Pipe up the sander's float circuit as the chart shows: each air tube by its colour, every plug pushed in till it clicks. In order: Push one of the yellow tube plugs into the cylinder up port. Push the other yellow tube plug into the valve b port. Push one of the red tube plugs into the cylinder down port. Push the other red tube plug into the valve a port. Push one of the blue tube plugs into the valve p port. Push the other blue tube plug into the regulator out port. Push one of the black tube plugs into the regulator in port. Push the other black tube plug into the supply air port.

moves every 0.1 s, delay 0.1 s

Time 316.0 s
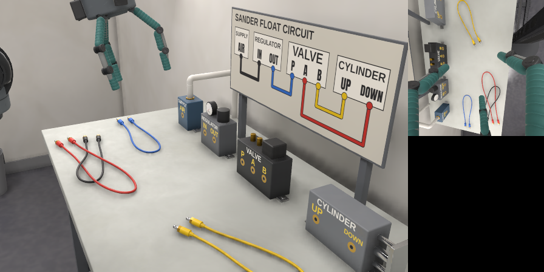C524 R464563458527596489466499406128e414474419

hold
B497500498
B490500492
B480500484
B470500475
B460499468
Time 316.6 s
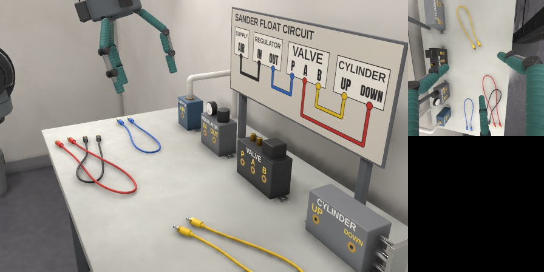C524 R470563451527596488463499407128e417474415

B452498462
B445496456
B440494451
B436492448
B434488447
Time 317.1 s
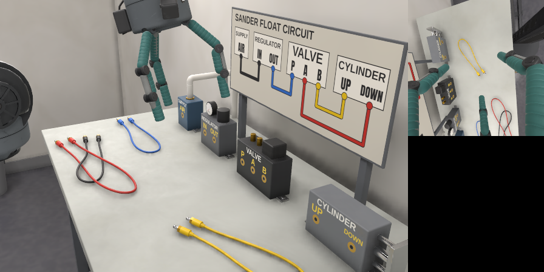C524 R496563411524596484448499414128e436474386

B434485446
B435484446
B438482448
B443480452
B450480457
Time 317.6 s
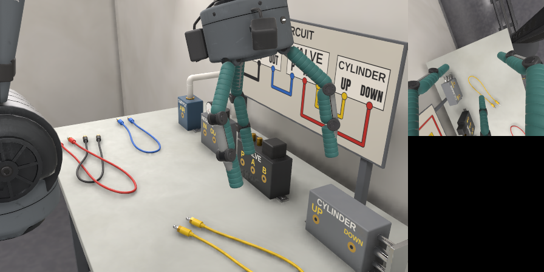C524 R525563358521596480432499426128e461474345

B457481462
B465484468
B473487475
B482490483
B491495491
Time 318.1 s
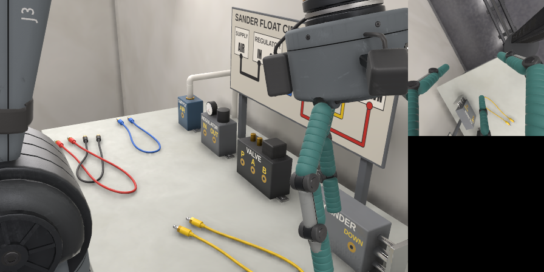C524 R540563325518596478424499435128e476474318

hold
hold
hold
hold
hold
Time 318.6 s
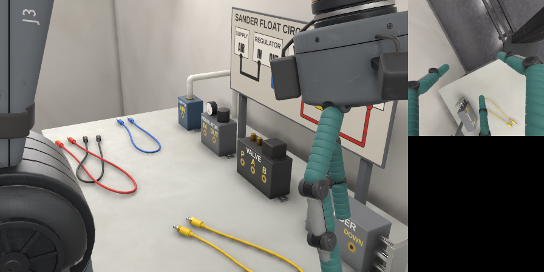C524 R541563324518596477423499436128e478474315

hold
hold
R496505510500500500460
R492512522500499500460
R488519536501496500460
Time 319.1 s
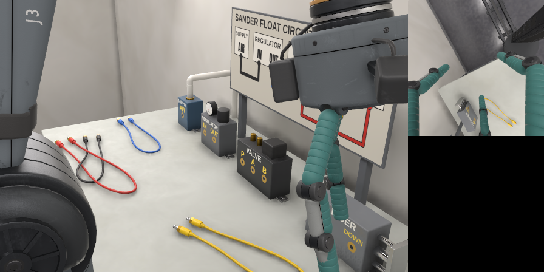C524 R540565326518596477423499436125e478474316

R484524546502493499460
R481527551503492499460
R481528553504490499460
R482528554505488499460
R481528554506486499460
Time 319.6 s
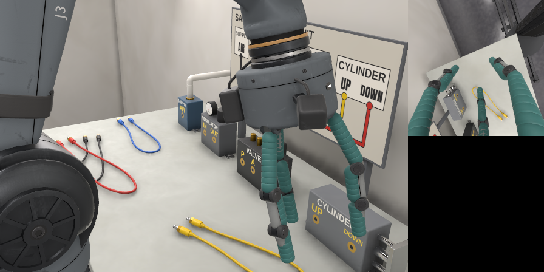C524 R532579351522596484434503425083e478476328

R481528554507482498460
R482527553509479497460
R483524548510476498467
R486521543510475498500
R489518537510474497500
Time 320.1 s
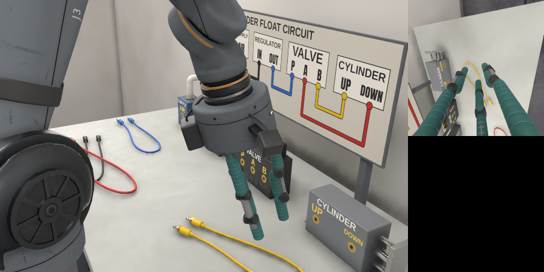C524 R522593379528596506465516408038e478478341

R490515532510475497500
R492510522508481498500
R494507513505487500500
R496505509504489500500e500501510
R497504508504490499500e496501513
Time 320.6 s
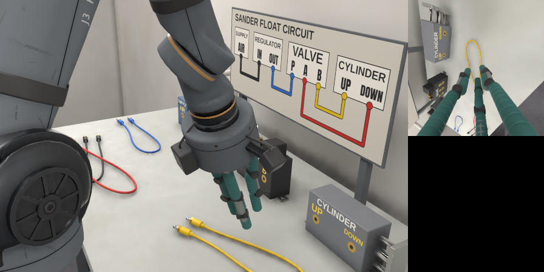C524 R518599391525593527499529404028e480480346

R495504510504491498500
R496504513505488498500
R495507516507481497500
R495509517508476497500
R494509519509475497500
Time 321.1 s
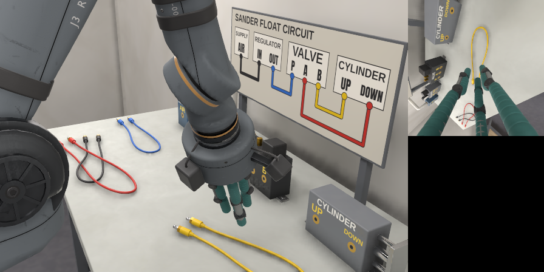C524 R515603398518589543526538411028e482483352

R493508519509475497500
R493508517509474497500
R494507515510474498500
R494507514510474498500
R494507513509475497500
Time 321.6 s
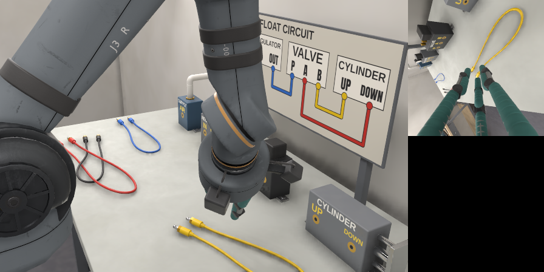C524 R511607408497579561564548440027e497491353

R493507513509475497500
R493506512510474498500
R494506510510474498500
R495507509509475497500
R494507509509475497500
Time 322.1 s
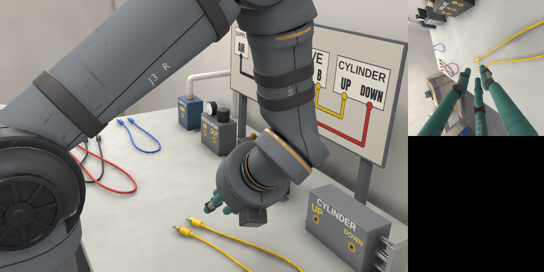C524 R508611414470569566585551485027e510504354

R493508508509475497500
R494509507510476497500
R494511507509476497500
R493514507509477497500
R493517506507481498500
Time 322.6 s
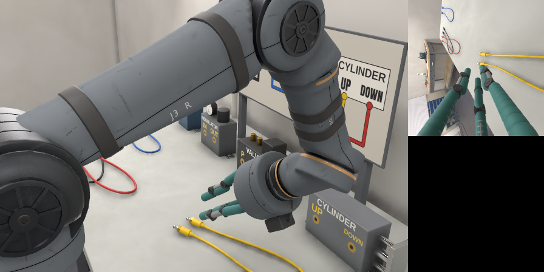C524 R504616418444561556583545534028e518520358

R494518505505488499500
R496513504503494499500
R498506502
hold
R500500500
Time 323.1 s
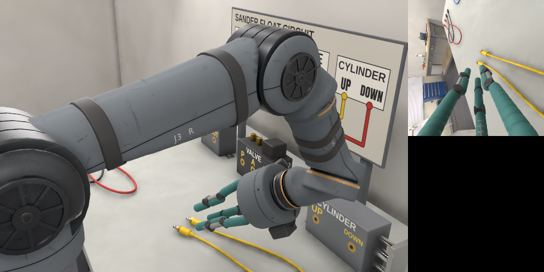C524 R502622420436559549576541550028e519533363

hold
R500502504500500500500
R501504512500499500500
R501508520500498500500
R501511526500498500500
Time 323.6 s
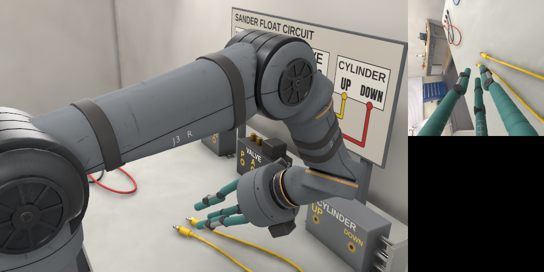C524 R502623424436559549576541551028e519534364

R500514526500498500500
R497518524500498500500
R496519518
R495517511
R497513506501501499500
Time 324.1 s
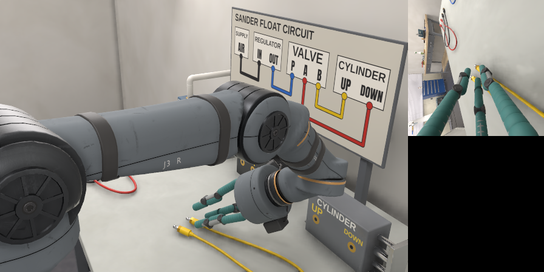C524 R500632435433559546573541554027e514552370

R498509503
R499505501
hold
hold
R499503500500500500490
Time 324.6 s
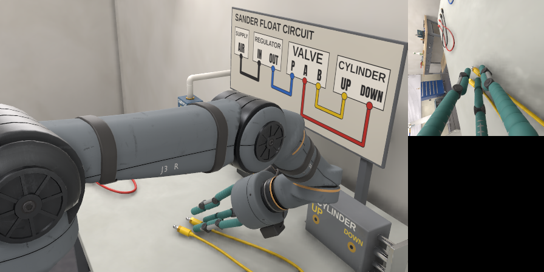C524 R500635436434559547574540554027e513555371

R499503500500500500490
R500503501499500500490
R499502500499500500490
R499501500500500500490
R499501500500500501491
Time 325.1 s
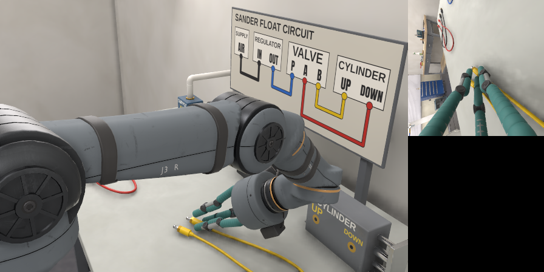C524 R500635436434559547574540554018e513556371

R499501500500500501491
hold
hold
R502489498499500500500
R506478497499502500500
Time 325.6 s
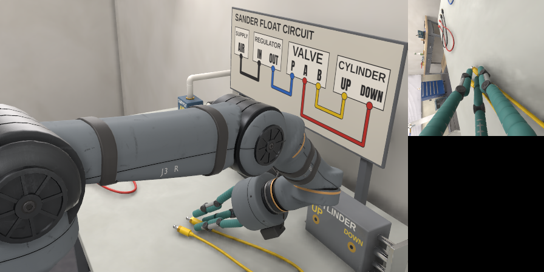C524 R500635436434558547574541554018e513556371

R510475497500510500500
R509480496500517500500e508453488
R510484496500521500500e505455484
R512486495499524500500
R515489494499527500500
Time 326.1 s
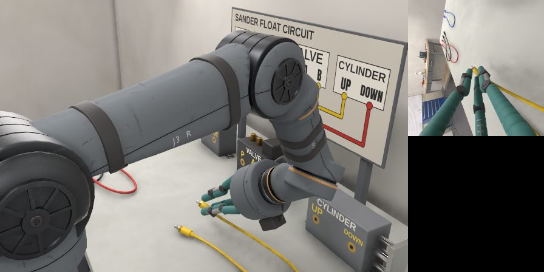C524 R505624435449559563586540532018e516535366

R515492493499527500500
R516494491499526501500
R518496491499527501500
R519498492499528500500
R519499492499528500500
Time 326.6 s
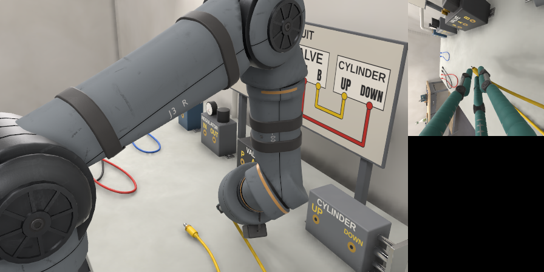C524 R514620430486560579590541485018e514520363

R518500492499527500500
R519500491500528499500
R520501491500528499500
R520502491499528499500
R519502492499528500500
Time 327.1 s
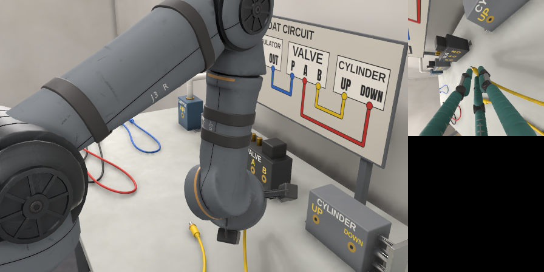C524 R524620425527561575571540442018e507517370

R519502492500529500500
R519502492500529499500
R519502493500529499500
R519503494500528500500
R521504496500527500500
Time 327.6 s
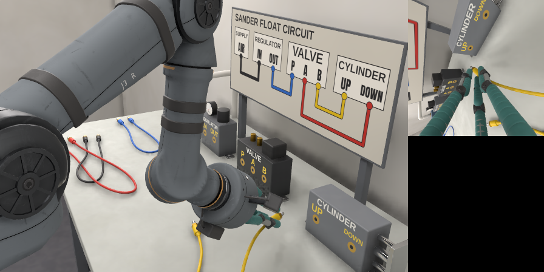C524 R533622420557562554537539416018e493517383

R522506500500521500500
R521508507501512500500
R516507508
R508504505
hold
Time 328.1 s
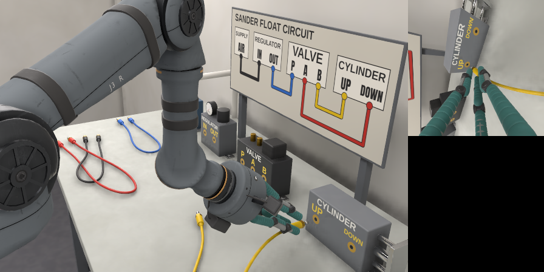C524 R544625420571562535510539409018e488521389

hold
hold
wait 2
R500500501
hold
hold
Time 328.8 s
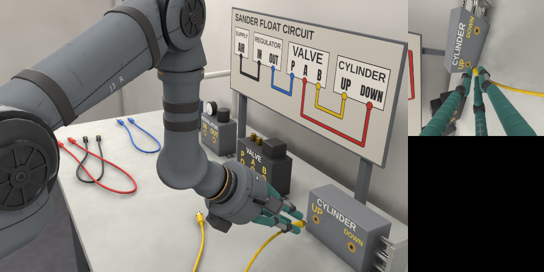C524 R544625421571562535511540409018e488521389

hold
R505500504500501500500
R509501507
R510501506499500501500
R509500504
R508499503500500500500
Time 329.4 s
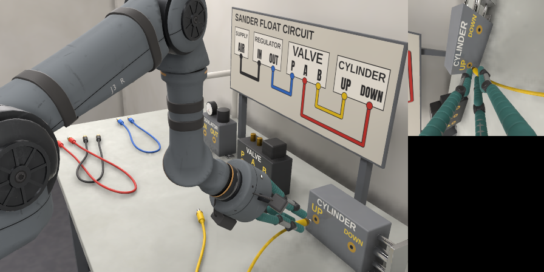C524 R547626423571562534510539408018e489522389

R506500503
R506500503
R506500503
R506500503501500499500
hold
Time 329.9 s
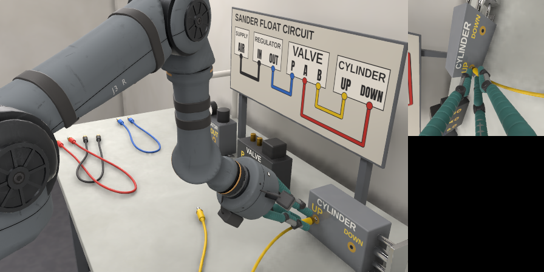C524 R550626424570562534510539408018e490522388

hold
R506498503
R509498504501500499500
R511497505502500498500
R513497506502500497500
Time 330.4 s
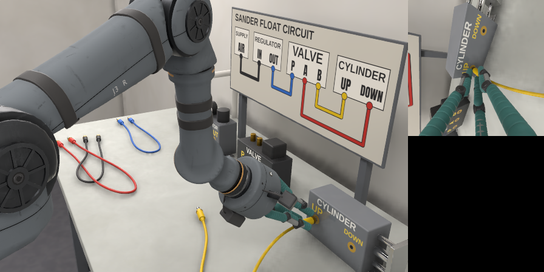C524 R551626425570562534510539408018e491523388

R514497507
hold
R505499503501500498500
R499500501500500500500
R498501500
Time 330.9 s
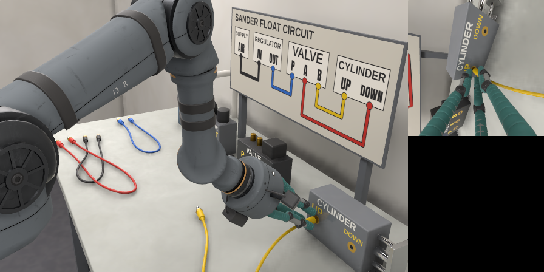C524 R552626425570562534510539408018e491523388

hold
hold
R498501500499500501510
hold
hold
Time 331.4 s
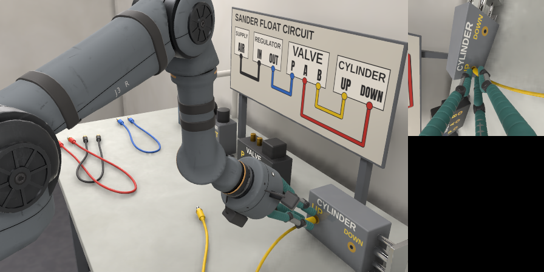C524 R552626425571562534510539408018e491523388

hold
hold
hold
R499498499
R492491496
R486485493500498500500
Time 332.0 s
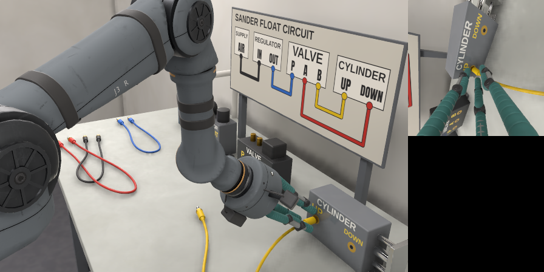C524 R551626425570563534510539408028e490523388

R484483494500490499500
R485485495500481499500
R486489497501476500500
R487492499501474500500
R485493500501473500500
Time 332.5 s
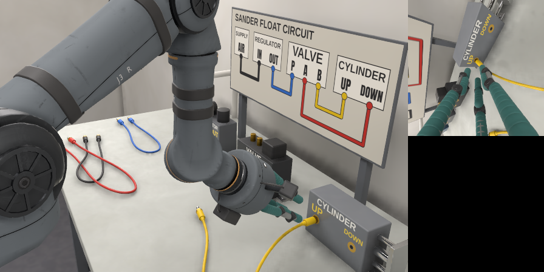C524 R543618422561562549531539413028e494514381

R482493500501472500500
R480494500501473500500
R478495500501473500500
R474495502502472501500
R470496502502472501500
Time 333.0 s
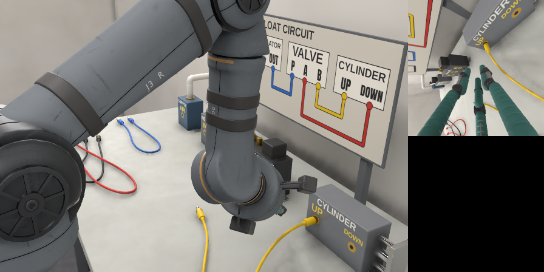C524 R533615422532561573568539438028e507511366

R462497501501473500500
R454498503501474500500
R446499505501476501500
R441502507501480501500
R446511509501485500500
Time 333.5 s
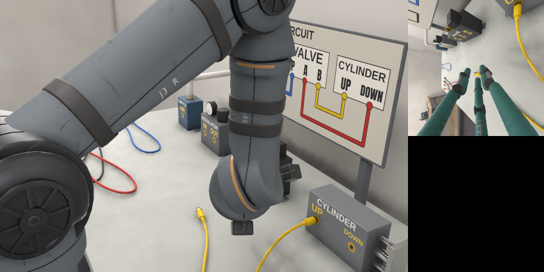C524 R511613424495559580589540476028e511510361

R455519512500489500500
R474523511500494501500
R490520508500497500500
R498512503
hold
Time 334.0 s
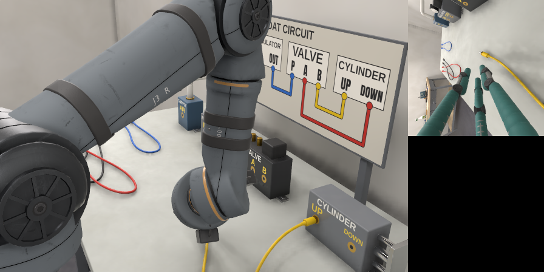C524 R492622429481559579591540492028e507519371

R500500500
hold
R501501501
R505503506501499501500
R510506512
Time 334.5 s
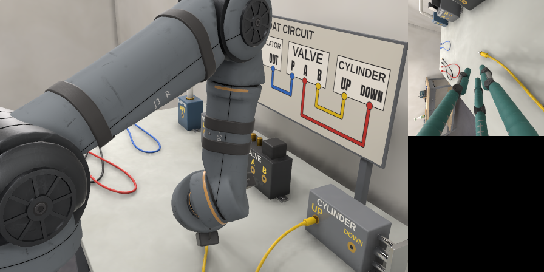C524 R492623429481559578591540492028e507520372

R514509517502498501500
R515512519502497501500
R513515519502497500500
R509518518502498500500
R503517514
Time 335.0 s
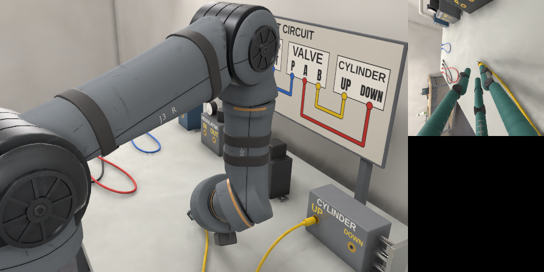C524 R499628438476556579591542498028e510529372

R500515509
R499510505
R500506502
R500502501
R500502501500500500500
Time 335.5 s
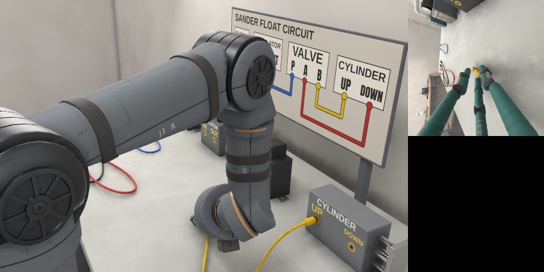C524 R500635443475555580591542499028e509537375

hold
hold
R500503501500500500490
R500504501500500500490
R499503501500500500474
hold
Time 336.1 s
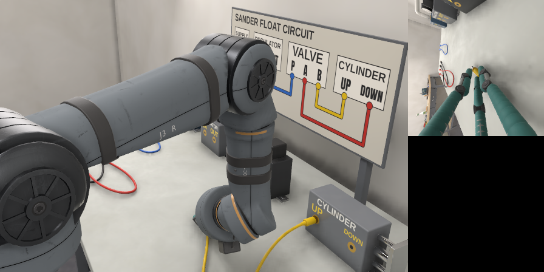C524 R500635443476554580591542499019e510537375

hold
hold
hold
hold
R501490502
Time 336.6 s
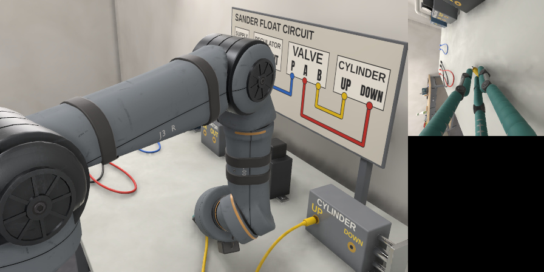C524 R500635443476554580591542500018e509538375

R503480505499503501500
R506476507498511502500
R507479508498519503500
R509484509499524503500
R511489510499526504500
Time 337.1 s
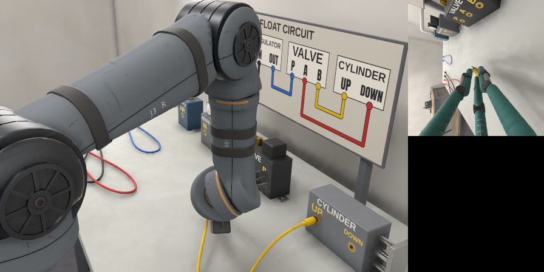C524 R502626446490556582587545481018e505527377

R513493511499527504500
R514495512499527504500
R514497512499527504500
R514498512499527504500
R514500512500527504500
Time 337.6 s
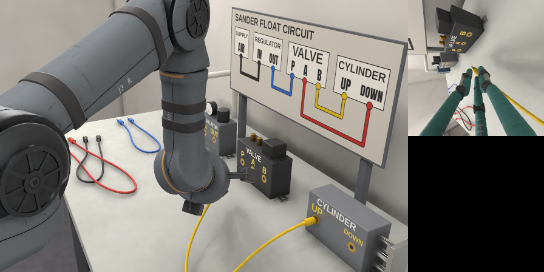C524 R509622452524558578564551442018e489521388

R514501512500528504500
R514502512501528503500
R513502512501527503500
R514503511501526503500
R515504511501524503500
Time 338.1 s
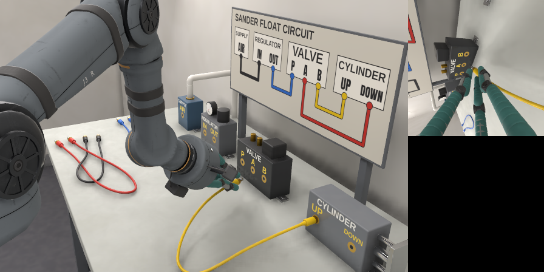C524 R517623458554560559526555421018e472522398

R515506511501515502500
R515508510501506501500
R512505506501502500500
hold
hold
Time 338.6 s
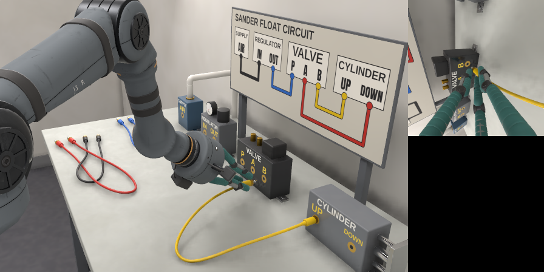C524 R524626463563561549509557418018e468528402

hold
hold
hold
hold
hold
R501500500
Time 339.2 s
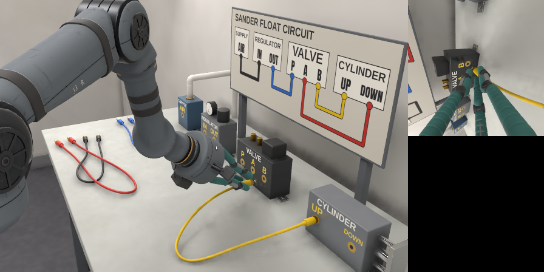C524 R524626463563561549509557418018e468528402

R505500503
R510500506499500501500
R511500506
R509499505
R507499503
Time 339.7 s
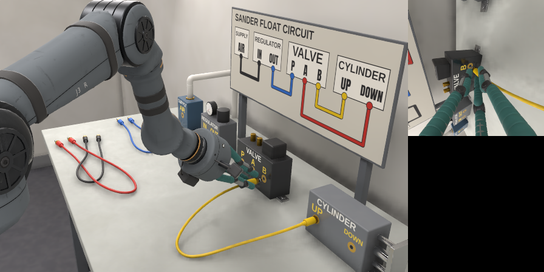C524 R527626465562562548509556417018e469530401

R506500503
R506500503501500500500
R507500503
hold
hold
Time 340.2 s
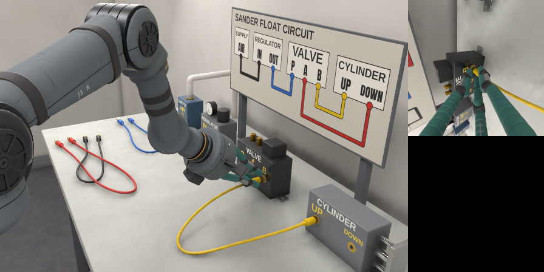C524 R530626466562562549509556418018e471531401

R503499501500501499500
hold
hold
R503500501502500498500
R503499500503501496500
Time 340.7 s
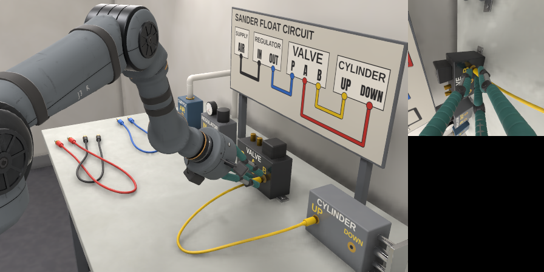C524 R530626466562561548509556418018e471531401

R506498501502501496500
R510497502501501497500
R514496503
R516496504502502498500
R517496505
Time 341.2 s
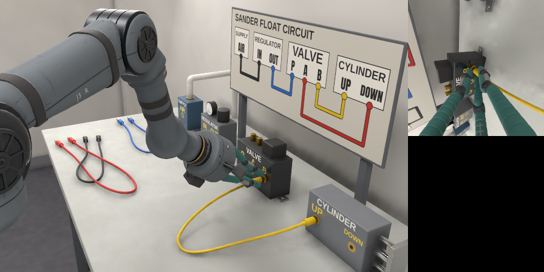C524 R531626467564559549510557419018e471533402

hold
R506499502501500499500
R498500500500499500500
R497501500
hold
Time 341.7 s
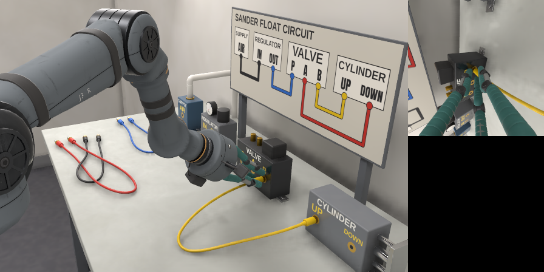C524 R531626467564559549510557419018e471533402

hold
R498501500500500501510
hold
R498500500
hold
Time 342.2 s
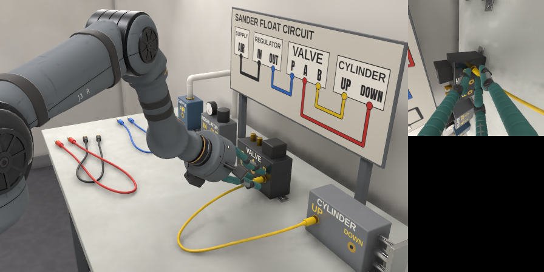C524 R531626467564559549510558419028e471533402

hold
R500500499
R496496498
R490489495
R483482492
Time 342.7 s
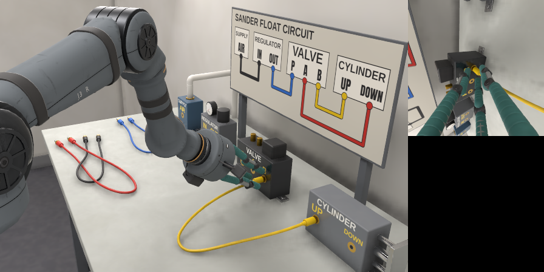C524 R529625466564559549510558419028e470532402

R479476489
R479476490
R484481492
R490490495
R496496499
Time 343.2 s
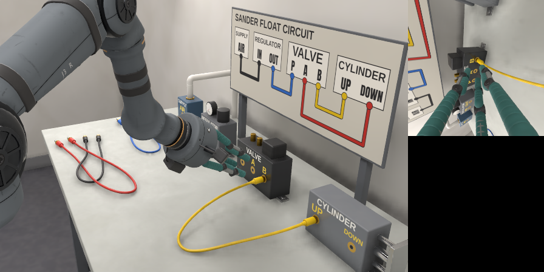C524 R520614461564559550510558419028e464519400

hold
R501500500
hold
B502501500
B508504500
B515508500
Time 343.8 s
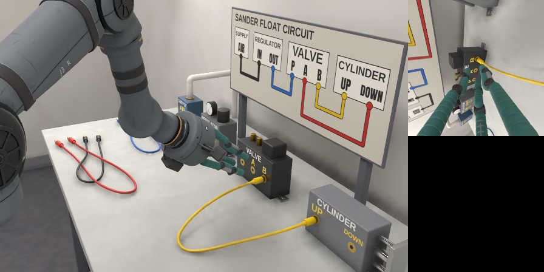C524 R519613461564559549510558419028e463518400

B523513500
B530518500
B538522500
B544525500
B549528500
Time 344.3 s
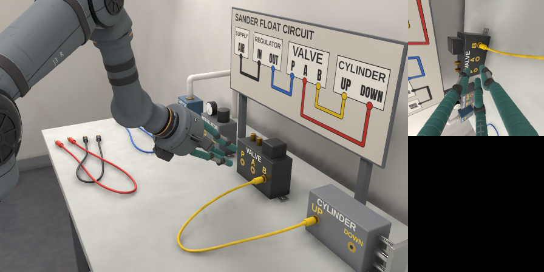C524 R512613475564559549510558419028e456518414

B553530500
B556533500
B558534500
B560535501
B561535501
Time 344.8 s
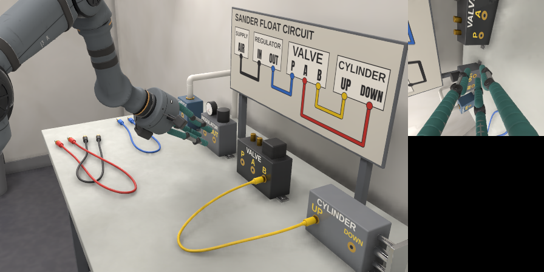C524 R499614502564559549510558419028e441518444

B561534500
B558534500
B555532500
B552529500
B547527500
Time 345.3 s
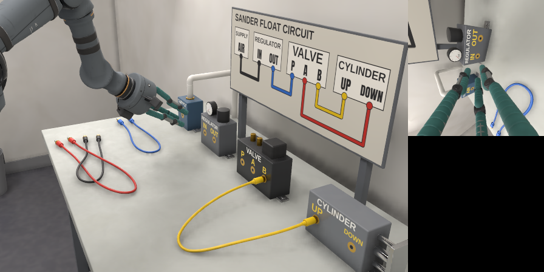C524 R480614538564559549510557419028e424518477

B541524500
B535520500
B528516500
B521512500
B513508500
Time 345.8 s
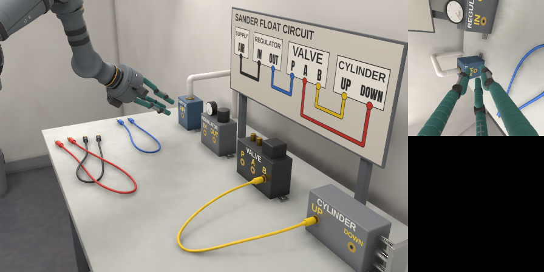C524 R469614560564559549510557419028e413518498

hold
hold
hold
hold
hold
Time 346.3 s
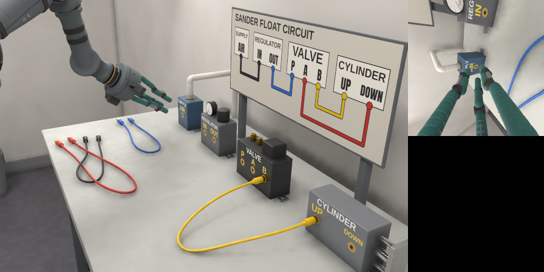C524 R468613563564559549510558419028e411518502

hold
hold
hold
hold
hold
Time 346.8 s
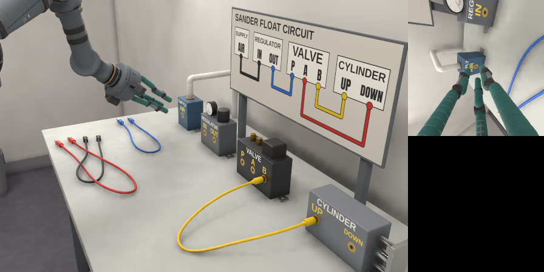C524 R467614563564559549510558419028e411518502

R494500497500495500500
R488499493499490499500
R485499492498483498500
R485499494498477498500
R486501494498474499500
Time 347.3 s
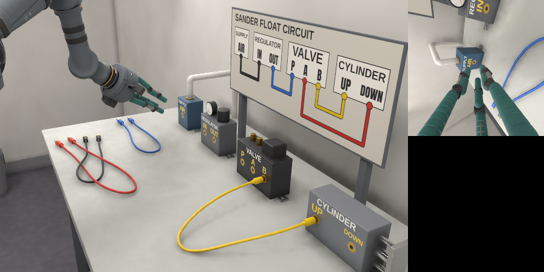C524 R463613561558558557523556420028e413515500

R486501495498473499500
R485501494499472498500
R484500494499472498500
R484500493499472498500
R482499492499472497500
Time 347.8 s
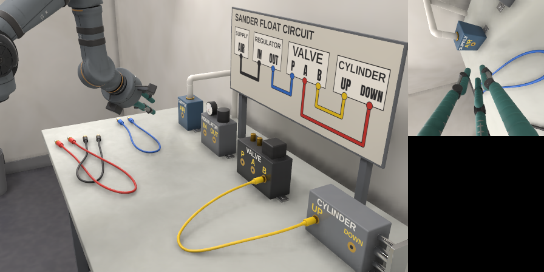C524 R455613558527559576560552439028e429512491

R481499490500472497500
R479499489500472498500
R477500488500472498500
R476500486500472497500
R471500483501472497500
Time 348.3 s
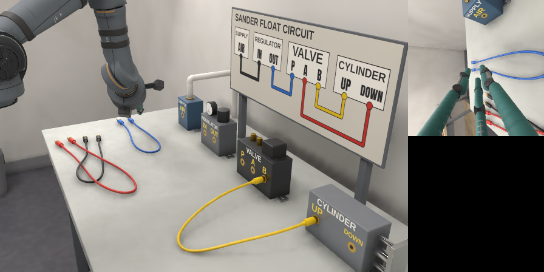C524 R444613553490559580585547475028e442512481

R466499479501472497500
R458499474501473498500
R451499470501474498500
R447500469502479498500
R446502469501484499500
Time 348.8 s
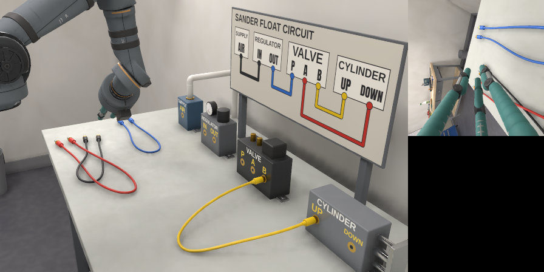C524 R424613540456559568588542520028e446512477

R448510474501488499500
R455518482501491499500
R471523493500494500500
R486522500
R496513502
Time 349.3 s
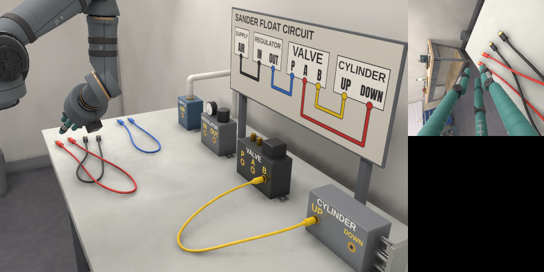C524 R400619529445559559583540538028e440516484

R499504501
hold
R500500500
hold
hold
hold
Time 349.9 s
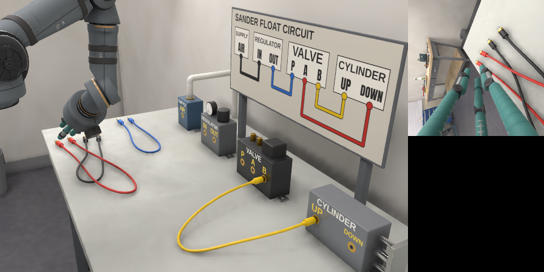C524 R399622529444559558583540538028e440520486

R501500499
hold
hold
hold
R500503508
R501506516
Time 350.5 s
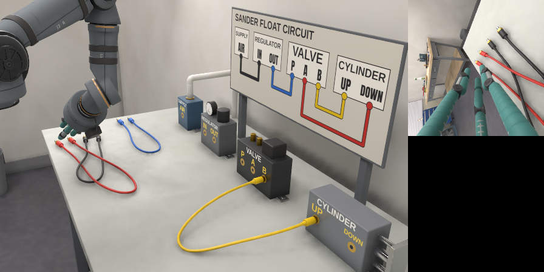C524 R399622529444559558583540538028e440520486

R501509522
R501512525
R499515524
R497518521500501500500
R497517514
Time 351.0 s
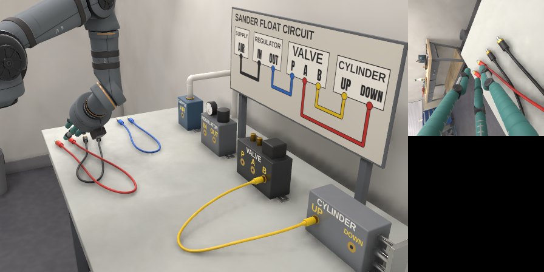C524 R399628540444559558583541539028e437526491

R497515508
R498510503
R498506501
hold
hold
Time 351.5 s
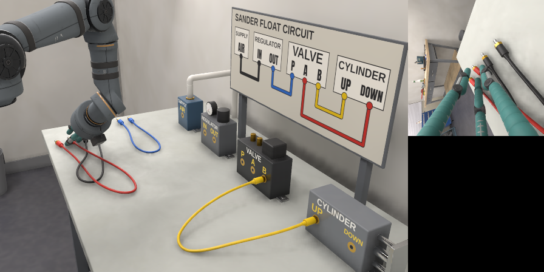C524 R397635544444559558583541538028e435533494

R499502501500500500472
R499503501
hold
hold
hold
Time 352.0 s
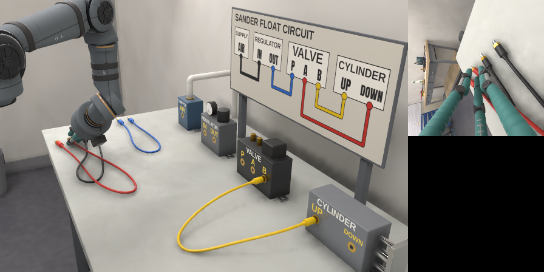C524 R398635545445559559583540538019e435533494

hold
hold
R499501500
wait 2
R503489501
R510477502
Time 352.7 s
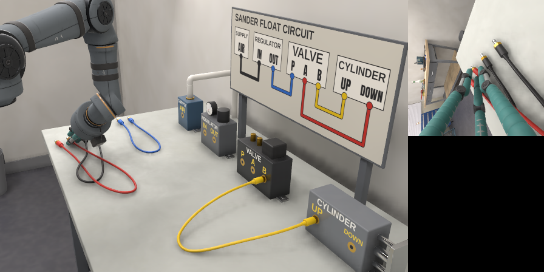C524 R397635545445559559583540538018e435534494

R527470502
R544470500500501500500
R557473499500502500500
R561477499501502500500
R562480499501503500500
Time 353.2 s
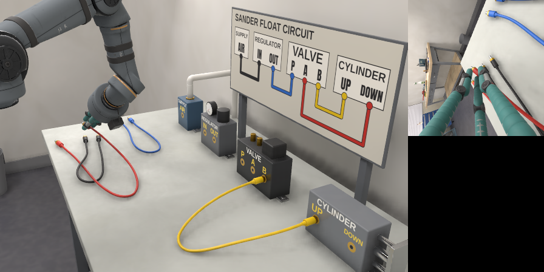C524 R414621545446559559584540536018e443522485

R561482498500504500500
R562482497500504500500
R562482496501504499500
R562483491501504499500
R559484484500505500500
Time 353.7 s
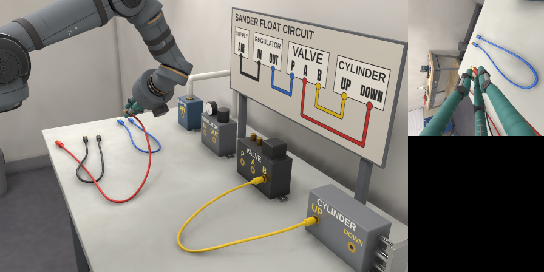C524 R448611544450559563586540532018e458522472

R553487471500506500500
R544491457501506499500
R536495448501506499500
R530497444501507499500
R527498443500507499500
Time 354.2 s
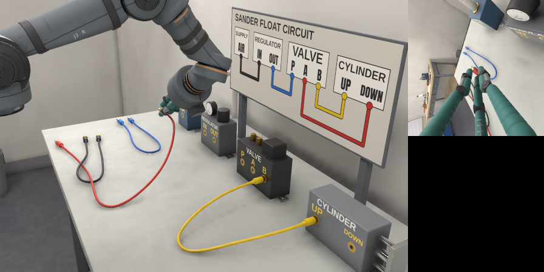C524 R475605526458559568590538522018e470520454

R527499442500508500500
R527501441500509500500
R528502442500510499500
R529504442499512499500
R529505442499514499500
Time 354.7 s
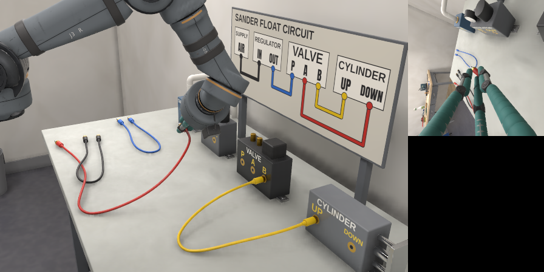C524 R490605494471559575593536507018e477514430

R529506443500515498500
R530506443500517498500
R530507442499520498500
R530507442499522497500
R530507443499524497500
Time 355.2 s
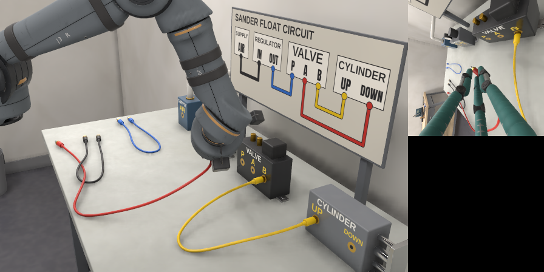C524 R506608463497560580592534478018e480512405

R531507444498526497500
R530507446498527498500
R527506450498527498500
R525506453497528498500
R523505456496528498500
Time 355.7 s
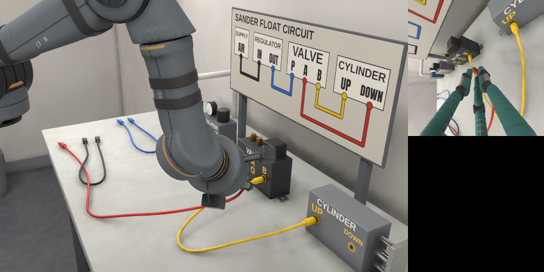C524 R521612433538560570572529437018e476511387

R522505460497527498500
R523506461497528498500
R527509459496528499500
R533513459496526499500
R541518468497520499500e513519511
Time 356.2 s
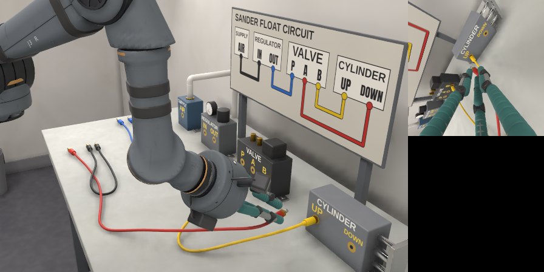C524 R534615410569562539532523408018e473512387

R546522479498513500500
R540520489
R528513496
R514505500
hold
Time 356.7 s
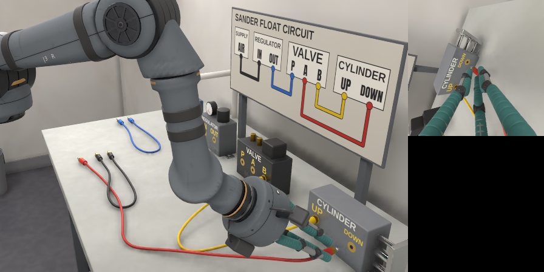C524 R554625399575563522512520403018e479524390

hold
hold
hold
hold
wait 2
R505500502500502500500
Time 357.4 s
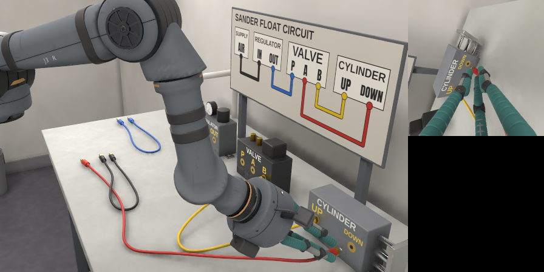C524 R555625400575562522513520403018e480524390

R509501503500503500500
R510501505
R509500505
R507499504
R506499503
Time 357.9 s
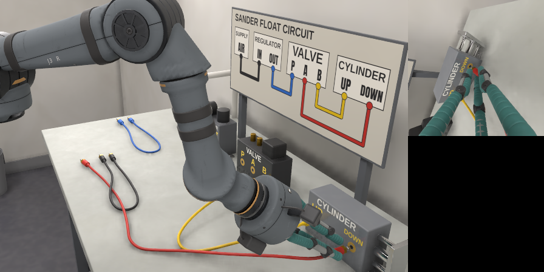C524 R558626401576562520510520402018e481526393

R506500503
R506500504
hold
hold
hold
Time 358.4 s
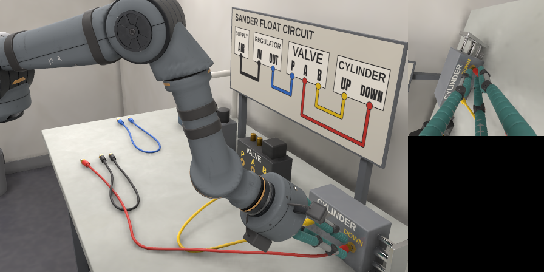C524 R561626402575563520509520402018e481526395

hold
R505499504500499498500
R508498507
R510498508500498498500
R512497510500497497500
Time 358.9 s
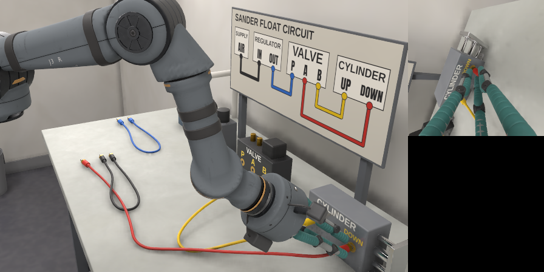C524 R561626403576562520509520402018e482526395

R513497510
R513498510
R505499504500500499500
R499500499500500500500
R498500499500500500500
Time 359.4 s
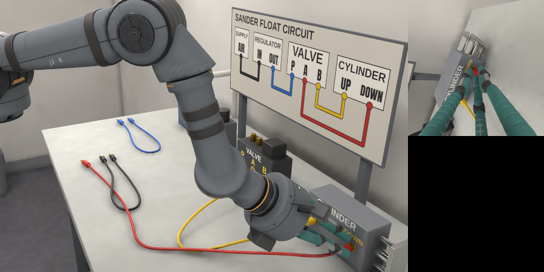C524 R563626403575563520510519402018e482527396

R498500499
hold
hold
hold
hold
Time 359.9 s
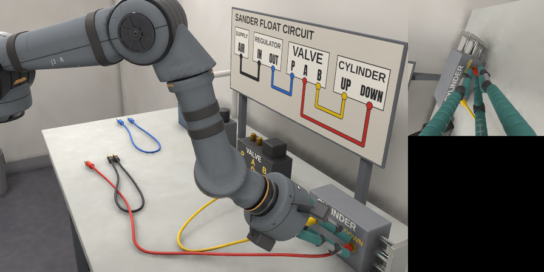C524 R563626403576562520510519402018e482527395

hold
hold
R498500499500500501510
hold
hold
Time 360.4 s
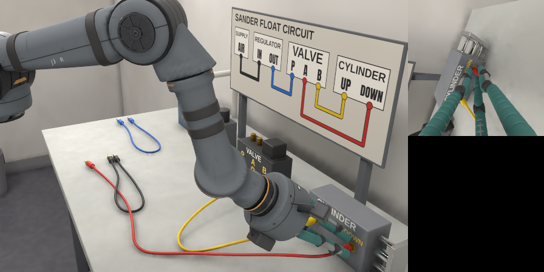C524 R562626403575563520510519402021e482527395

hold
hold
hold
R499500499
R495495497
R488487494
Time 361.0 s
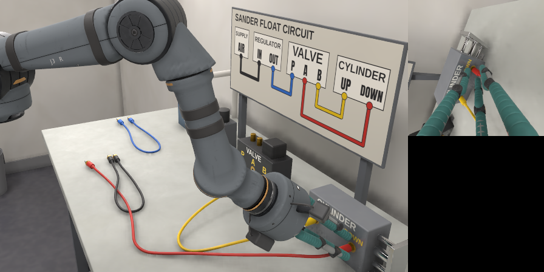C524 R562626403575563520510519402028e482526395

R476479494500498500500
R464472497501495501500
R454475507502489502500
R449484520502484502500
R447493530502481503500
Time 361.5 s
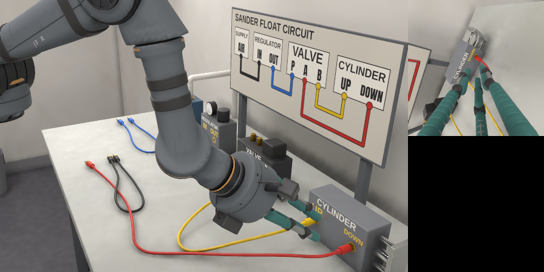C524 R544614403572564528519520404028e474512390

R447497536502480503500
R447498537502479504500
R447499537502479504500
R446499536502479504500
R446499536501480504500e499493499
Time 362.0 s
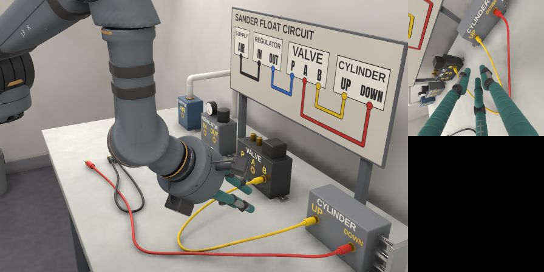C524 R516612421554566552550524417028e469505387

R446498536501480504500e499493503
R446499537501479504500e493496511
R446499537500479504500
R445499537499480504500
R445498536499480504500
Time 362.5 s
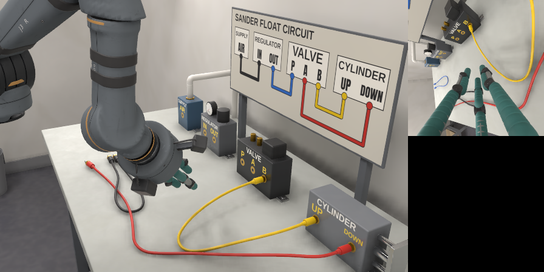C524 R490611438531569566572528437028e466502390

R446499535499480503500
R445499536499479503500
R445499536499480504500
R446500535498480504500
R446501534498480503500
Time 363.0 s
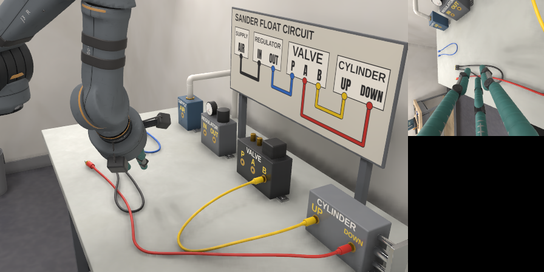C524 R458610459500571570589532468028e461499405

R451508532498482503500
R458518530498485502500
R472523523498490501500
R487523514
R496516506500499500500
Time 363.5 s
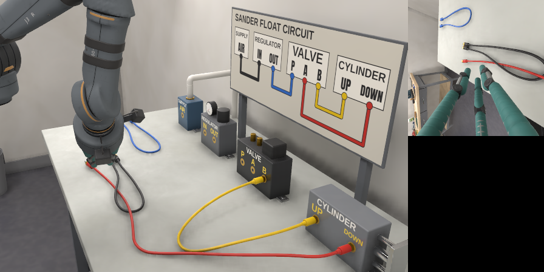C524 R437618474480573565594534491028e458504424

R499507501
Re472498505
hold
R500499500500500500491
R501502504
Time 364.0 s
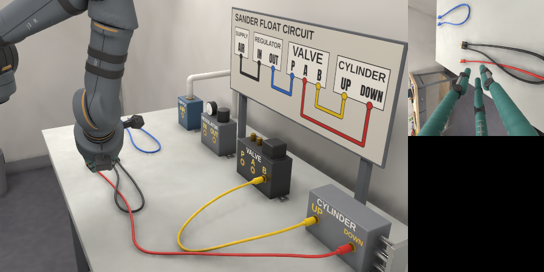C524 R437621475479573565594534492028e460509426

R504506511e497504513
R506510520499501500500e492508523
R508513526e489512527
R508516528500502500500
R509518527
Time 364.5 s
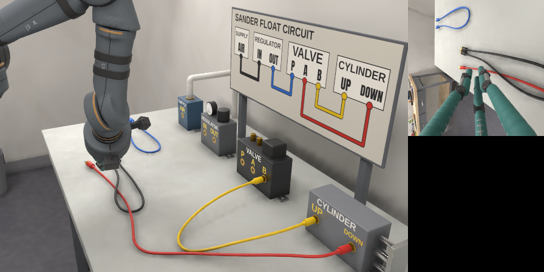C524 R440626484479573565594534491019e457512435

R508517520
R504516511
R501513504
R501508501
R501506500
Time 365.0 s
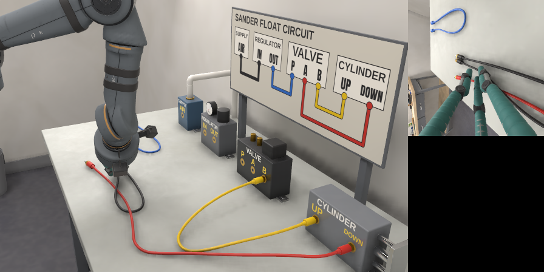C524 R442634491480573565593535490019e458521443

R501505500500501500500
R500503500
hold
Re495500499
R500501499
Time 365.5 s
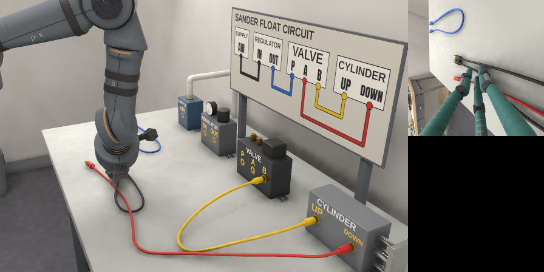C524 R442635492481573566593534489019e459523443

hold
hold
R500502500499500500481
hold
R499503499
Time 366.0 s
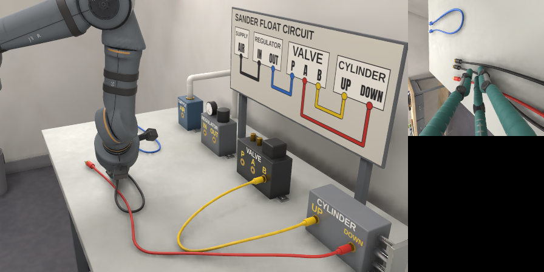C524 R442636492481573565593534489014e457523443

hold
hold
R500501500
hold
R499497499
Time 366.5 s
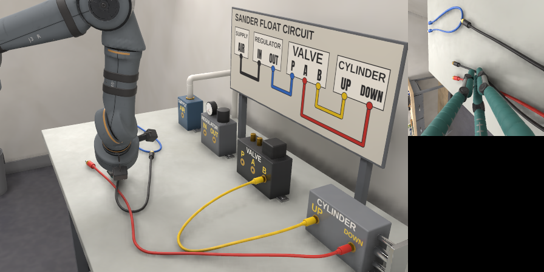C524 R442636491481573565593534489008e457523443

R498489499500499500500
R497481498500498500500
R495477496500498500500
R491479494501496501500
R487486492501491501500
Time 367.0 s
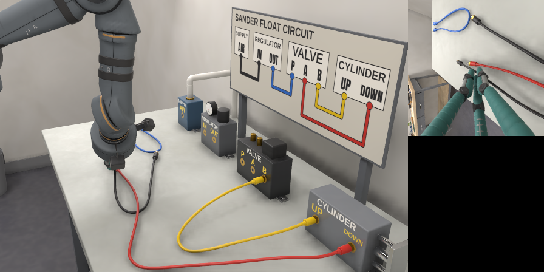C524 R440628490480574565594534491008e455516443

R483493489500487501500
R479498486500484500500
R477504485500484500500
R479514486500487500500
R485521490500490501500
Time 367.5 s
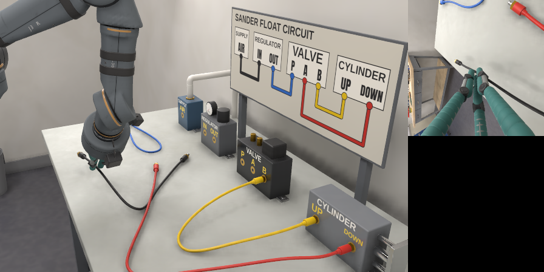C524 R430626483464573558593534515008e456513441

R491521494500494501500
R496516497
R498508499500499499500
hold
hold
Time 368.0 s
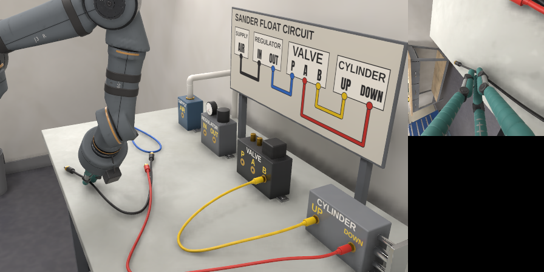C524 R427635481459573555591534522008e461522440

hold
hold
hold
hold
hold
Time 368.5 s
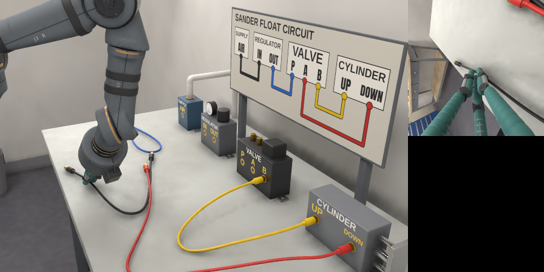C524 R427634481459573555591534522008e460522441

hold
R507500504500504500500
R514500509500509500500
R519501513500512500500
R522501515500514500500
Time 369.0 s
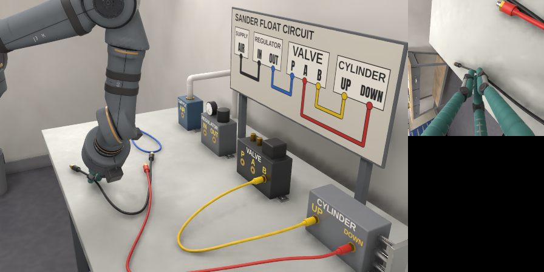C524 R430634483464573558593534514008e460522441

R519501512500513500500
R514500508500509499500
R508500504500505499500
hold
hold
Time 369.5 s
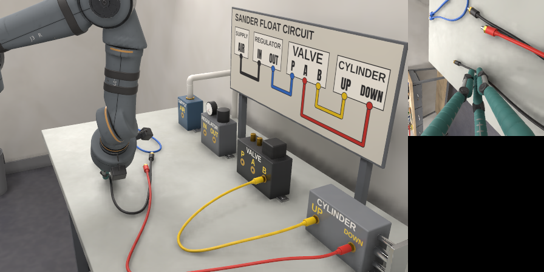C524 R438635488474573563594534499008e458522442

hold
hold
hold
R499500500
hold
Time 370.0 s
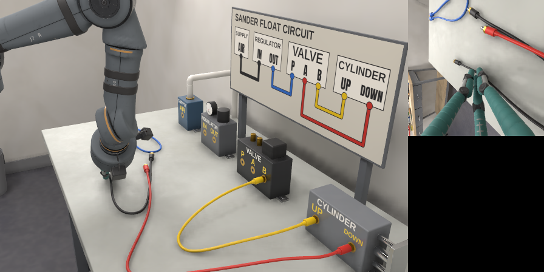C524 R438635488474573563594534499008e458522442

hold
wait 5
R500500500500500500519
hold
hold
hold
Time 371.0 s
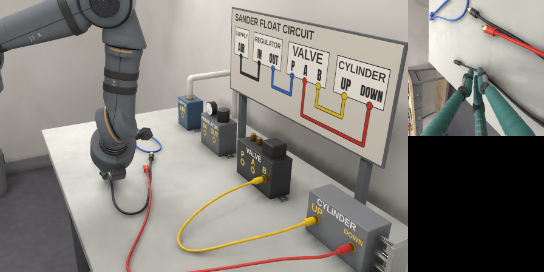C524 R438635488474573563594534499014e458522442

hold
hold
R500497500
R500490500
R504482499502501501500
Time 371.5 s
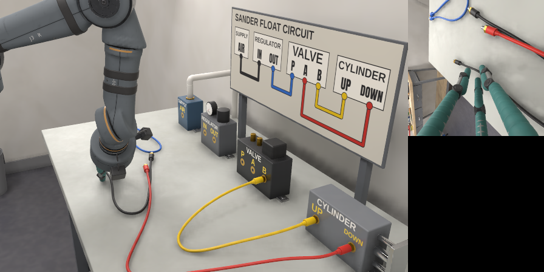C524 R438634488474573563594534499027e458521442

R513475497505503502500
R523475495508506503500
R531483493510508504500
R532491493511507503500
R526496494508505502500
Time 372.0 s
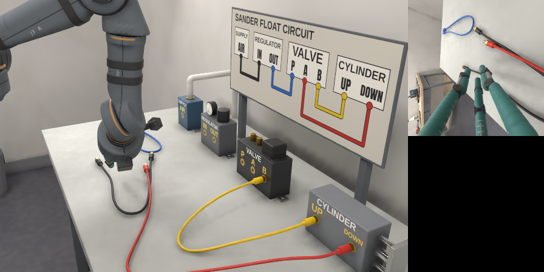C524 R446624486477566572592538495027e461516434

R516498496504503501500
R506499499
hold
hold
hold
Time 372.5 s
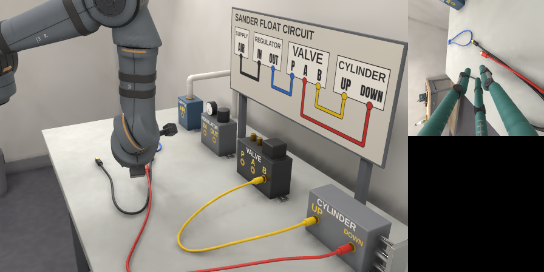C524 R454622485480560577591540493027e465519428

R506503508
R512506517
R514512524500499500500
R513517525
R508519519
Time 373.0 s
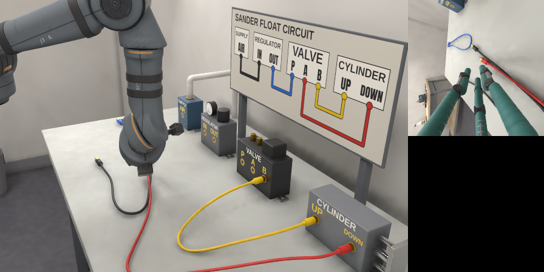C524 R458625491479560577591540494027e466522434

R502518512
R499513506
R498507503500499500500
R493503500500494500500
R488501497500489500500
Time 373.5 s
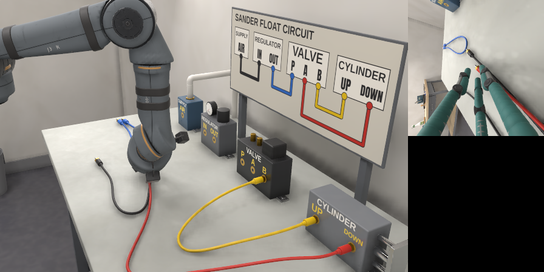C524 R459633497478560577591540495027e468530440

R485501495500488500500
R486501495500490500500
R492502498500494500500
R499504500
R502505501
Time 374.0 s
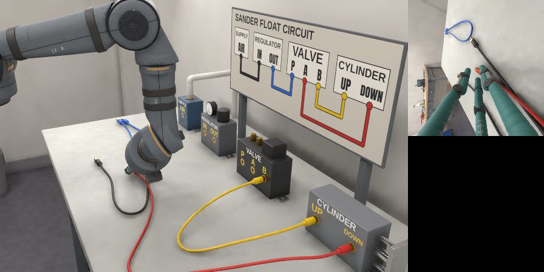C524 R453634495465560572591540511027e469532441

R503505501
hold
hold
R501500498500497500500
R501499496500494499500
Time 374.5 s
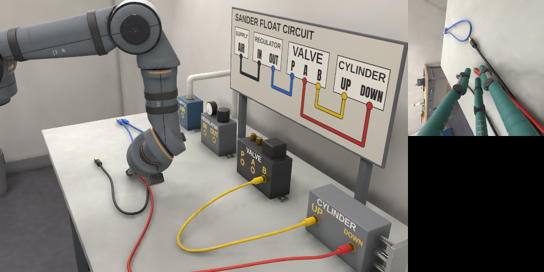C524 R454635496464559572591541511027e470533441

hold
R500501499500498500500
R499502500
hold
hold
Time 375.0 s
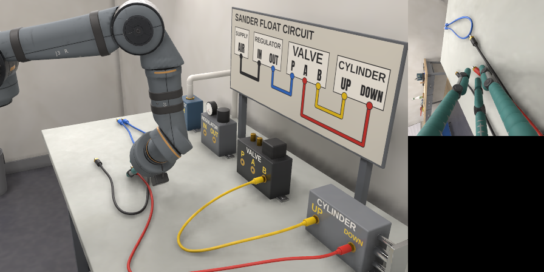C524 R454635495460559570590540517027e471534441

hold
hold
R500502500499501500490
R500503500499501500490
R499503500499500500475
hold
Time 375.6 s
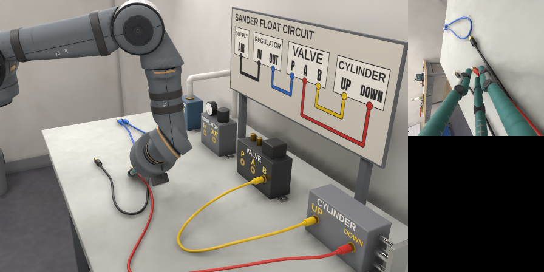C524 R455635494461560570590540516019e471534441

hold
hold
hold
hold
R503491499
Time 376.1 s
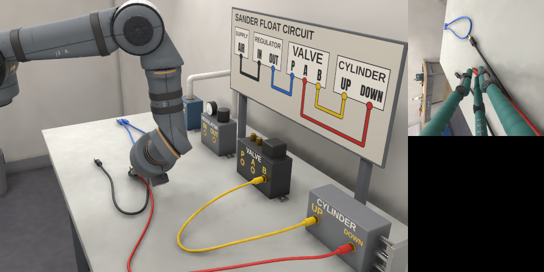C524 R454635494461560570590540517018e471534441

R507480497500502501500
R513470494500509500500
R517467492500517500500
R520472492500523500500
R523480491501525501500
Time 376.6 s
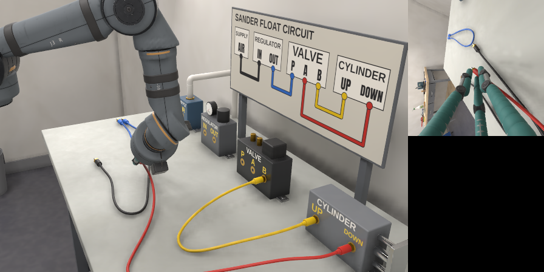C524 R460624492471560574592540504018e468522437

R527487489501525501500
R531492486500525500500
R531497485500526500500
R530499485500526500500
R530501486499526500500
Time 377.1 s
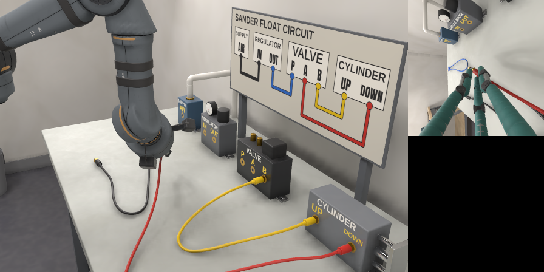C524 R474617486508560580583540461018e461515428

R531502485499526500500
R531503485499526500500
R531503485499527500500
R530503485499527500500
R530503486499527500500
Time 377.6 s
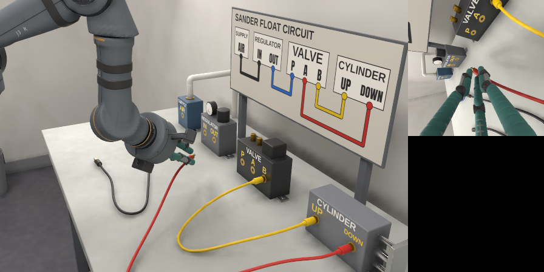C524 R491618478544561566555540427018e454515429

R531505487499526500500
R532506490499526500500
R533509496499525499500
R533511502499522499500
R528511507500513500500
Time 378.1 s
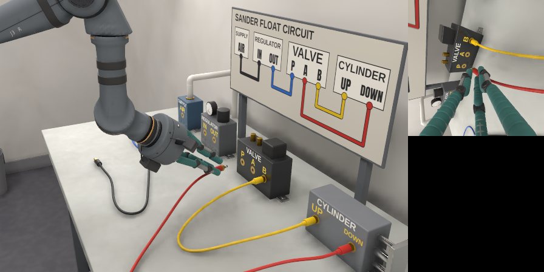C524 R506621471567561542519540410018e449518443

R521510510500505500500
R511506507
hold
hold
R500499501
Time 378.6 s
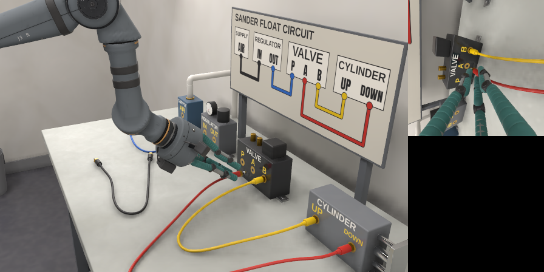C524 R517626474573561530505540408018e450523450

hold
hold
hold
R505500503500501501500
R510500506499502501500
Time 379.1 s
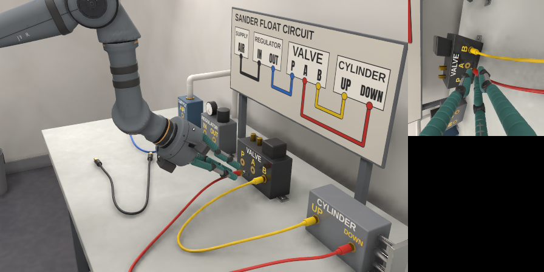C524 R517626474573561530505540408018e450523450

R511500507
R509500505
R507500503
R506500503
R506500503
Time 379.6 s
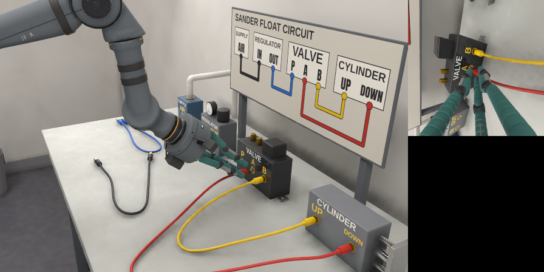C524 R522626477573562528503539408018e451524453

R507499503
hold
hold
hold
R506498502501500498500
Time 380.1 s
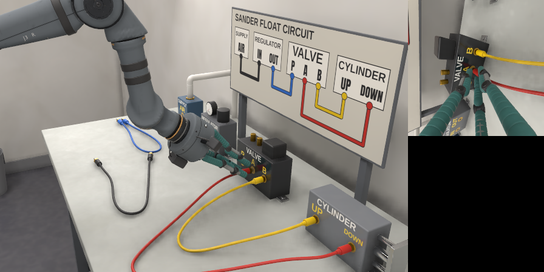C524 R523626478573562528503539408018e451524454

R508497504
R511497505501500497500
R513496506
R513496506501499496500
hold
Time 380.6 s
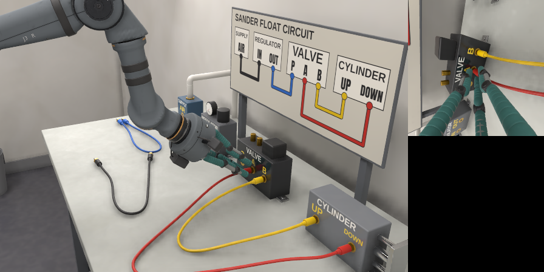C524 R524626478573562529503539408018e452525454

R505498502500500499500
R500500500500500501500
R499501499
R499501499500501500500
hold
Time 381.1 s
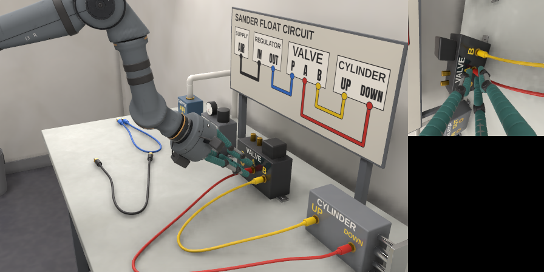C524 R525626478573562529503539408018e452524453

hold
R499501499500500501510
hold
hold
hold
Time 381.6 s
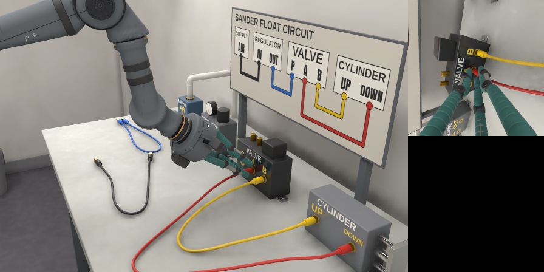C524 R524626478573563528502539408022e452524454

hold
R500499500
R498498499
R492492496
R485484493500498499500
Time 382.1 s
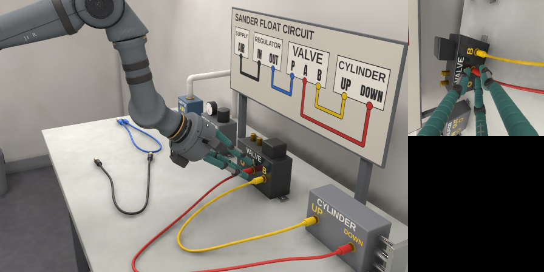C524 R524625478573563528502539408028e451524454

R474477493500492499500
R464474496500485500500
R457480504500479500500
R454488512501475500500
R452494518501474500500e507492478
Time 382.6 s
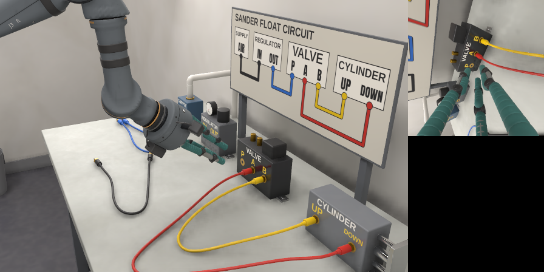C524 R506614477565562544524538411028e446512445

R452497520501473500500
R452498522502473500500
R451499522502473500500
R450500521501473500500
R451500521501472500500
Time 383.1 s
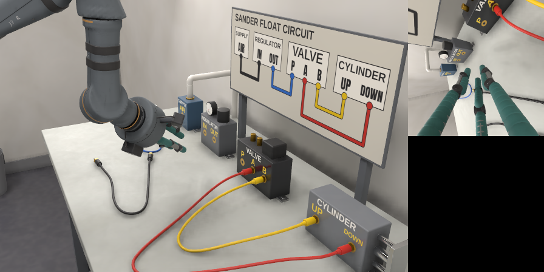C524 R480613488537561570563539433028e449509436

R451501522501473500500
R452504522501473501500
R457512522501475501500
R466520520501478501500
R481522515501485500500
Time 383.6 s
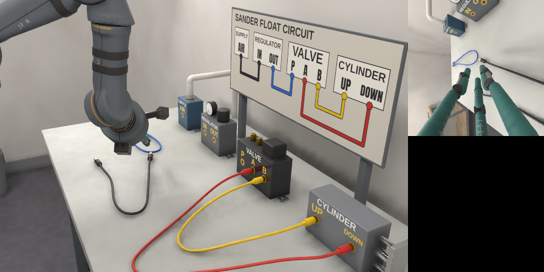C524 R456616499501560580586540469028e453512439

R493520510501493500500
R498512505
hold
R500500500499500500500
hold
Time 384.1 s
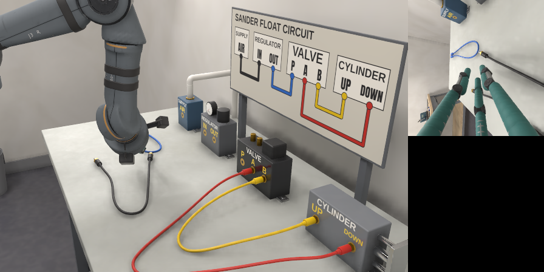C524 R452623503493559580589540478028e457520443

R500500500
R501500501
R507504508
R515510516
R519516522500501500500
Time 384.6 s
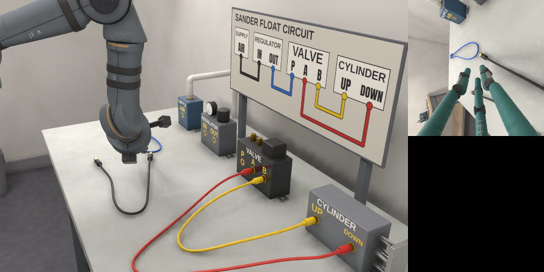C524 R454624505493559580589541478028e457521445

R519519523500502500500
R513521519
R505520513
R501514507500502499500
R500508503
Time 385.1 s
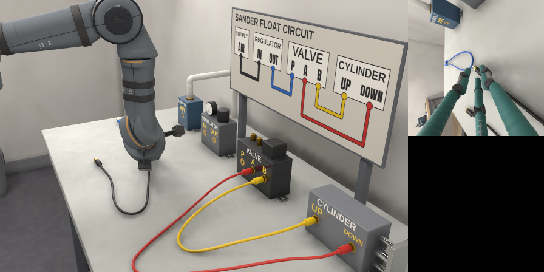C524 R461634515493559580588541477028e459531454

R500503501
R500503501500500500500
hold
hold
R500503501499500500490
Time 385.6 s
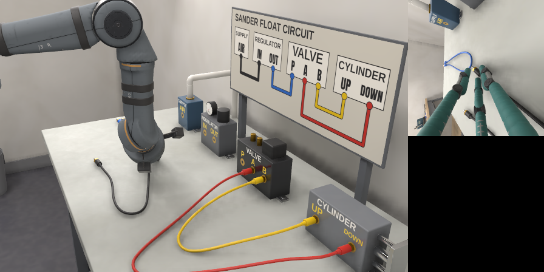C524 R461635515494559581589540477028e459533454

R500503501499500500490
R500503501500500500490
R498502501500500501480
hold
hold
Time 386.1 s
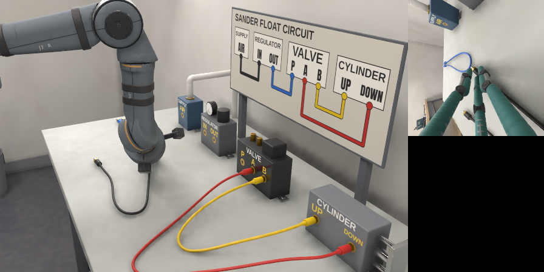C524 R461635515495559581588540476018e459533454

hold
hold
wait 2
R494491501
R488481501
R473480502
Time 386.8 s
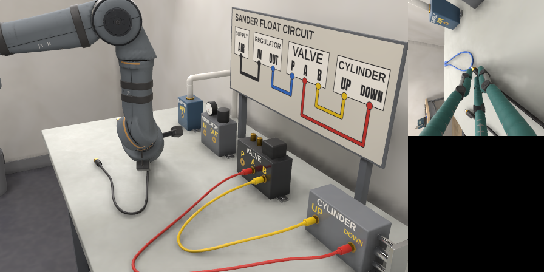C524 R460633515495559580588541476018e458532455

R456487506500499500500
R450493516
R453497527500498500500
R459500536
R464502541
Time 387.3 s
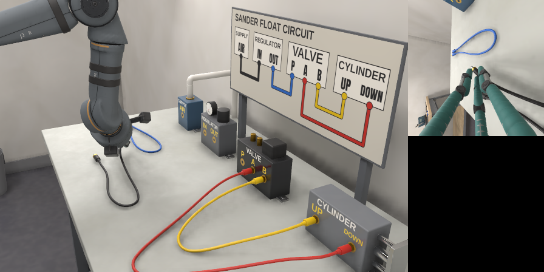C524 R437628524493560580589540477018e445525463

R467502544501499500500
R468502545
R469502546500499500500
R470503546
R471504545
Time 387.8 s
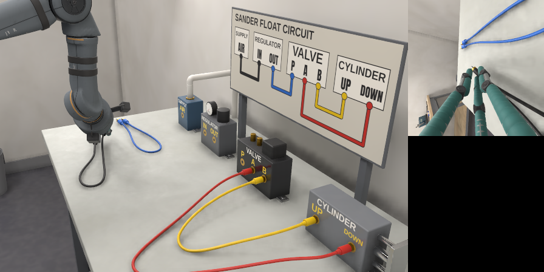C524 R420629548491559580589541480018e425526484

R473506542
R481511530500500499500
R490515516
R497512505500500500500
R501510500
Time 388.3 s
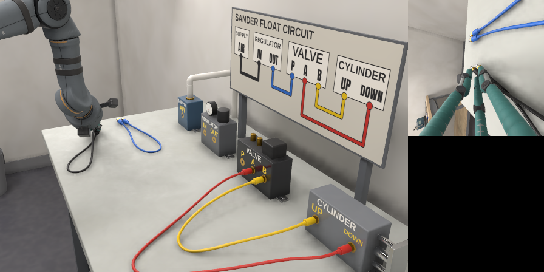C524 R409632564491558581590540481018e409531496

hold
hold
R504499500498501501500
R510490501498502501500
R527490504499503500500
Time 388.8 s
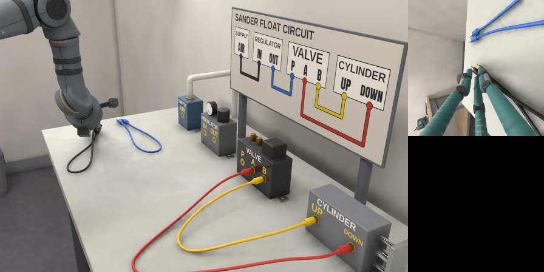C524 R410631564492559580589540480018e409531496

R540497504500505500500
R533510502
R516518501500503500500
R503513501
hold
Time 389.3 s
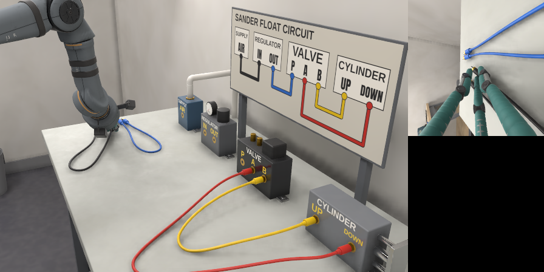C524 R423634566496559580588541474018e416533495

hold
hold
hold
hold
R500500500500500500510
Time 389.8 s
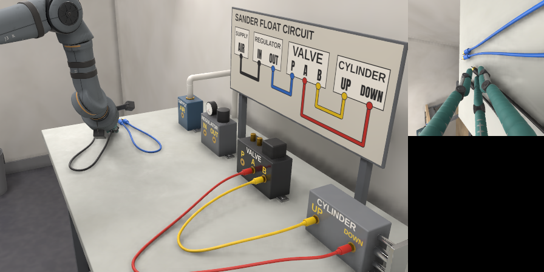C524 R423635566497559580588540474018e416534495

hold
hold
hold
R500494499
R501482499500499500500
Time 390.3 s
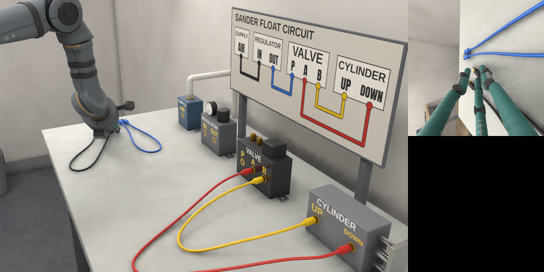C524 R423634566497559580588540474028e416534495

R506475498499493500500
R513476496496484500500
R522482493493477499500
R527488490492474498500
R528492488493473498500
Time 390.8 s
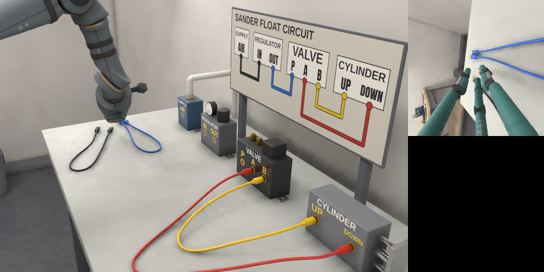C524 R429623564479565573592538493028e425523491

R527494488494474498500
R525496488494479497500
R521497490496485497500
R513498494498491499500
R506500498
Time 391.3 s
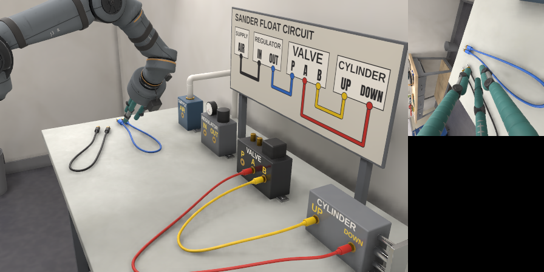C524 R442621559458573555591534524028e443526487

R502500500
hold
hold
hold
hold
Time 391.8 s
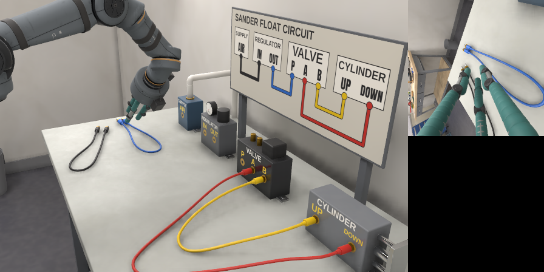C524 R443621558457573553590535526028e444528486

hold
hold
R500501502500500499491
R500506511500502499500
R499513521500504500500
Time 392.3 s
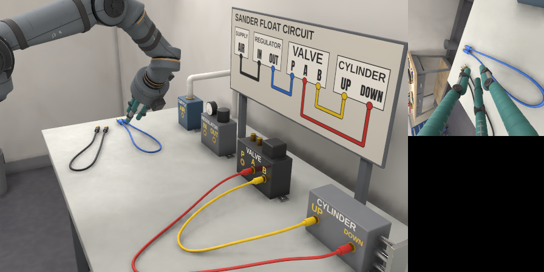C524 R443621559458573553591534526026e444528487

R499519531500506500500
R501522535500508500500
R501523527501506500500
R501521515
R502515506
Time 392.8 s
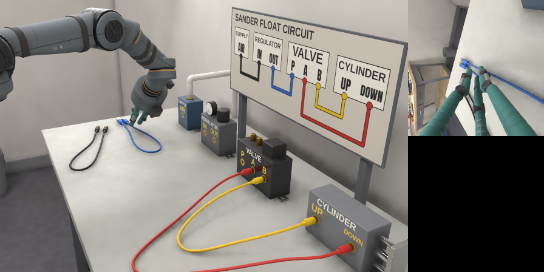C524 R443632573462573557592535517019e441543492

R502508502
R502505501500501499500
R501504500
R500503500
hold
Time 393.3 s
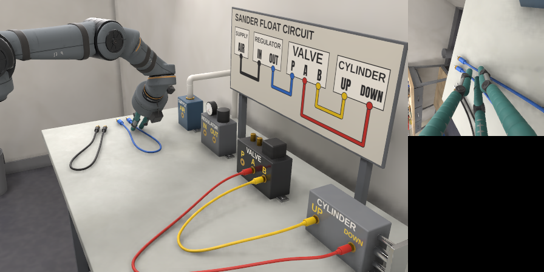C524 R443635574463573557593534516019e440549493

hold
R500502500500500500491
R500503500500500500491
R500503500500500500491
R499502499500500500485
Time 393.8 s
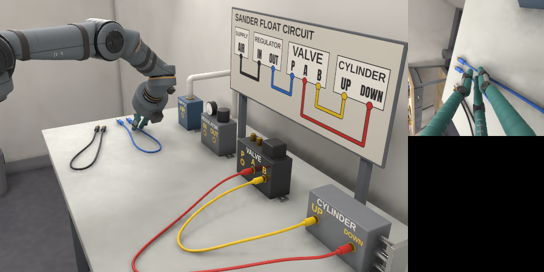C524 R444636574464573558593533516011e441549493

hold
hold
hold
R500500501
hold
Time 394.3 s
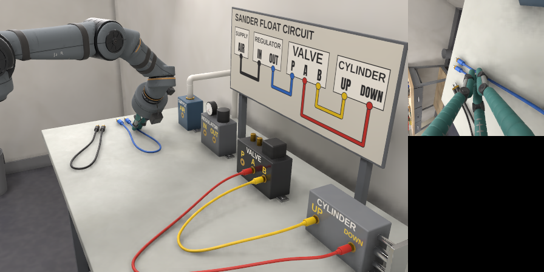C524 R443636574464573558593534516006e441549493

hold
R500501500
hold
hold
hold
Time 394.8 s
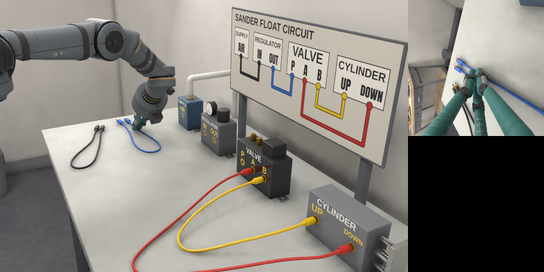C524 R443636574464573558593533516006e440549493

hold
hold
R504497500499503500500
R509494500499506500500
R514495500500508500500
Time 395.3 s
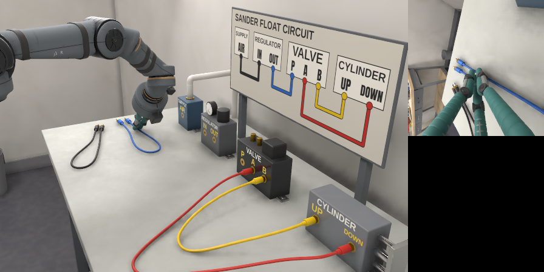C524 R445635574465573559593534513006e440548493

R517498500500510500500
R515500501500509500500
R510499501500506500500
R505500500500503500500
hold
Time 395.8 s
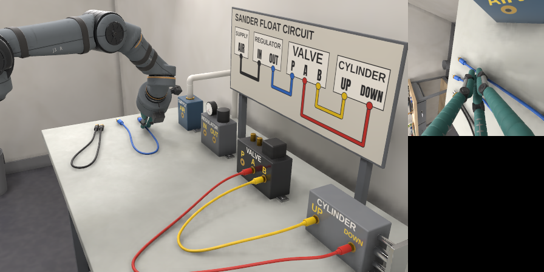C524 R451634574473573563594534500006e441544492

hold
hold
hold
hold
hold
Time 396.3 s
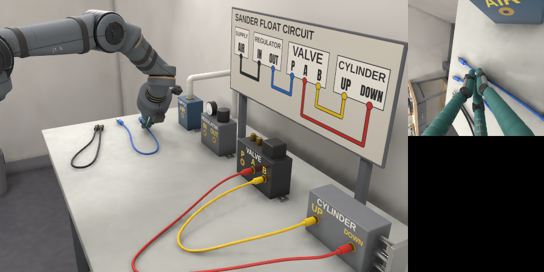C524 R451634574474573563594534500006e441544492

hold
hold
hold
hold
hold
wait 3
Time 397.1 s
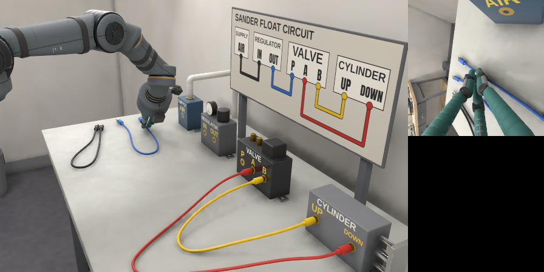C524 R451634574474573563594534500006e441544492

hold
hold
hold
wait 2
R500499500500500500521
R499498502501500500500
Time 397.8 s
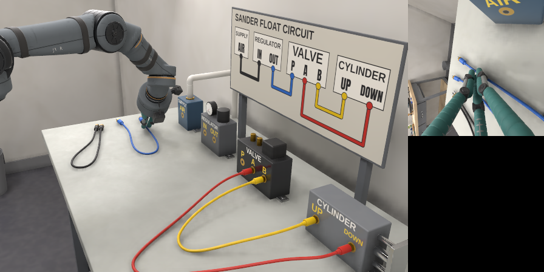C524 R451634574474573563594534500006e441544492

R496498509504501502500
R493499518507502503500
R490501526511503504500
R489501529513504505500
R491501526510503504500
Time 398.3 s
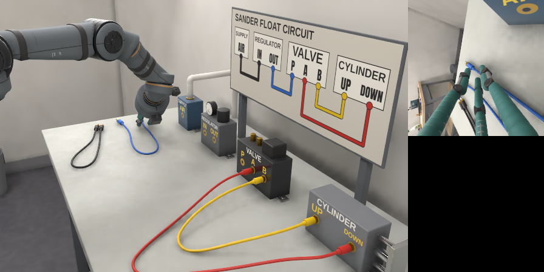C524 R448634582472564572592539501027e440549493

R493500520506502502500
R496502511
R498504504
R501503501
hold
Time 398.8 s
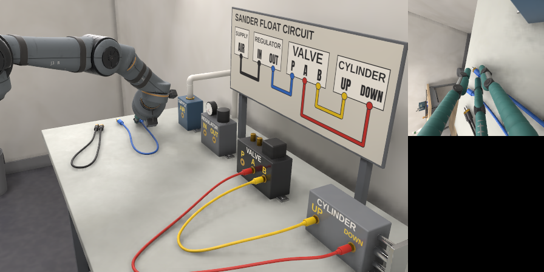C524 R445635590473557577591541502027e437558494

hold
R500503500500500500490
R500503500500500500490
R500503500500500500474
hold
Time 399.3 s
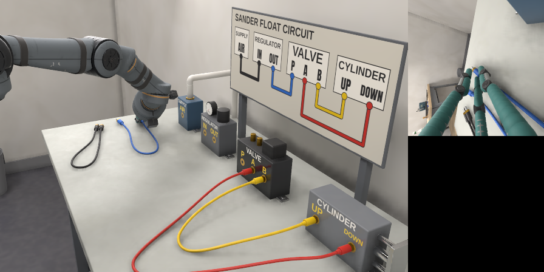C524 R446635590473557578591541502019e437559493

hold
hold
hold
R500491496
R501479490499501500500
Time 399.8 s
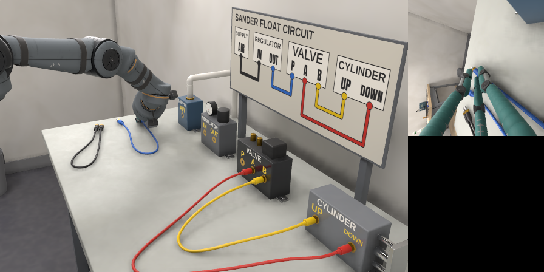C524 R445635589472557578591541502018e437559493

R506467480499504499500
R508462470499508500500e496439493
R514468459499514500500e492444485
R518480450499518500500e489453477
R522490444499521500500
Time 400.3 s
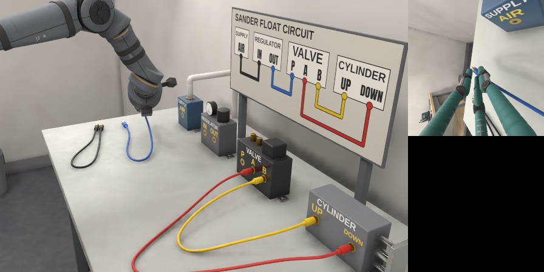C524 R450619574486557581590540486018e435533491

R525495442499522500500
R526498441499522500500
R526498441499523501500
R525498441499523501500
R525499440498523500500
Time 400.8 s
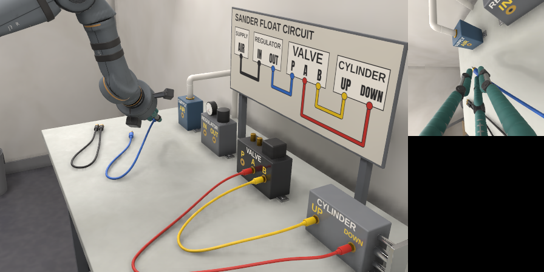C524 R463617543520558579577541451018e431519476

R526499440499523500500
R526499440499523500500
R526499440499523501500
R526499439499523501500
R528499439499523500500
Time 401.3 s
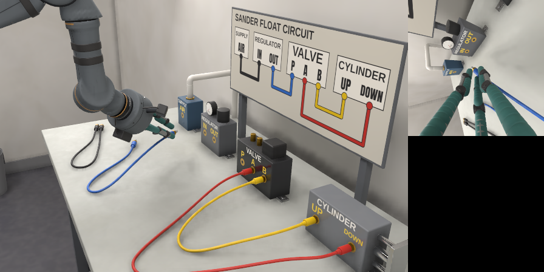C524 R476616511549559564550541424018e429515462

R529501441499524500500
R535506448499523500500
R543512457499522501500
R549517475499517501500
R551520494499511500500
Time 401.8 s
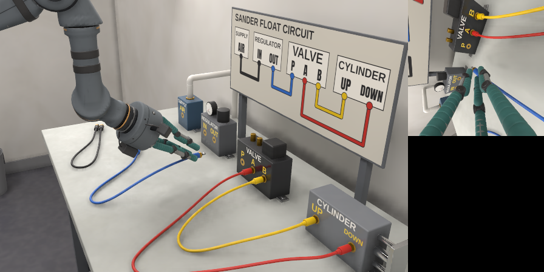C524 R495620484569561539516540410018e432516453

R543516504
R530509506
R516503503
hold
hold
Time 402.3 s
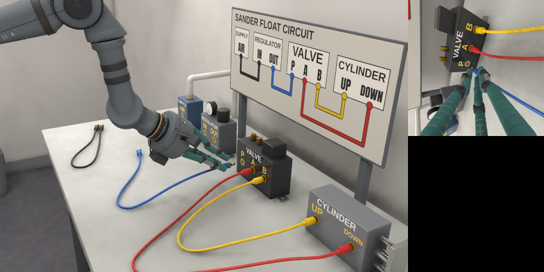C524 R511626485572561534510540409018e440524456

R501499500
hold
R506499503500501500500
R511499506
R512500506500501500500
R510500505
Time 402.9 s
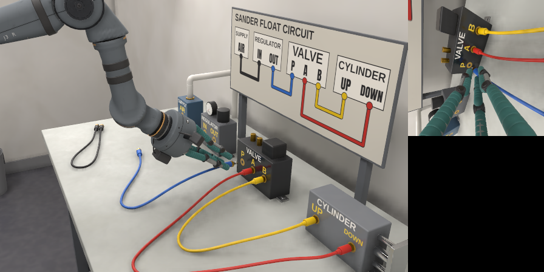C524 R513625487572561534509540409018e441525457

R507500504
R507499503
R506500503
R507499503
R506499503
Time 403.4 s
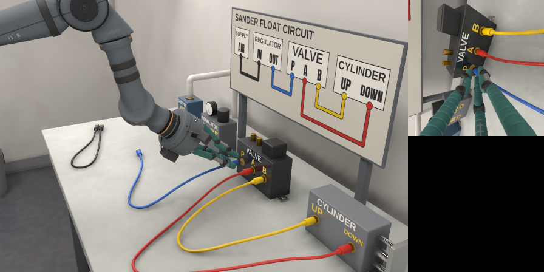C524 R517625489572561533509540409018e443526459

hold
hold
R506498503501500498500
R509497504
R512496505501500497500
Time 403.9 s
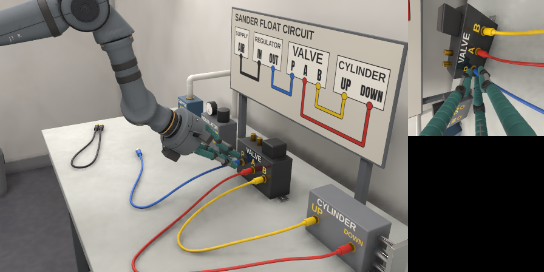C524 R518625489572561533508540409018e443526459

R514496506501499496500
R515496507
hold
R505497503501500498500
R500499501500500500500
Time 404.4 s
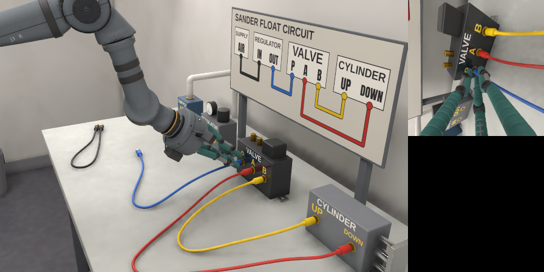C524 R519626490572561533509540409018e444527459

R499500500
hold
hold
R499500500500500500510
hold
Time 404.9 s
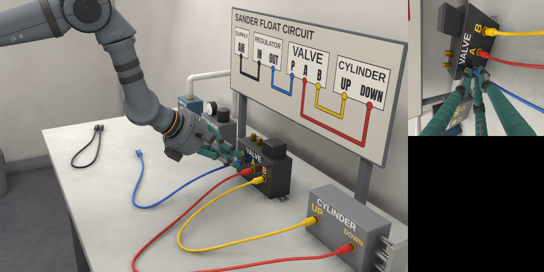C524 R519626490572561533509540409018e443527459

hold
hold
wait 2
R500500500
hold
R496496498
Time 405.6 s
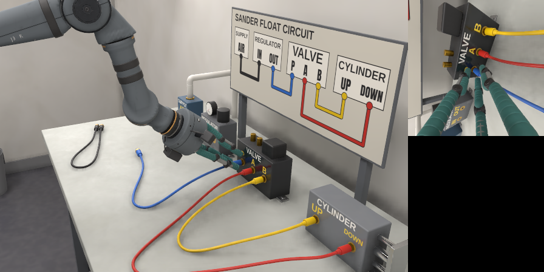C524 R519626490572561533509540409028e443527459

R489488495
R480481492500496500500
R471476492500489500500
R466478496500482500500
R462484503500477500500
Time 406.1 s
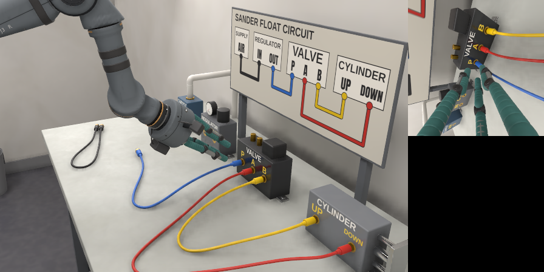C524 R509617487568561541519539410028e439518455

R460491509501474500500
R459495513501474501500
R458497514501474501500
R457498514501473500500
R457499514501473500500
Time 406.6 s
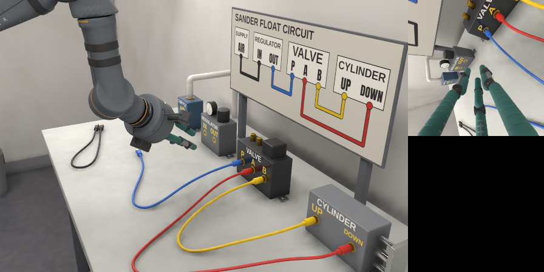C524 R487613492544560567556540427028e441511443

R458500515501473500500
R458500515501473500500
R458500515501474501500
R458501514500474501500
R458503514500474500500
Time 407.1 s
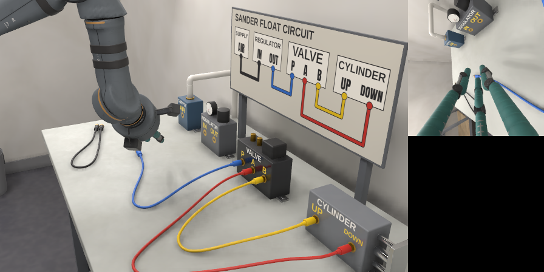C524 R465612500508560580583540462028e446511440

R462508514501475500500
R467516515501476501500
R477521513500481501500
R487521511500489500500
R495515506
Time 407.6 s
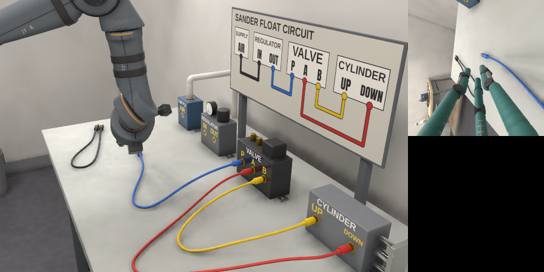C524 R448620507476559577591541498028e452518448

R498507502500499500500
hold
hold
hold
R504502507
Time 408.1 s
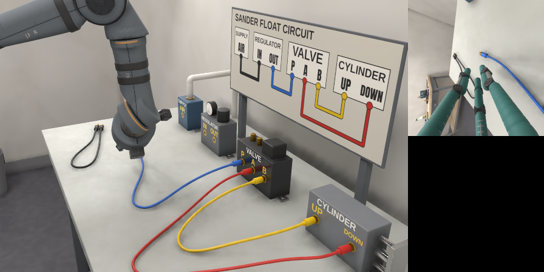C524 R447623508474559576591541500028e453522450

R509506513500499500500
R512510518500497500500
R514512521501496500500
R511515521501497500500
R507518518500498499500
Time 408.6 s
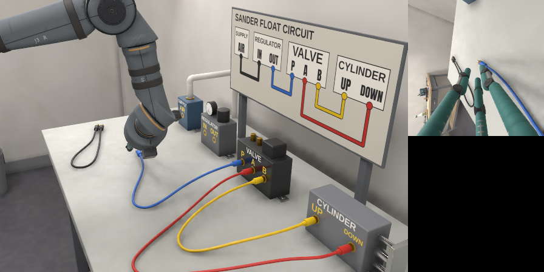C524 R453627516470558575591541505028e456527455

R503517514500499499500
R500514509
R499510504
R499506502
R500503501
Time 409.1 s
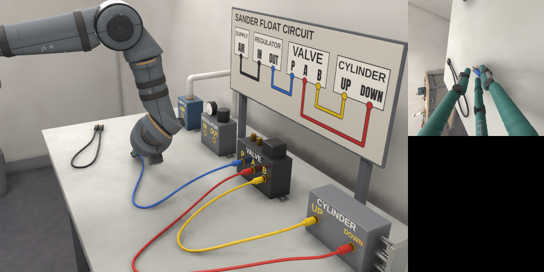C524 R453635522469559575591541506028e457536461

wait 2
R500502501500500500490
R500503501500500500490
R500503501500500500490
R498502500500500500477
hold
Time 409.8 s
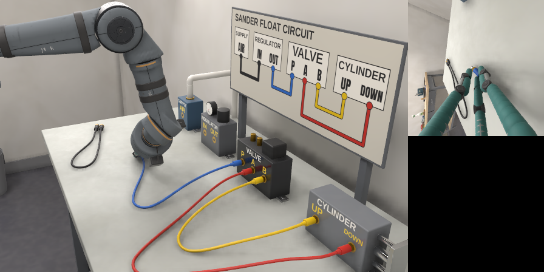C524 R454635522470558575591540506019e457537461

hold
hold
hold
R502491500
R506480500499502500500
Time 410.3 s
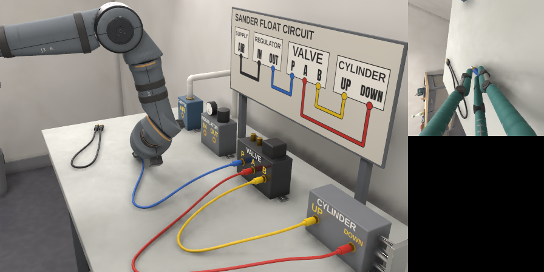C524 R454635522470558575591540506018e457537461

R510475500499509500500
R512477500500518500500
R514482499500523500500
R516486499499524500500
R519491499499524500500
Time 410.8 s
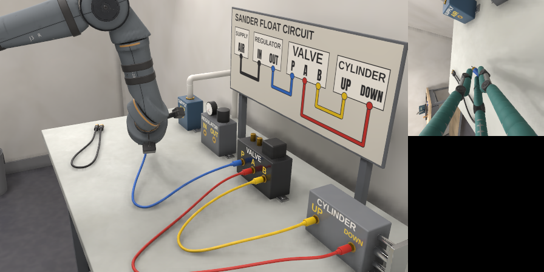C524 R459624522488559580590540484018e451525458

R521494498499525500500
R522496498499526501500
R522497498499526501500
R522499497498525500500
R522501497498525500500
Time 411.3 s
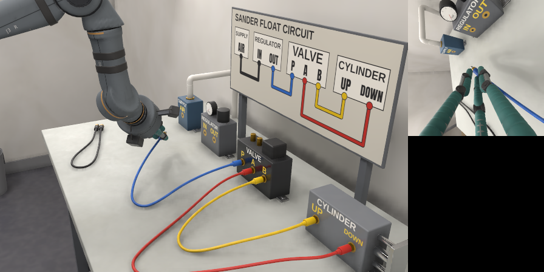C524 R470621521524560576573541445018e438519461

R522501497499526500500
R522502497499526500500
R522502498499526500500
R522502499499526500500
R522503500498525500500
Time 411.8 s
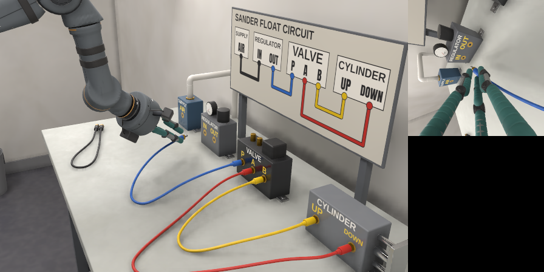C524 R482622519555562556540540417018e426520469

R522505502499522500500
R520507506500513500500
R517508508500505500500
R511505505
R504501502
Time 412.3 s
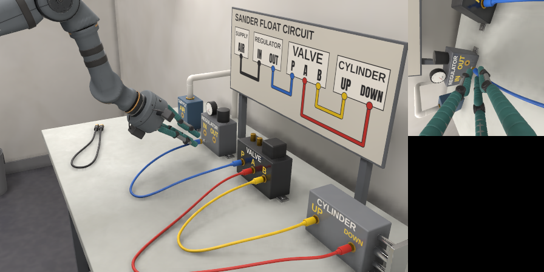C524 R492624520568563537513539409018e421525479

hold
hold
hold
hold
hold
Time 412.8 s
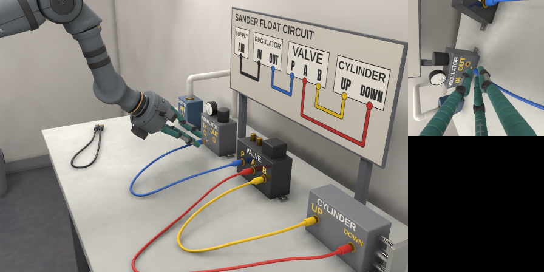C524 R493625521568563537513539409018e422526479

R500500501
hold
hold
hold
R500500499
hold
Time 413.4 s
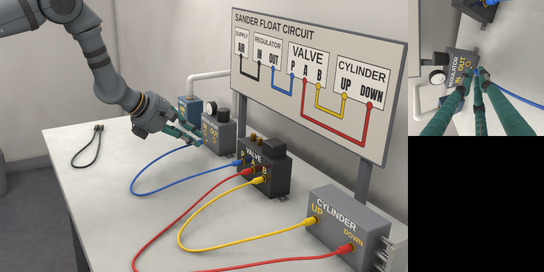C524 R494625521568563537513539409018e422526479

hold
R505500503499501501500
R509501506499502501500
R510501506
R508500504500501500500
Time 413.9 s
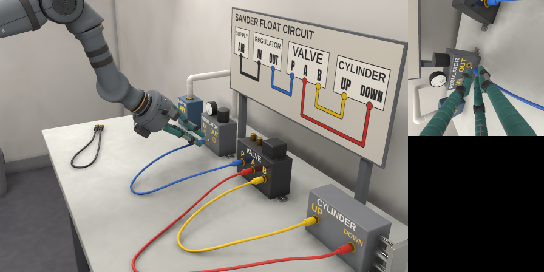C524 R496625522568564535511538408018e423526480

R506499504
R506499503
R506500503
R507499503
R506499502
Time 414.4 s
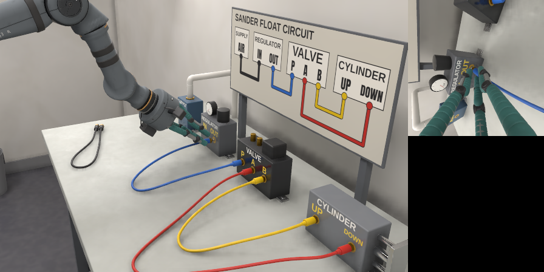C524 R499626524568564535510538408018e424527481

hold
hold
hold
R506498501501500498500
R509497503
R512496504501501497500
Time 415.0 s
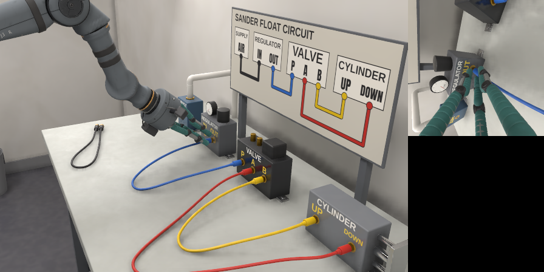C524 R500626524568564535511538408018e425528481

R514496505
R515495505502500496500
R511496504
R505498501501500498500
R499500500500500500500
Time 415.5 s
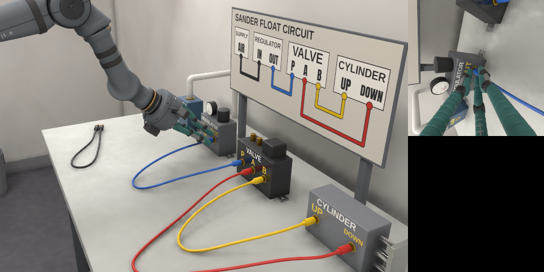C524 R501626525569564535511539408018e426528482

R498501499499500501500
hold
hold
R498501499500500500510
hold
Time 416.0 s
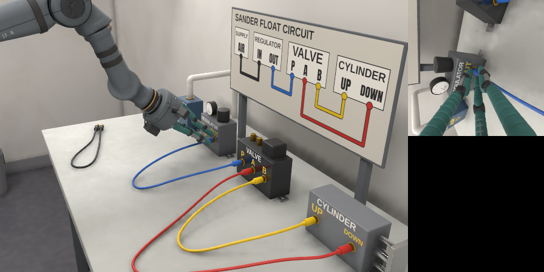C524 R501626525568564535511538408018e426528482

hold
R500499500
hold
R500500500
R498499499
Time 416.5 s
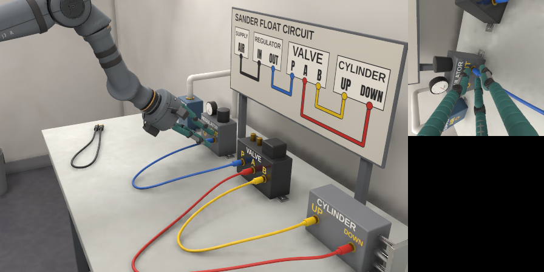C524 R501626525568564535511538408028e425528481

R492492496
R484483493500499500500
R471475491500493501500
R459472492499486502500
R448478496499480502500
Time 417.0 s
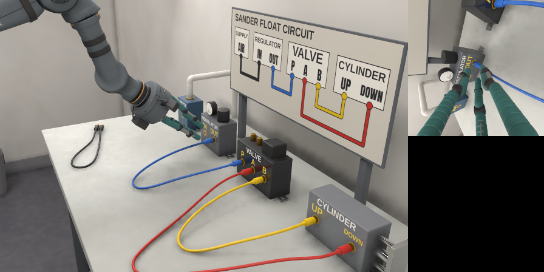C524 R491618522565565539517538409028e421520478

R441488502498476502500
R438494507498473502500
R438496508498473502500
R437498508498473502500
R436498509498472502500
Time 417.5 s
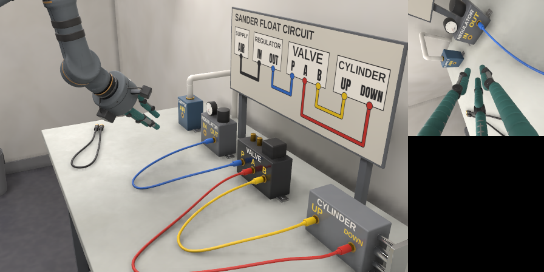C524 R459612523541568561554536424028e414506470

R436498509498472502500
R436498508498472502500
R436499508498473502500
R438502508498473501500
R444511510498474501500
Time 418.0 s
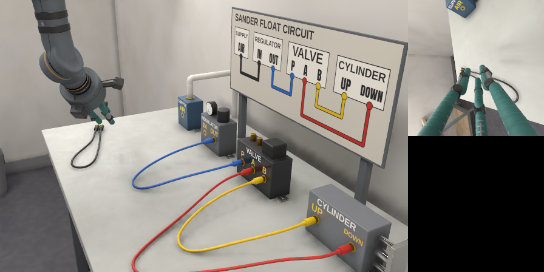C524 R429611527510571570581535453028e411501469

R455520511498478501500
R474524510498486501500
R489522507499493500500
R498513503
R499504501
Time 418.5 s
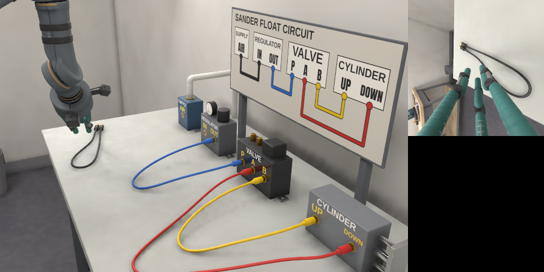C524 R409621532488574567592534480028e411507477

hold
R500500500
R501501501500500500491
R504504507
R507508514
R510512522
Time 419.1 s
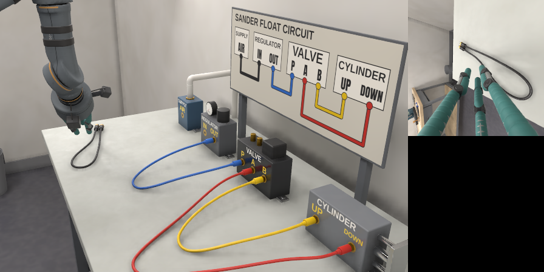C524 R410621533488573567592534480022e412509478

R512515526
R513517527500500500500
R512517525
R508517517
R504515508
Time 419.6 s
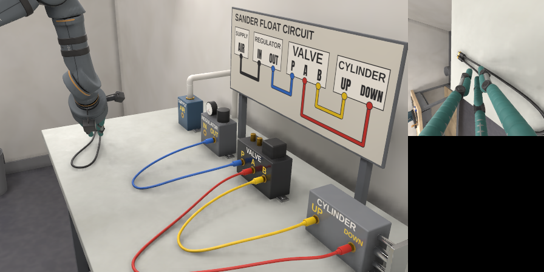C524 R416630546487573567592534480019e415518487

R501511502
R500507501
R500505501
R500504500
R500503499
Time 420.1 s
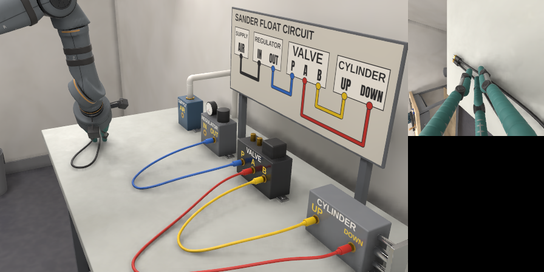C524 R417635549487573567592534480019e416524489

hold
hold
R500503499500500501491
R500503499500500501491
R499503499499500500483
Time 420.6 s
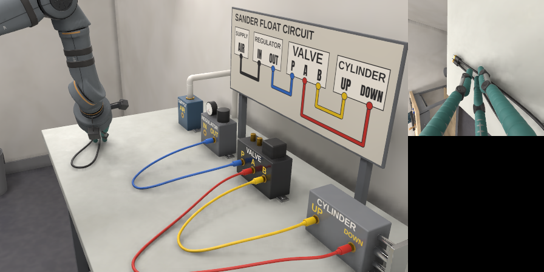C524 R418636549487572568592534481015e416525489

R498502500
hold
hold
hold
hold
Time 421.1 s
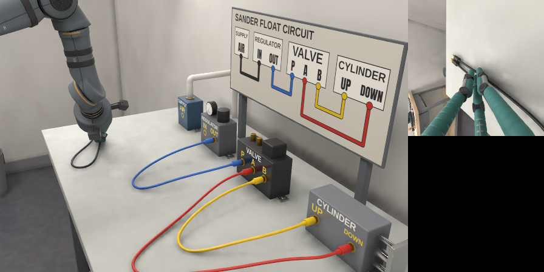C524 R417636549487573567592534480008e416525489

hold
hold
R503498501500502501500
R506495501500505501500
R512495501500508500500
R514498501500510499500
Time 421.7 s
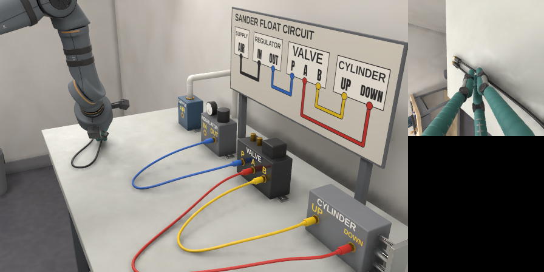C524 R419635549490573567591535476007e416524488

R512500502500508499500
R508500501500506500500
hold
R501500500
hold
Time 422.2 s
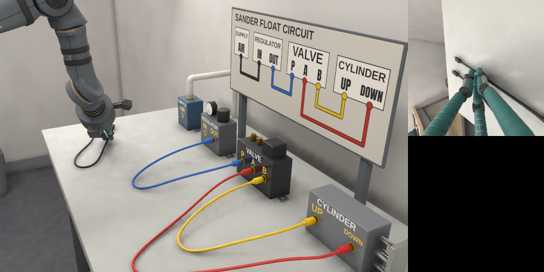C524 R424635549497573568588535466007e414524488

hold
hold
hold
hold
hold
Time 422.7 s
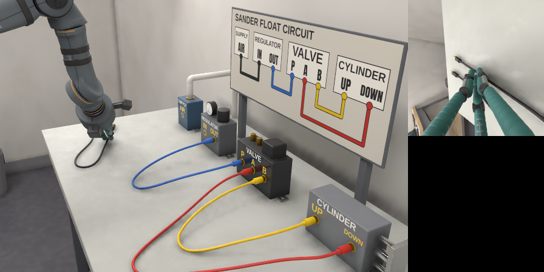C524 R423635549497573568588534466007e414524488

hold
hold
hold
hold
hold
hold
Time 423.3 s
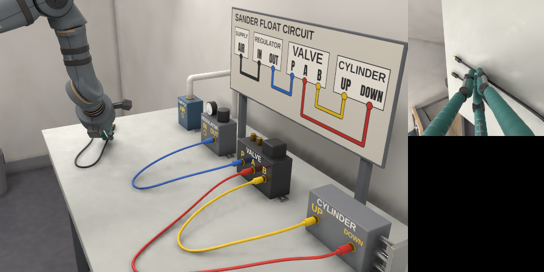C524 R423635549497573568588534466007e414524488

hold
R500499500500500500520
R500498502
R500498509502500500500
R499499518505500500500
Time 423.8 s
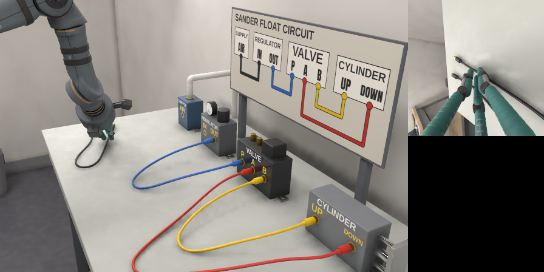C524 R423634550497573568588534466016e414524488

R498500526508499500500
R498500530510499500500
R499500531510499500500
R498500530510499500500
R499500526507500500500
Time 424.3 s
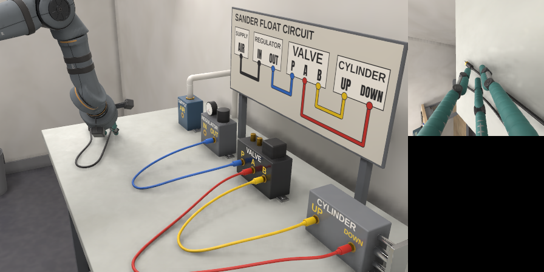C524 R423634563496563578588539473028e413532492

R499500520
R500502511
R500503504
R500503500
hold
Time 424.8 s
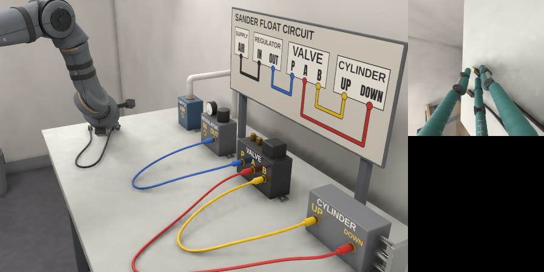C524 R422635572496558581588541475027e411537495

hold
R500503500500500500490
R500504500500500500490
R500504500500500500490
R498503501499500501478
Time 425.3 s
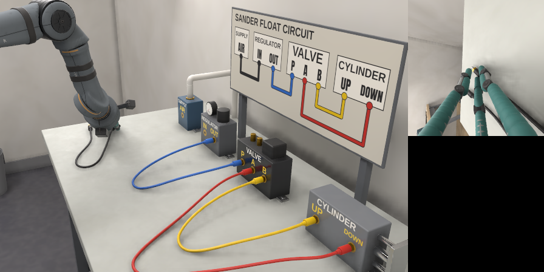C524 R423635572496557582588541475019e411538495

R498502501
hold
hold
hold
hold
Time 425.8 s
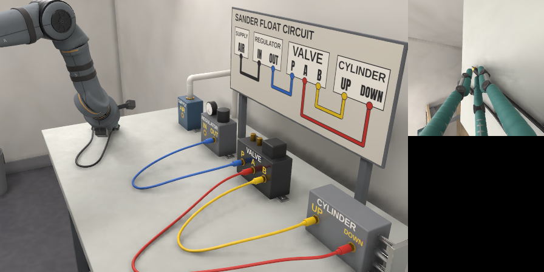C524 R423635572496558581588541475018e411538495

hold
R502490497
R507477493500501500500
R517464487500508501500
R525459481500516503500
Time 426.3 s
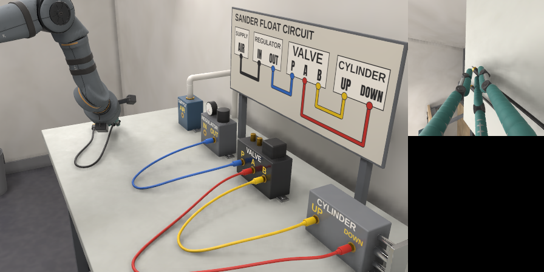C524 R425629570498558581587541473018e412533494

R534468472500522505500
R543482466500526505500
R549494462501527505500
R550500461501527505500
R549502460501528505500
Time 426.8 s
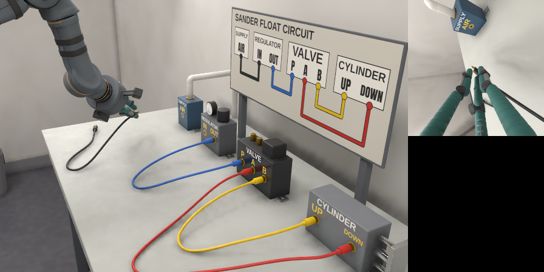C524 R443617555524558578567547443018e410519484

R549504460501528505500
R550505461502528505500
R552507464503528504500
R552511475502525503500
R550515487502520502500
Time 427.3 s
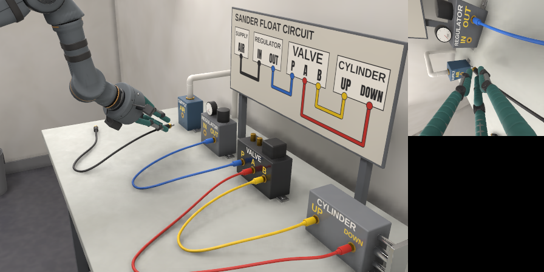C524 R472620534556559558524556420018e414520478

R539515499501512501500
R526512505
R512506505500501500500
R504502502
hold
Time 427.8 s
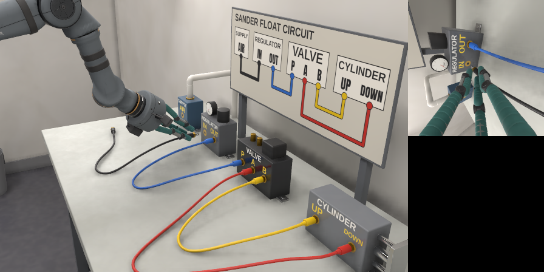C524 R487626534563560550511557419018e420528481

hold
hold
hold
R504500503
R509500506500501500500
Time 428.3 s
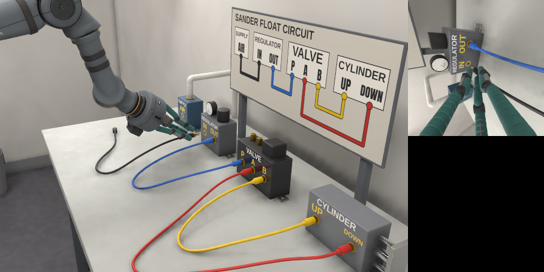C524 R487626534563560550511557419018e420528481

R511500506
R509500505
R507499504
R507499503
R506500502
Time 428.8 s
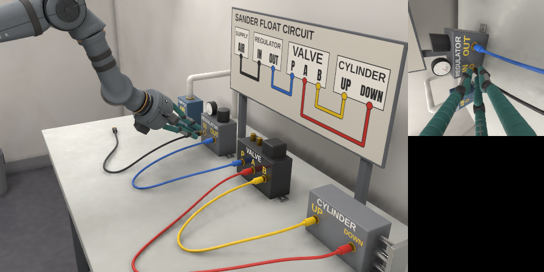C524 R492625536563560550510557418018e422530483

R506500502
R505500502
hold
R503500501
hold
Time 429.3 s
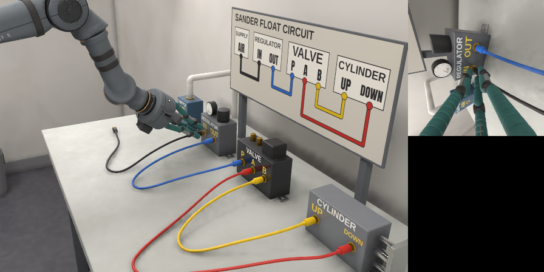C524 R493626537563560550510557418018e423530483

R503499501501500499500
R506498502501501498500
R509497503
R512496503501501498500
R514496504502500497500
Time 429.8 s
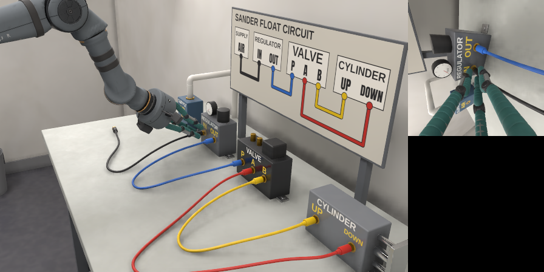C524 R494626537563560549510557418018e424531483

R515496505502501496500
R512497504
R505498502501500499500
R499500500500499501500
R497500499
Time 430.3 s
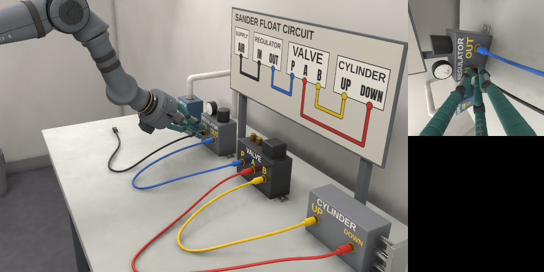C524 R495626538563560550510557418018e424531483

hold
hold
R498501499499500501510
hold
hold
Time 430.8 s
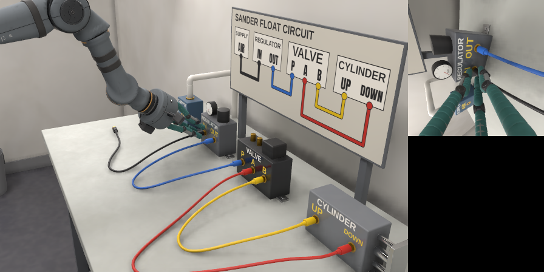C524 R495626538563560550510557418020e424531483

hold
R499500500
hold
R498498499
R492491496
R484483493500498500500
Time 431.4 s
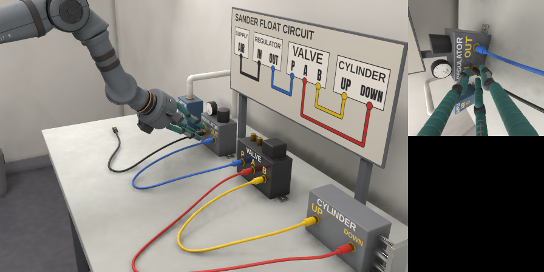C524 R494626537563560549510557418028e424530483

R473476492499491499500
R463474494498483498500
R457480500498477497500
R454489506498474497500
R452495510498472497500
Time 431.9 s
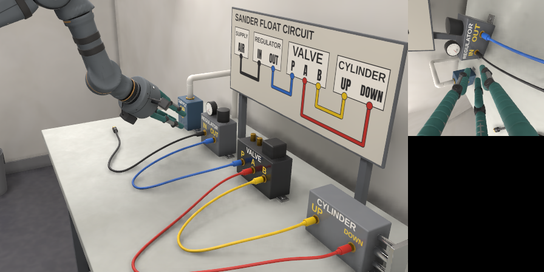C524 R478614535553560561529554421028e419517476

R451498511499472497500
R452499511499472497500
R451499512499472496500
R451500513500471496500
R451500513500471496500
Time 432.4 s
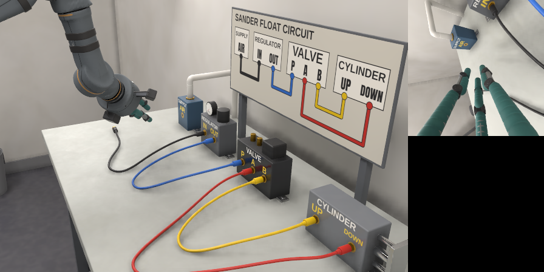C524 R452613540522559577567548444028e420513473

R452501512500472497500
R452503512501472497500
R457511513502473496500
R464518514502476497500
R477522512501483498500
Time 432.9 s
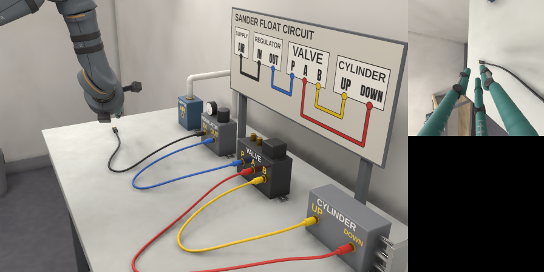C524 R427615547486558580589542485028e423516478

R489521509500491499500
R496513504
hold
hold
R500500500
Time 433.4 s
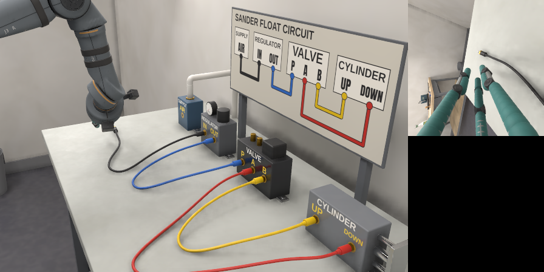C524 R421623551474558577591541500028e425524483

R501501502
R504503508
R508506514500499500500
R511509520500497500500
R513511523500497500500
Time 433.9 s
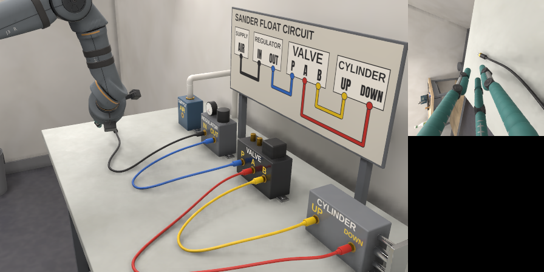C524 R422624554473558577591541501028e426526484

R510515523500497500500
R506518521
R502517516501499499500
R500515510501500499500
R499511505
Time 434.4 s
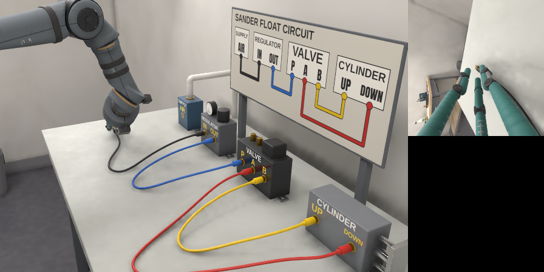C524 R427632565469558575591541505028e429537490

R499506503
R499503501
hold
hold
R499503501499500500490
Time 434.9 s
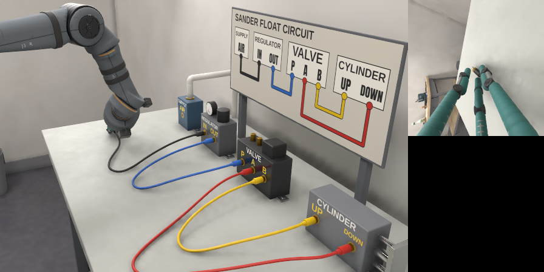C524 R427635566470558576591540505028e429540491

R499503501499500500490
R499504501500500500490
R498503501500500500477
hold
hold
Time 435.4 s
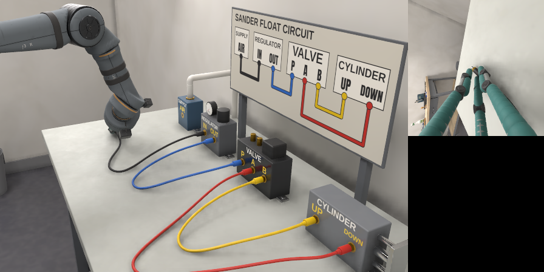C524 R427635567470558576591540505018e429541491

hold
hold
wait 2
R501490500500500501500
R505479501500502502500
R511474501499510504500
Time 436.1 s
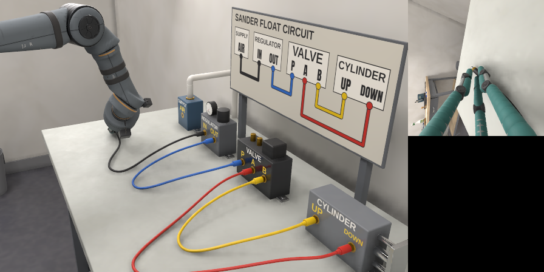C524 R427634567470558576591541505018e429539491

R513477500499518508500
R515482500499523510500
R517486501500524510500
R519491501500525510500
R521494501501525510500
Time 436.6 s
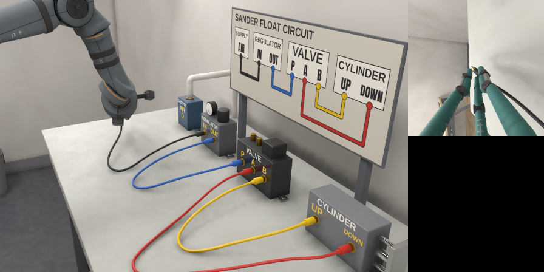C524 R434623567488556582582553476018e424529489

R522497501502525510500
R523499500502524510500
R522500500503524510500
R522501500504525510500
R522502501505525509500
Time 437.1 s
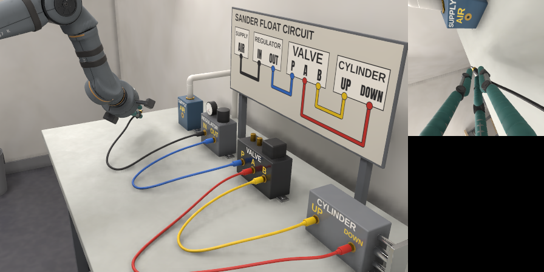C524 R446621567515553583552568447018e417528489

R522503501505525509500
R522503501506525509500
R522503501506525509500
R523504502506524508500
R523506504506521506500
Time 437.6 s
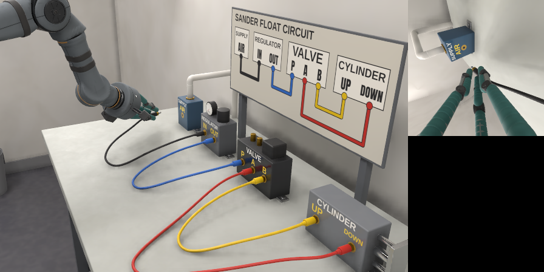C524 R458623567543550575511579440018e409533492

R521508506504513503500
R518509508502505501500
R512505505
R504501502500500500500
hold
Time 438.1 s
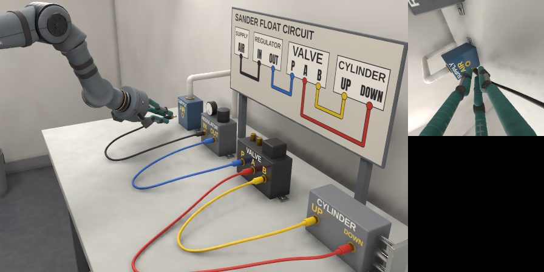C524 R468626570555549568494583445018e409540496

R499500501
hold
hold
hold
hold
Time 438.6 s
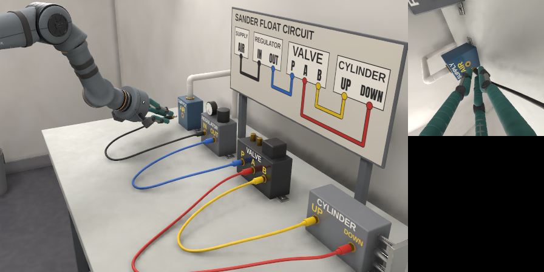C524 R468626570555549568494583445018e409540496

R505499503
R510499505500501501500
R511500505
R509500504
R507500504
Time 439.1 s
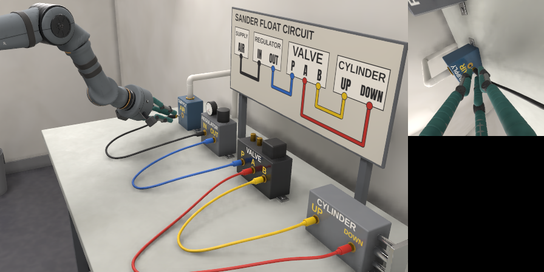C524 R472626572555549568493583445018e410541496

R507499503
R506500503
R507499502
hold
hold
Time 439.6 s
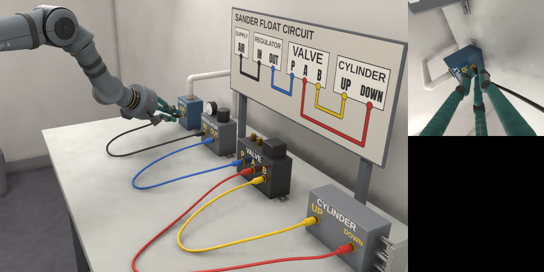C524 R474626573554550568493583444018e412542496

hold
hold
R507498501501501499500
R511498501501502498500
R514497502
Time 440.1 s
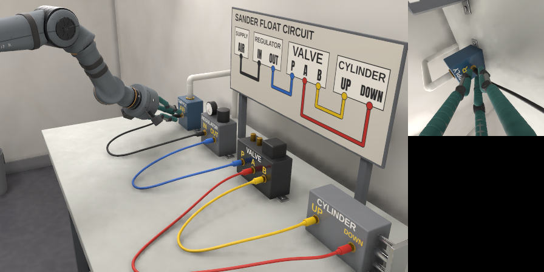C524 R475626574554549568494583445018e413542496

R516496503502503498500
R517496504
hold
R506498501501500499500
R498499499500499500500
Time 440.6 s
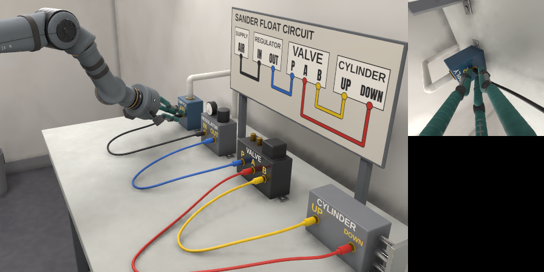C524 R476626575555549567493583445018e413544497

R497500499
R497500499
R497500499499500501500
hold
hold
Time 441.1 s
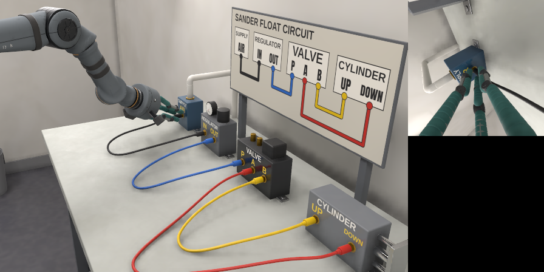C524 R476626575555550567493583444018e413543497

R497501499500500500510
hold
hold
R499499499
hold
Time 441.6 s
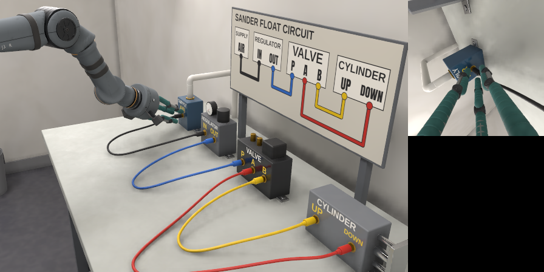C524 R475626574555550567493583444028e413543497

R500500500
R498499499
R492492496
R485483493
R477472489
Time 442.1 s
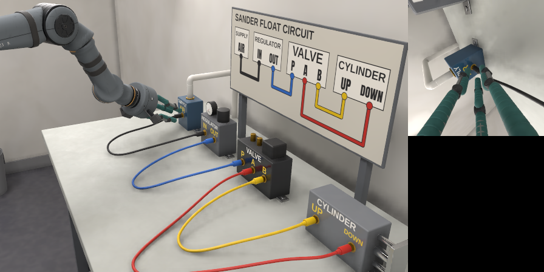C524 R474625573554550567493583444028e412541496

R472465486
R472461486
R475462488500500500500
R482469491
R489479495
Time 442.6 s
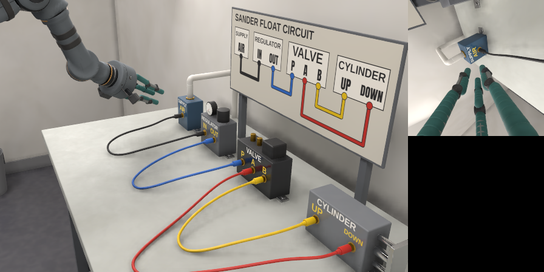C524 R459605566554550568493583444028e401521491

R495490498
hold
hold
hold
hold
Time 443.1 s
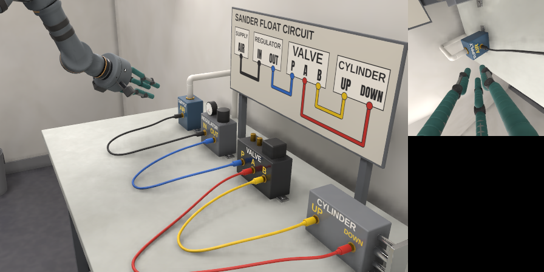C524 R457601565554550568493583444028e398516489

hold
hold
hold
hold
hold
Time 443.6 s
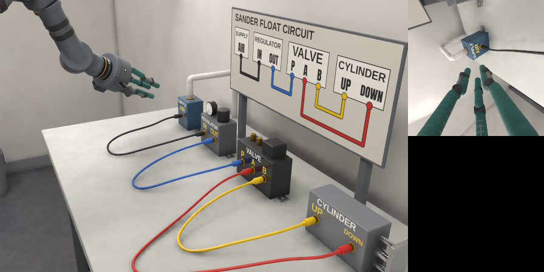C524 R457601565554550568493583444028e398516489

done
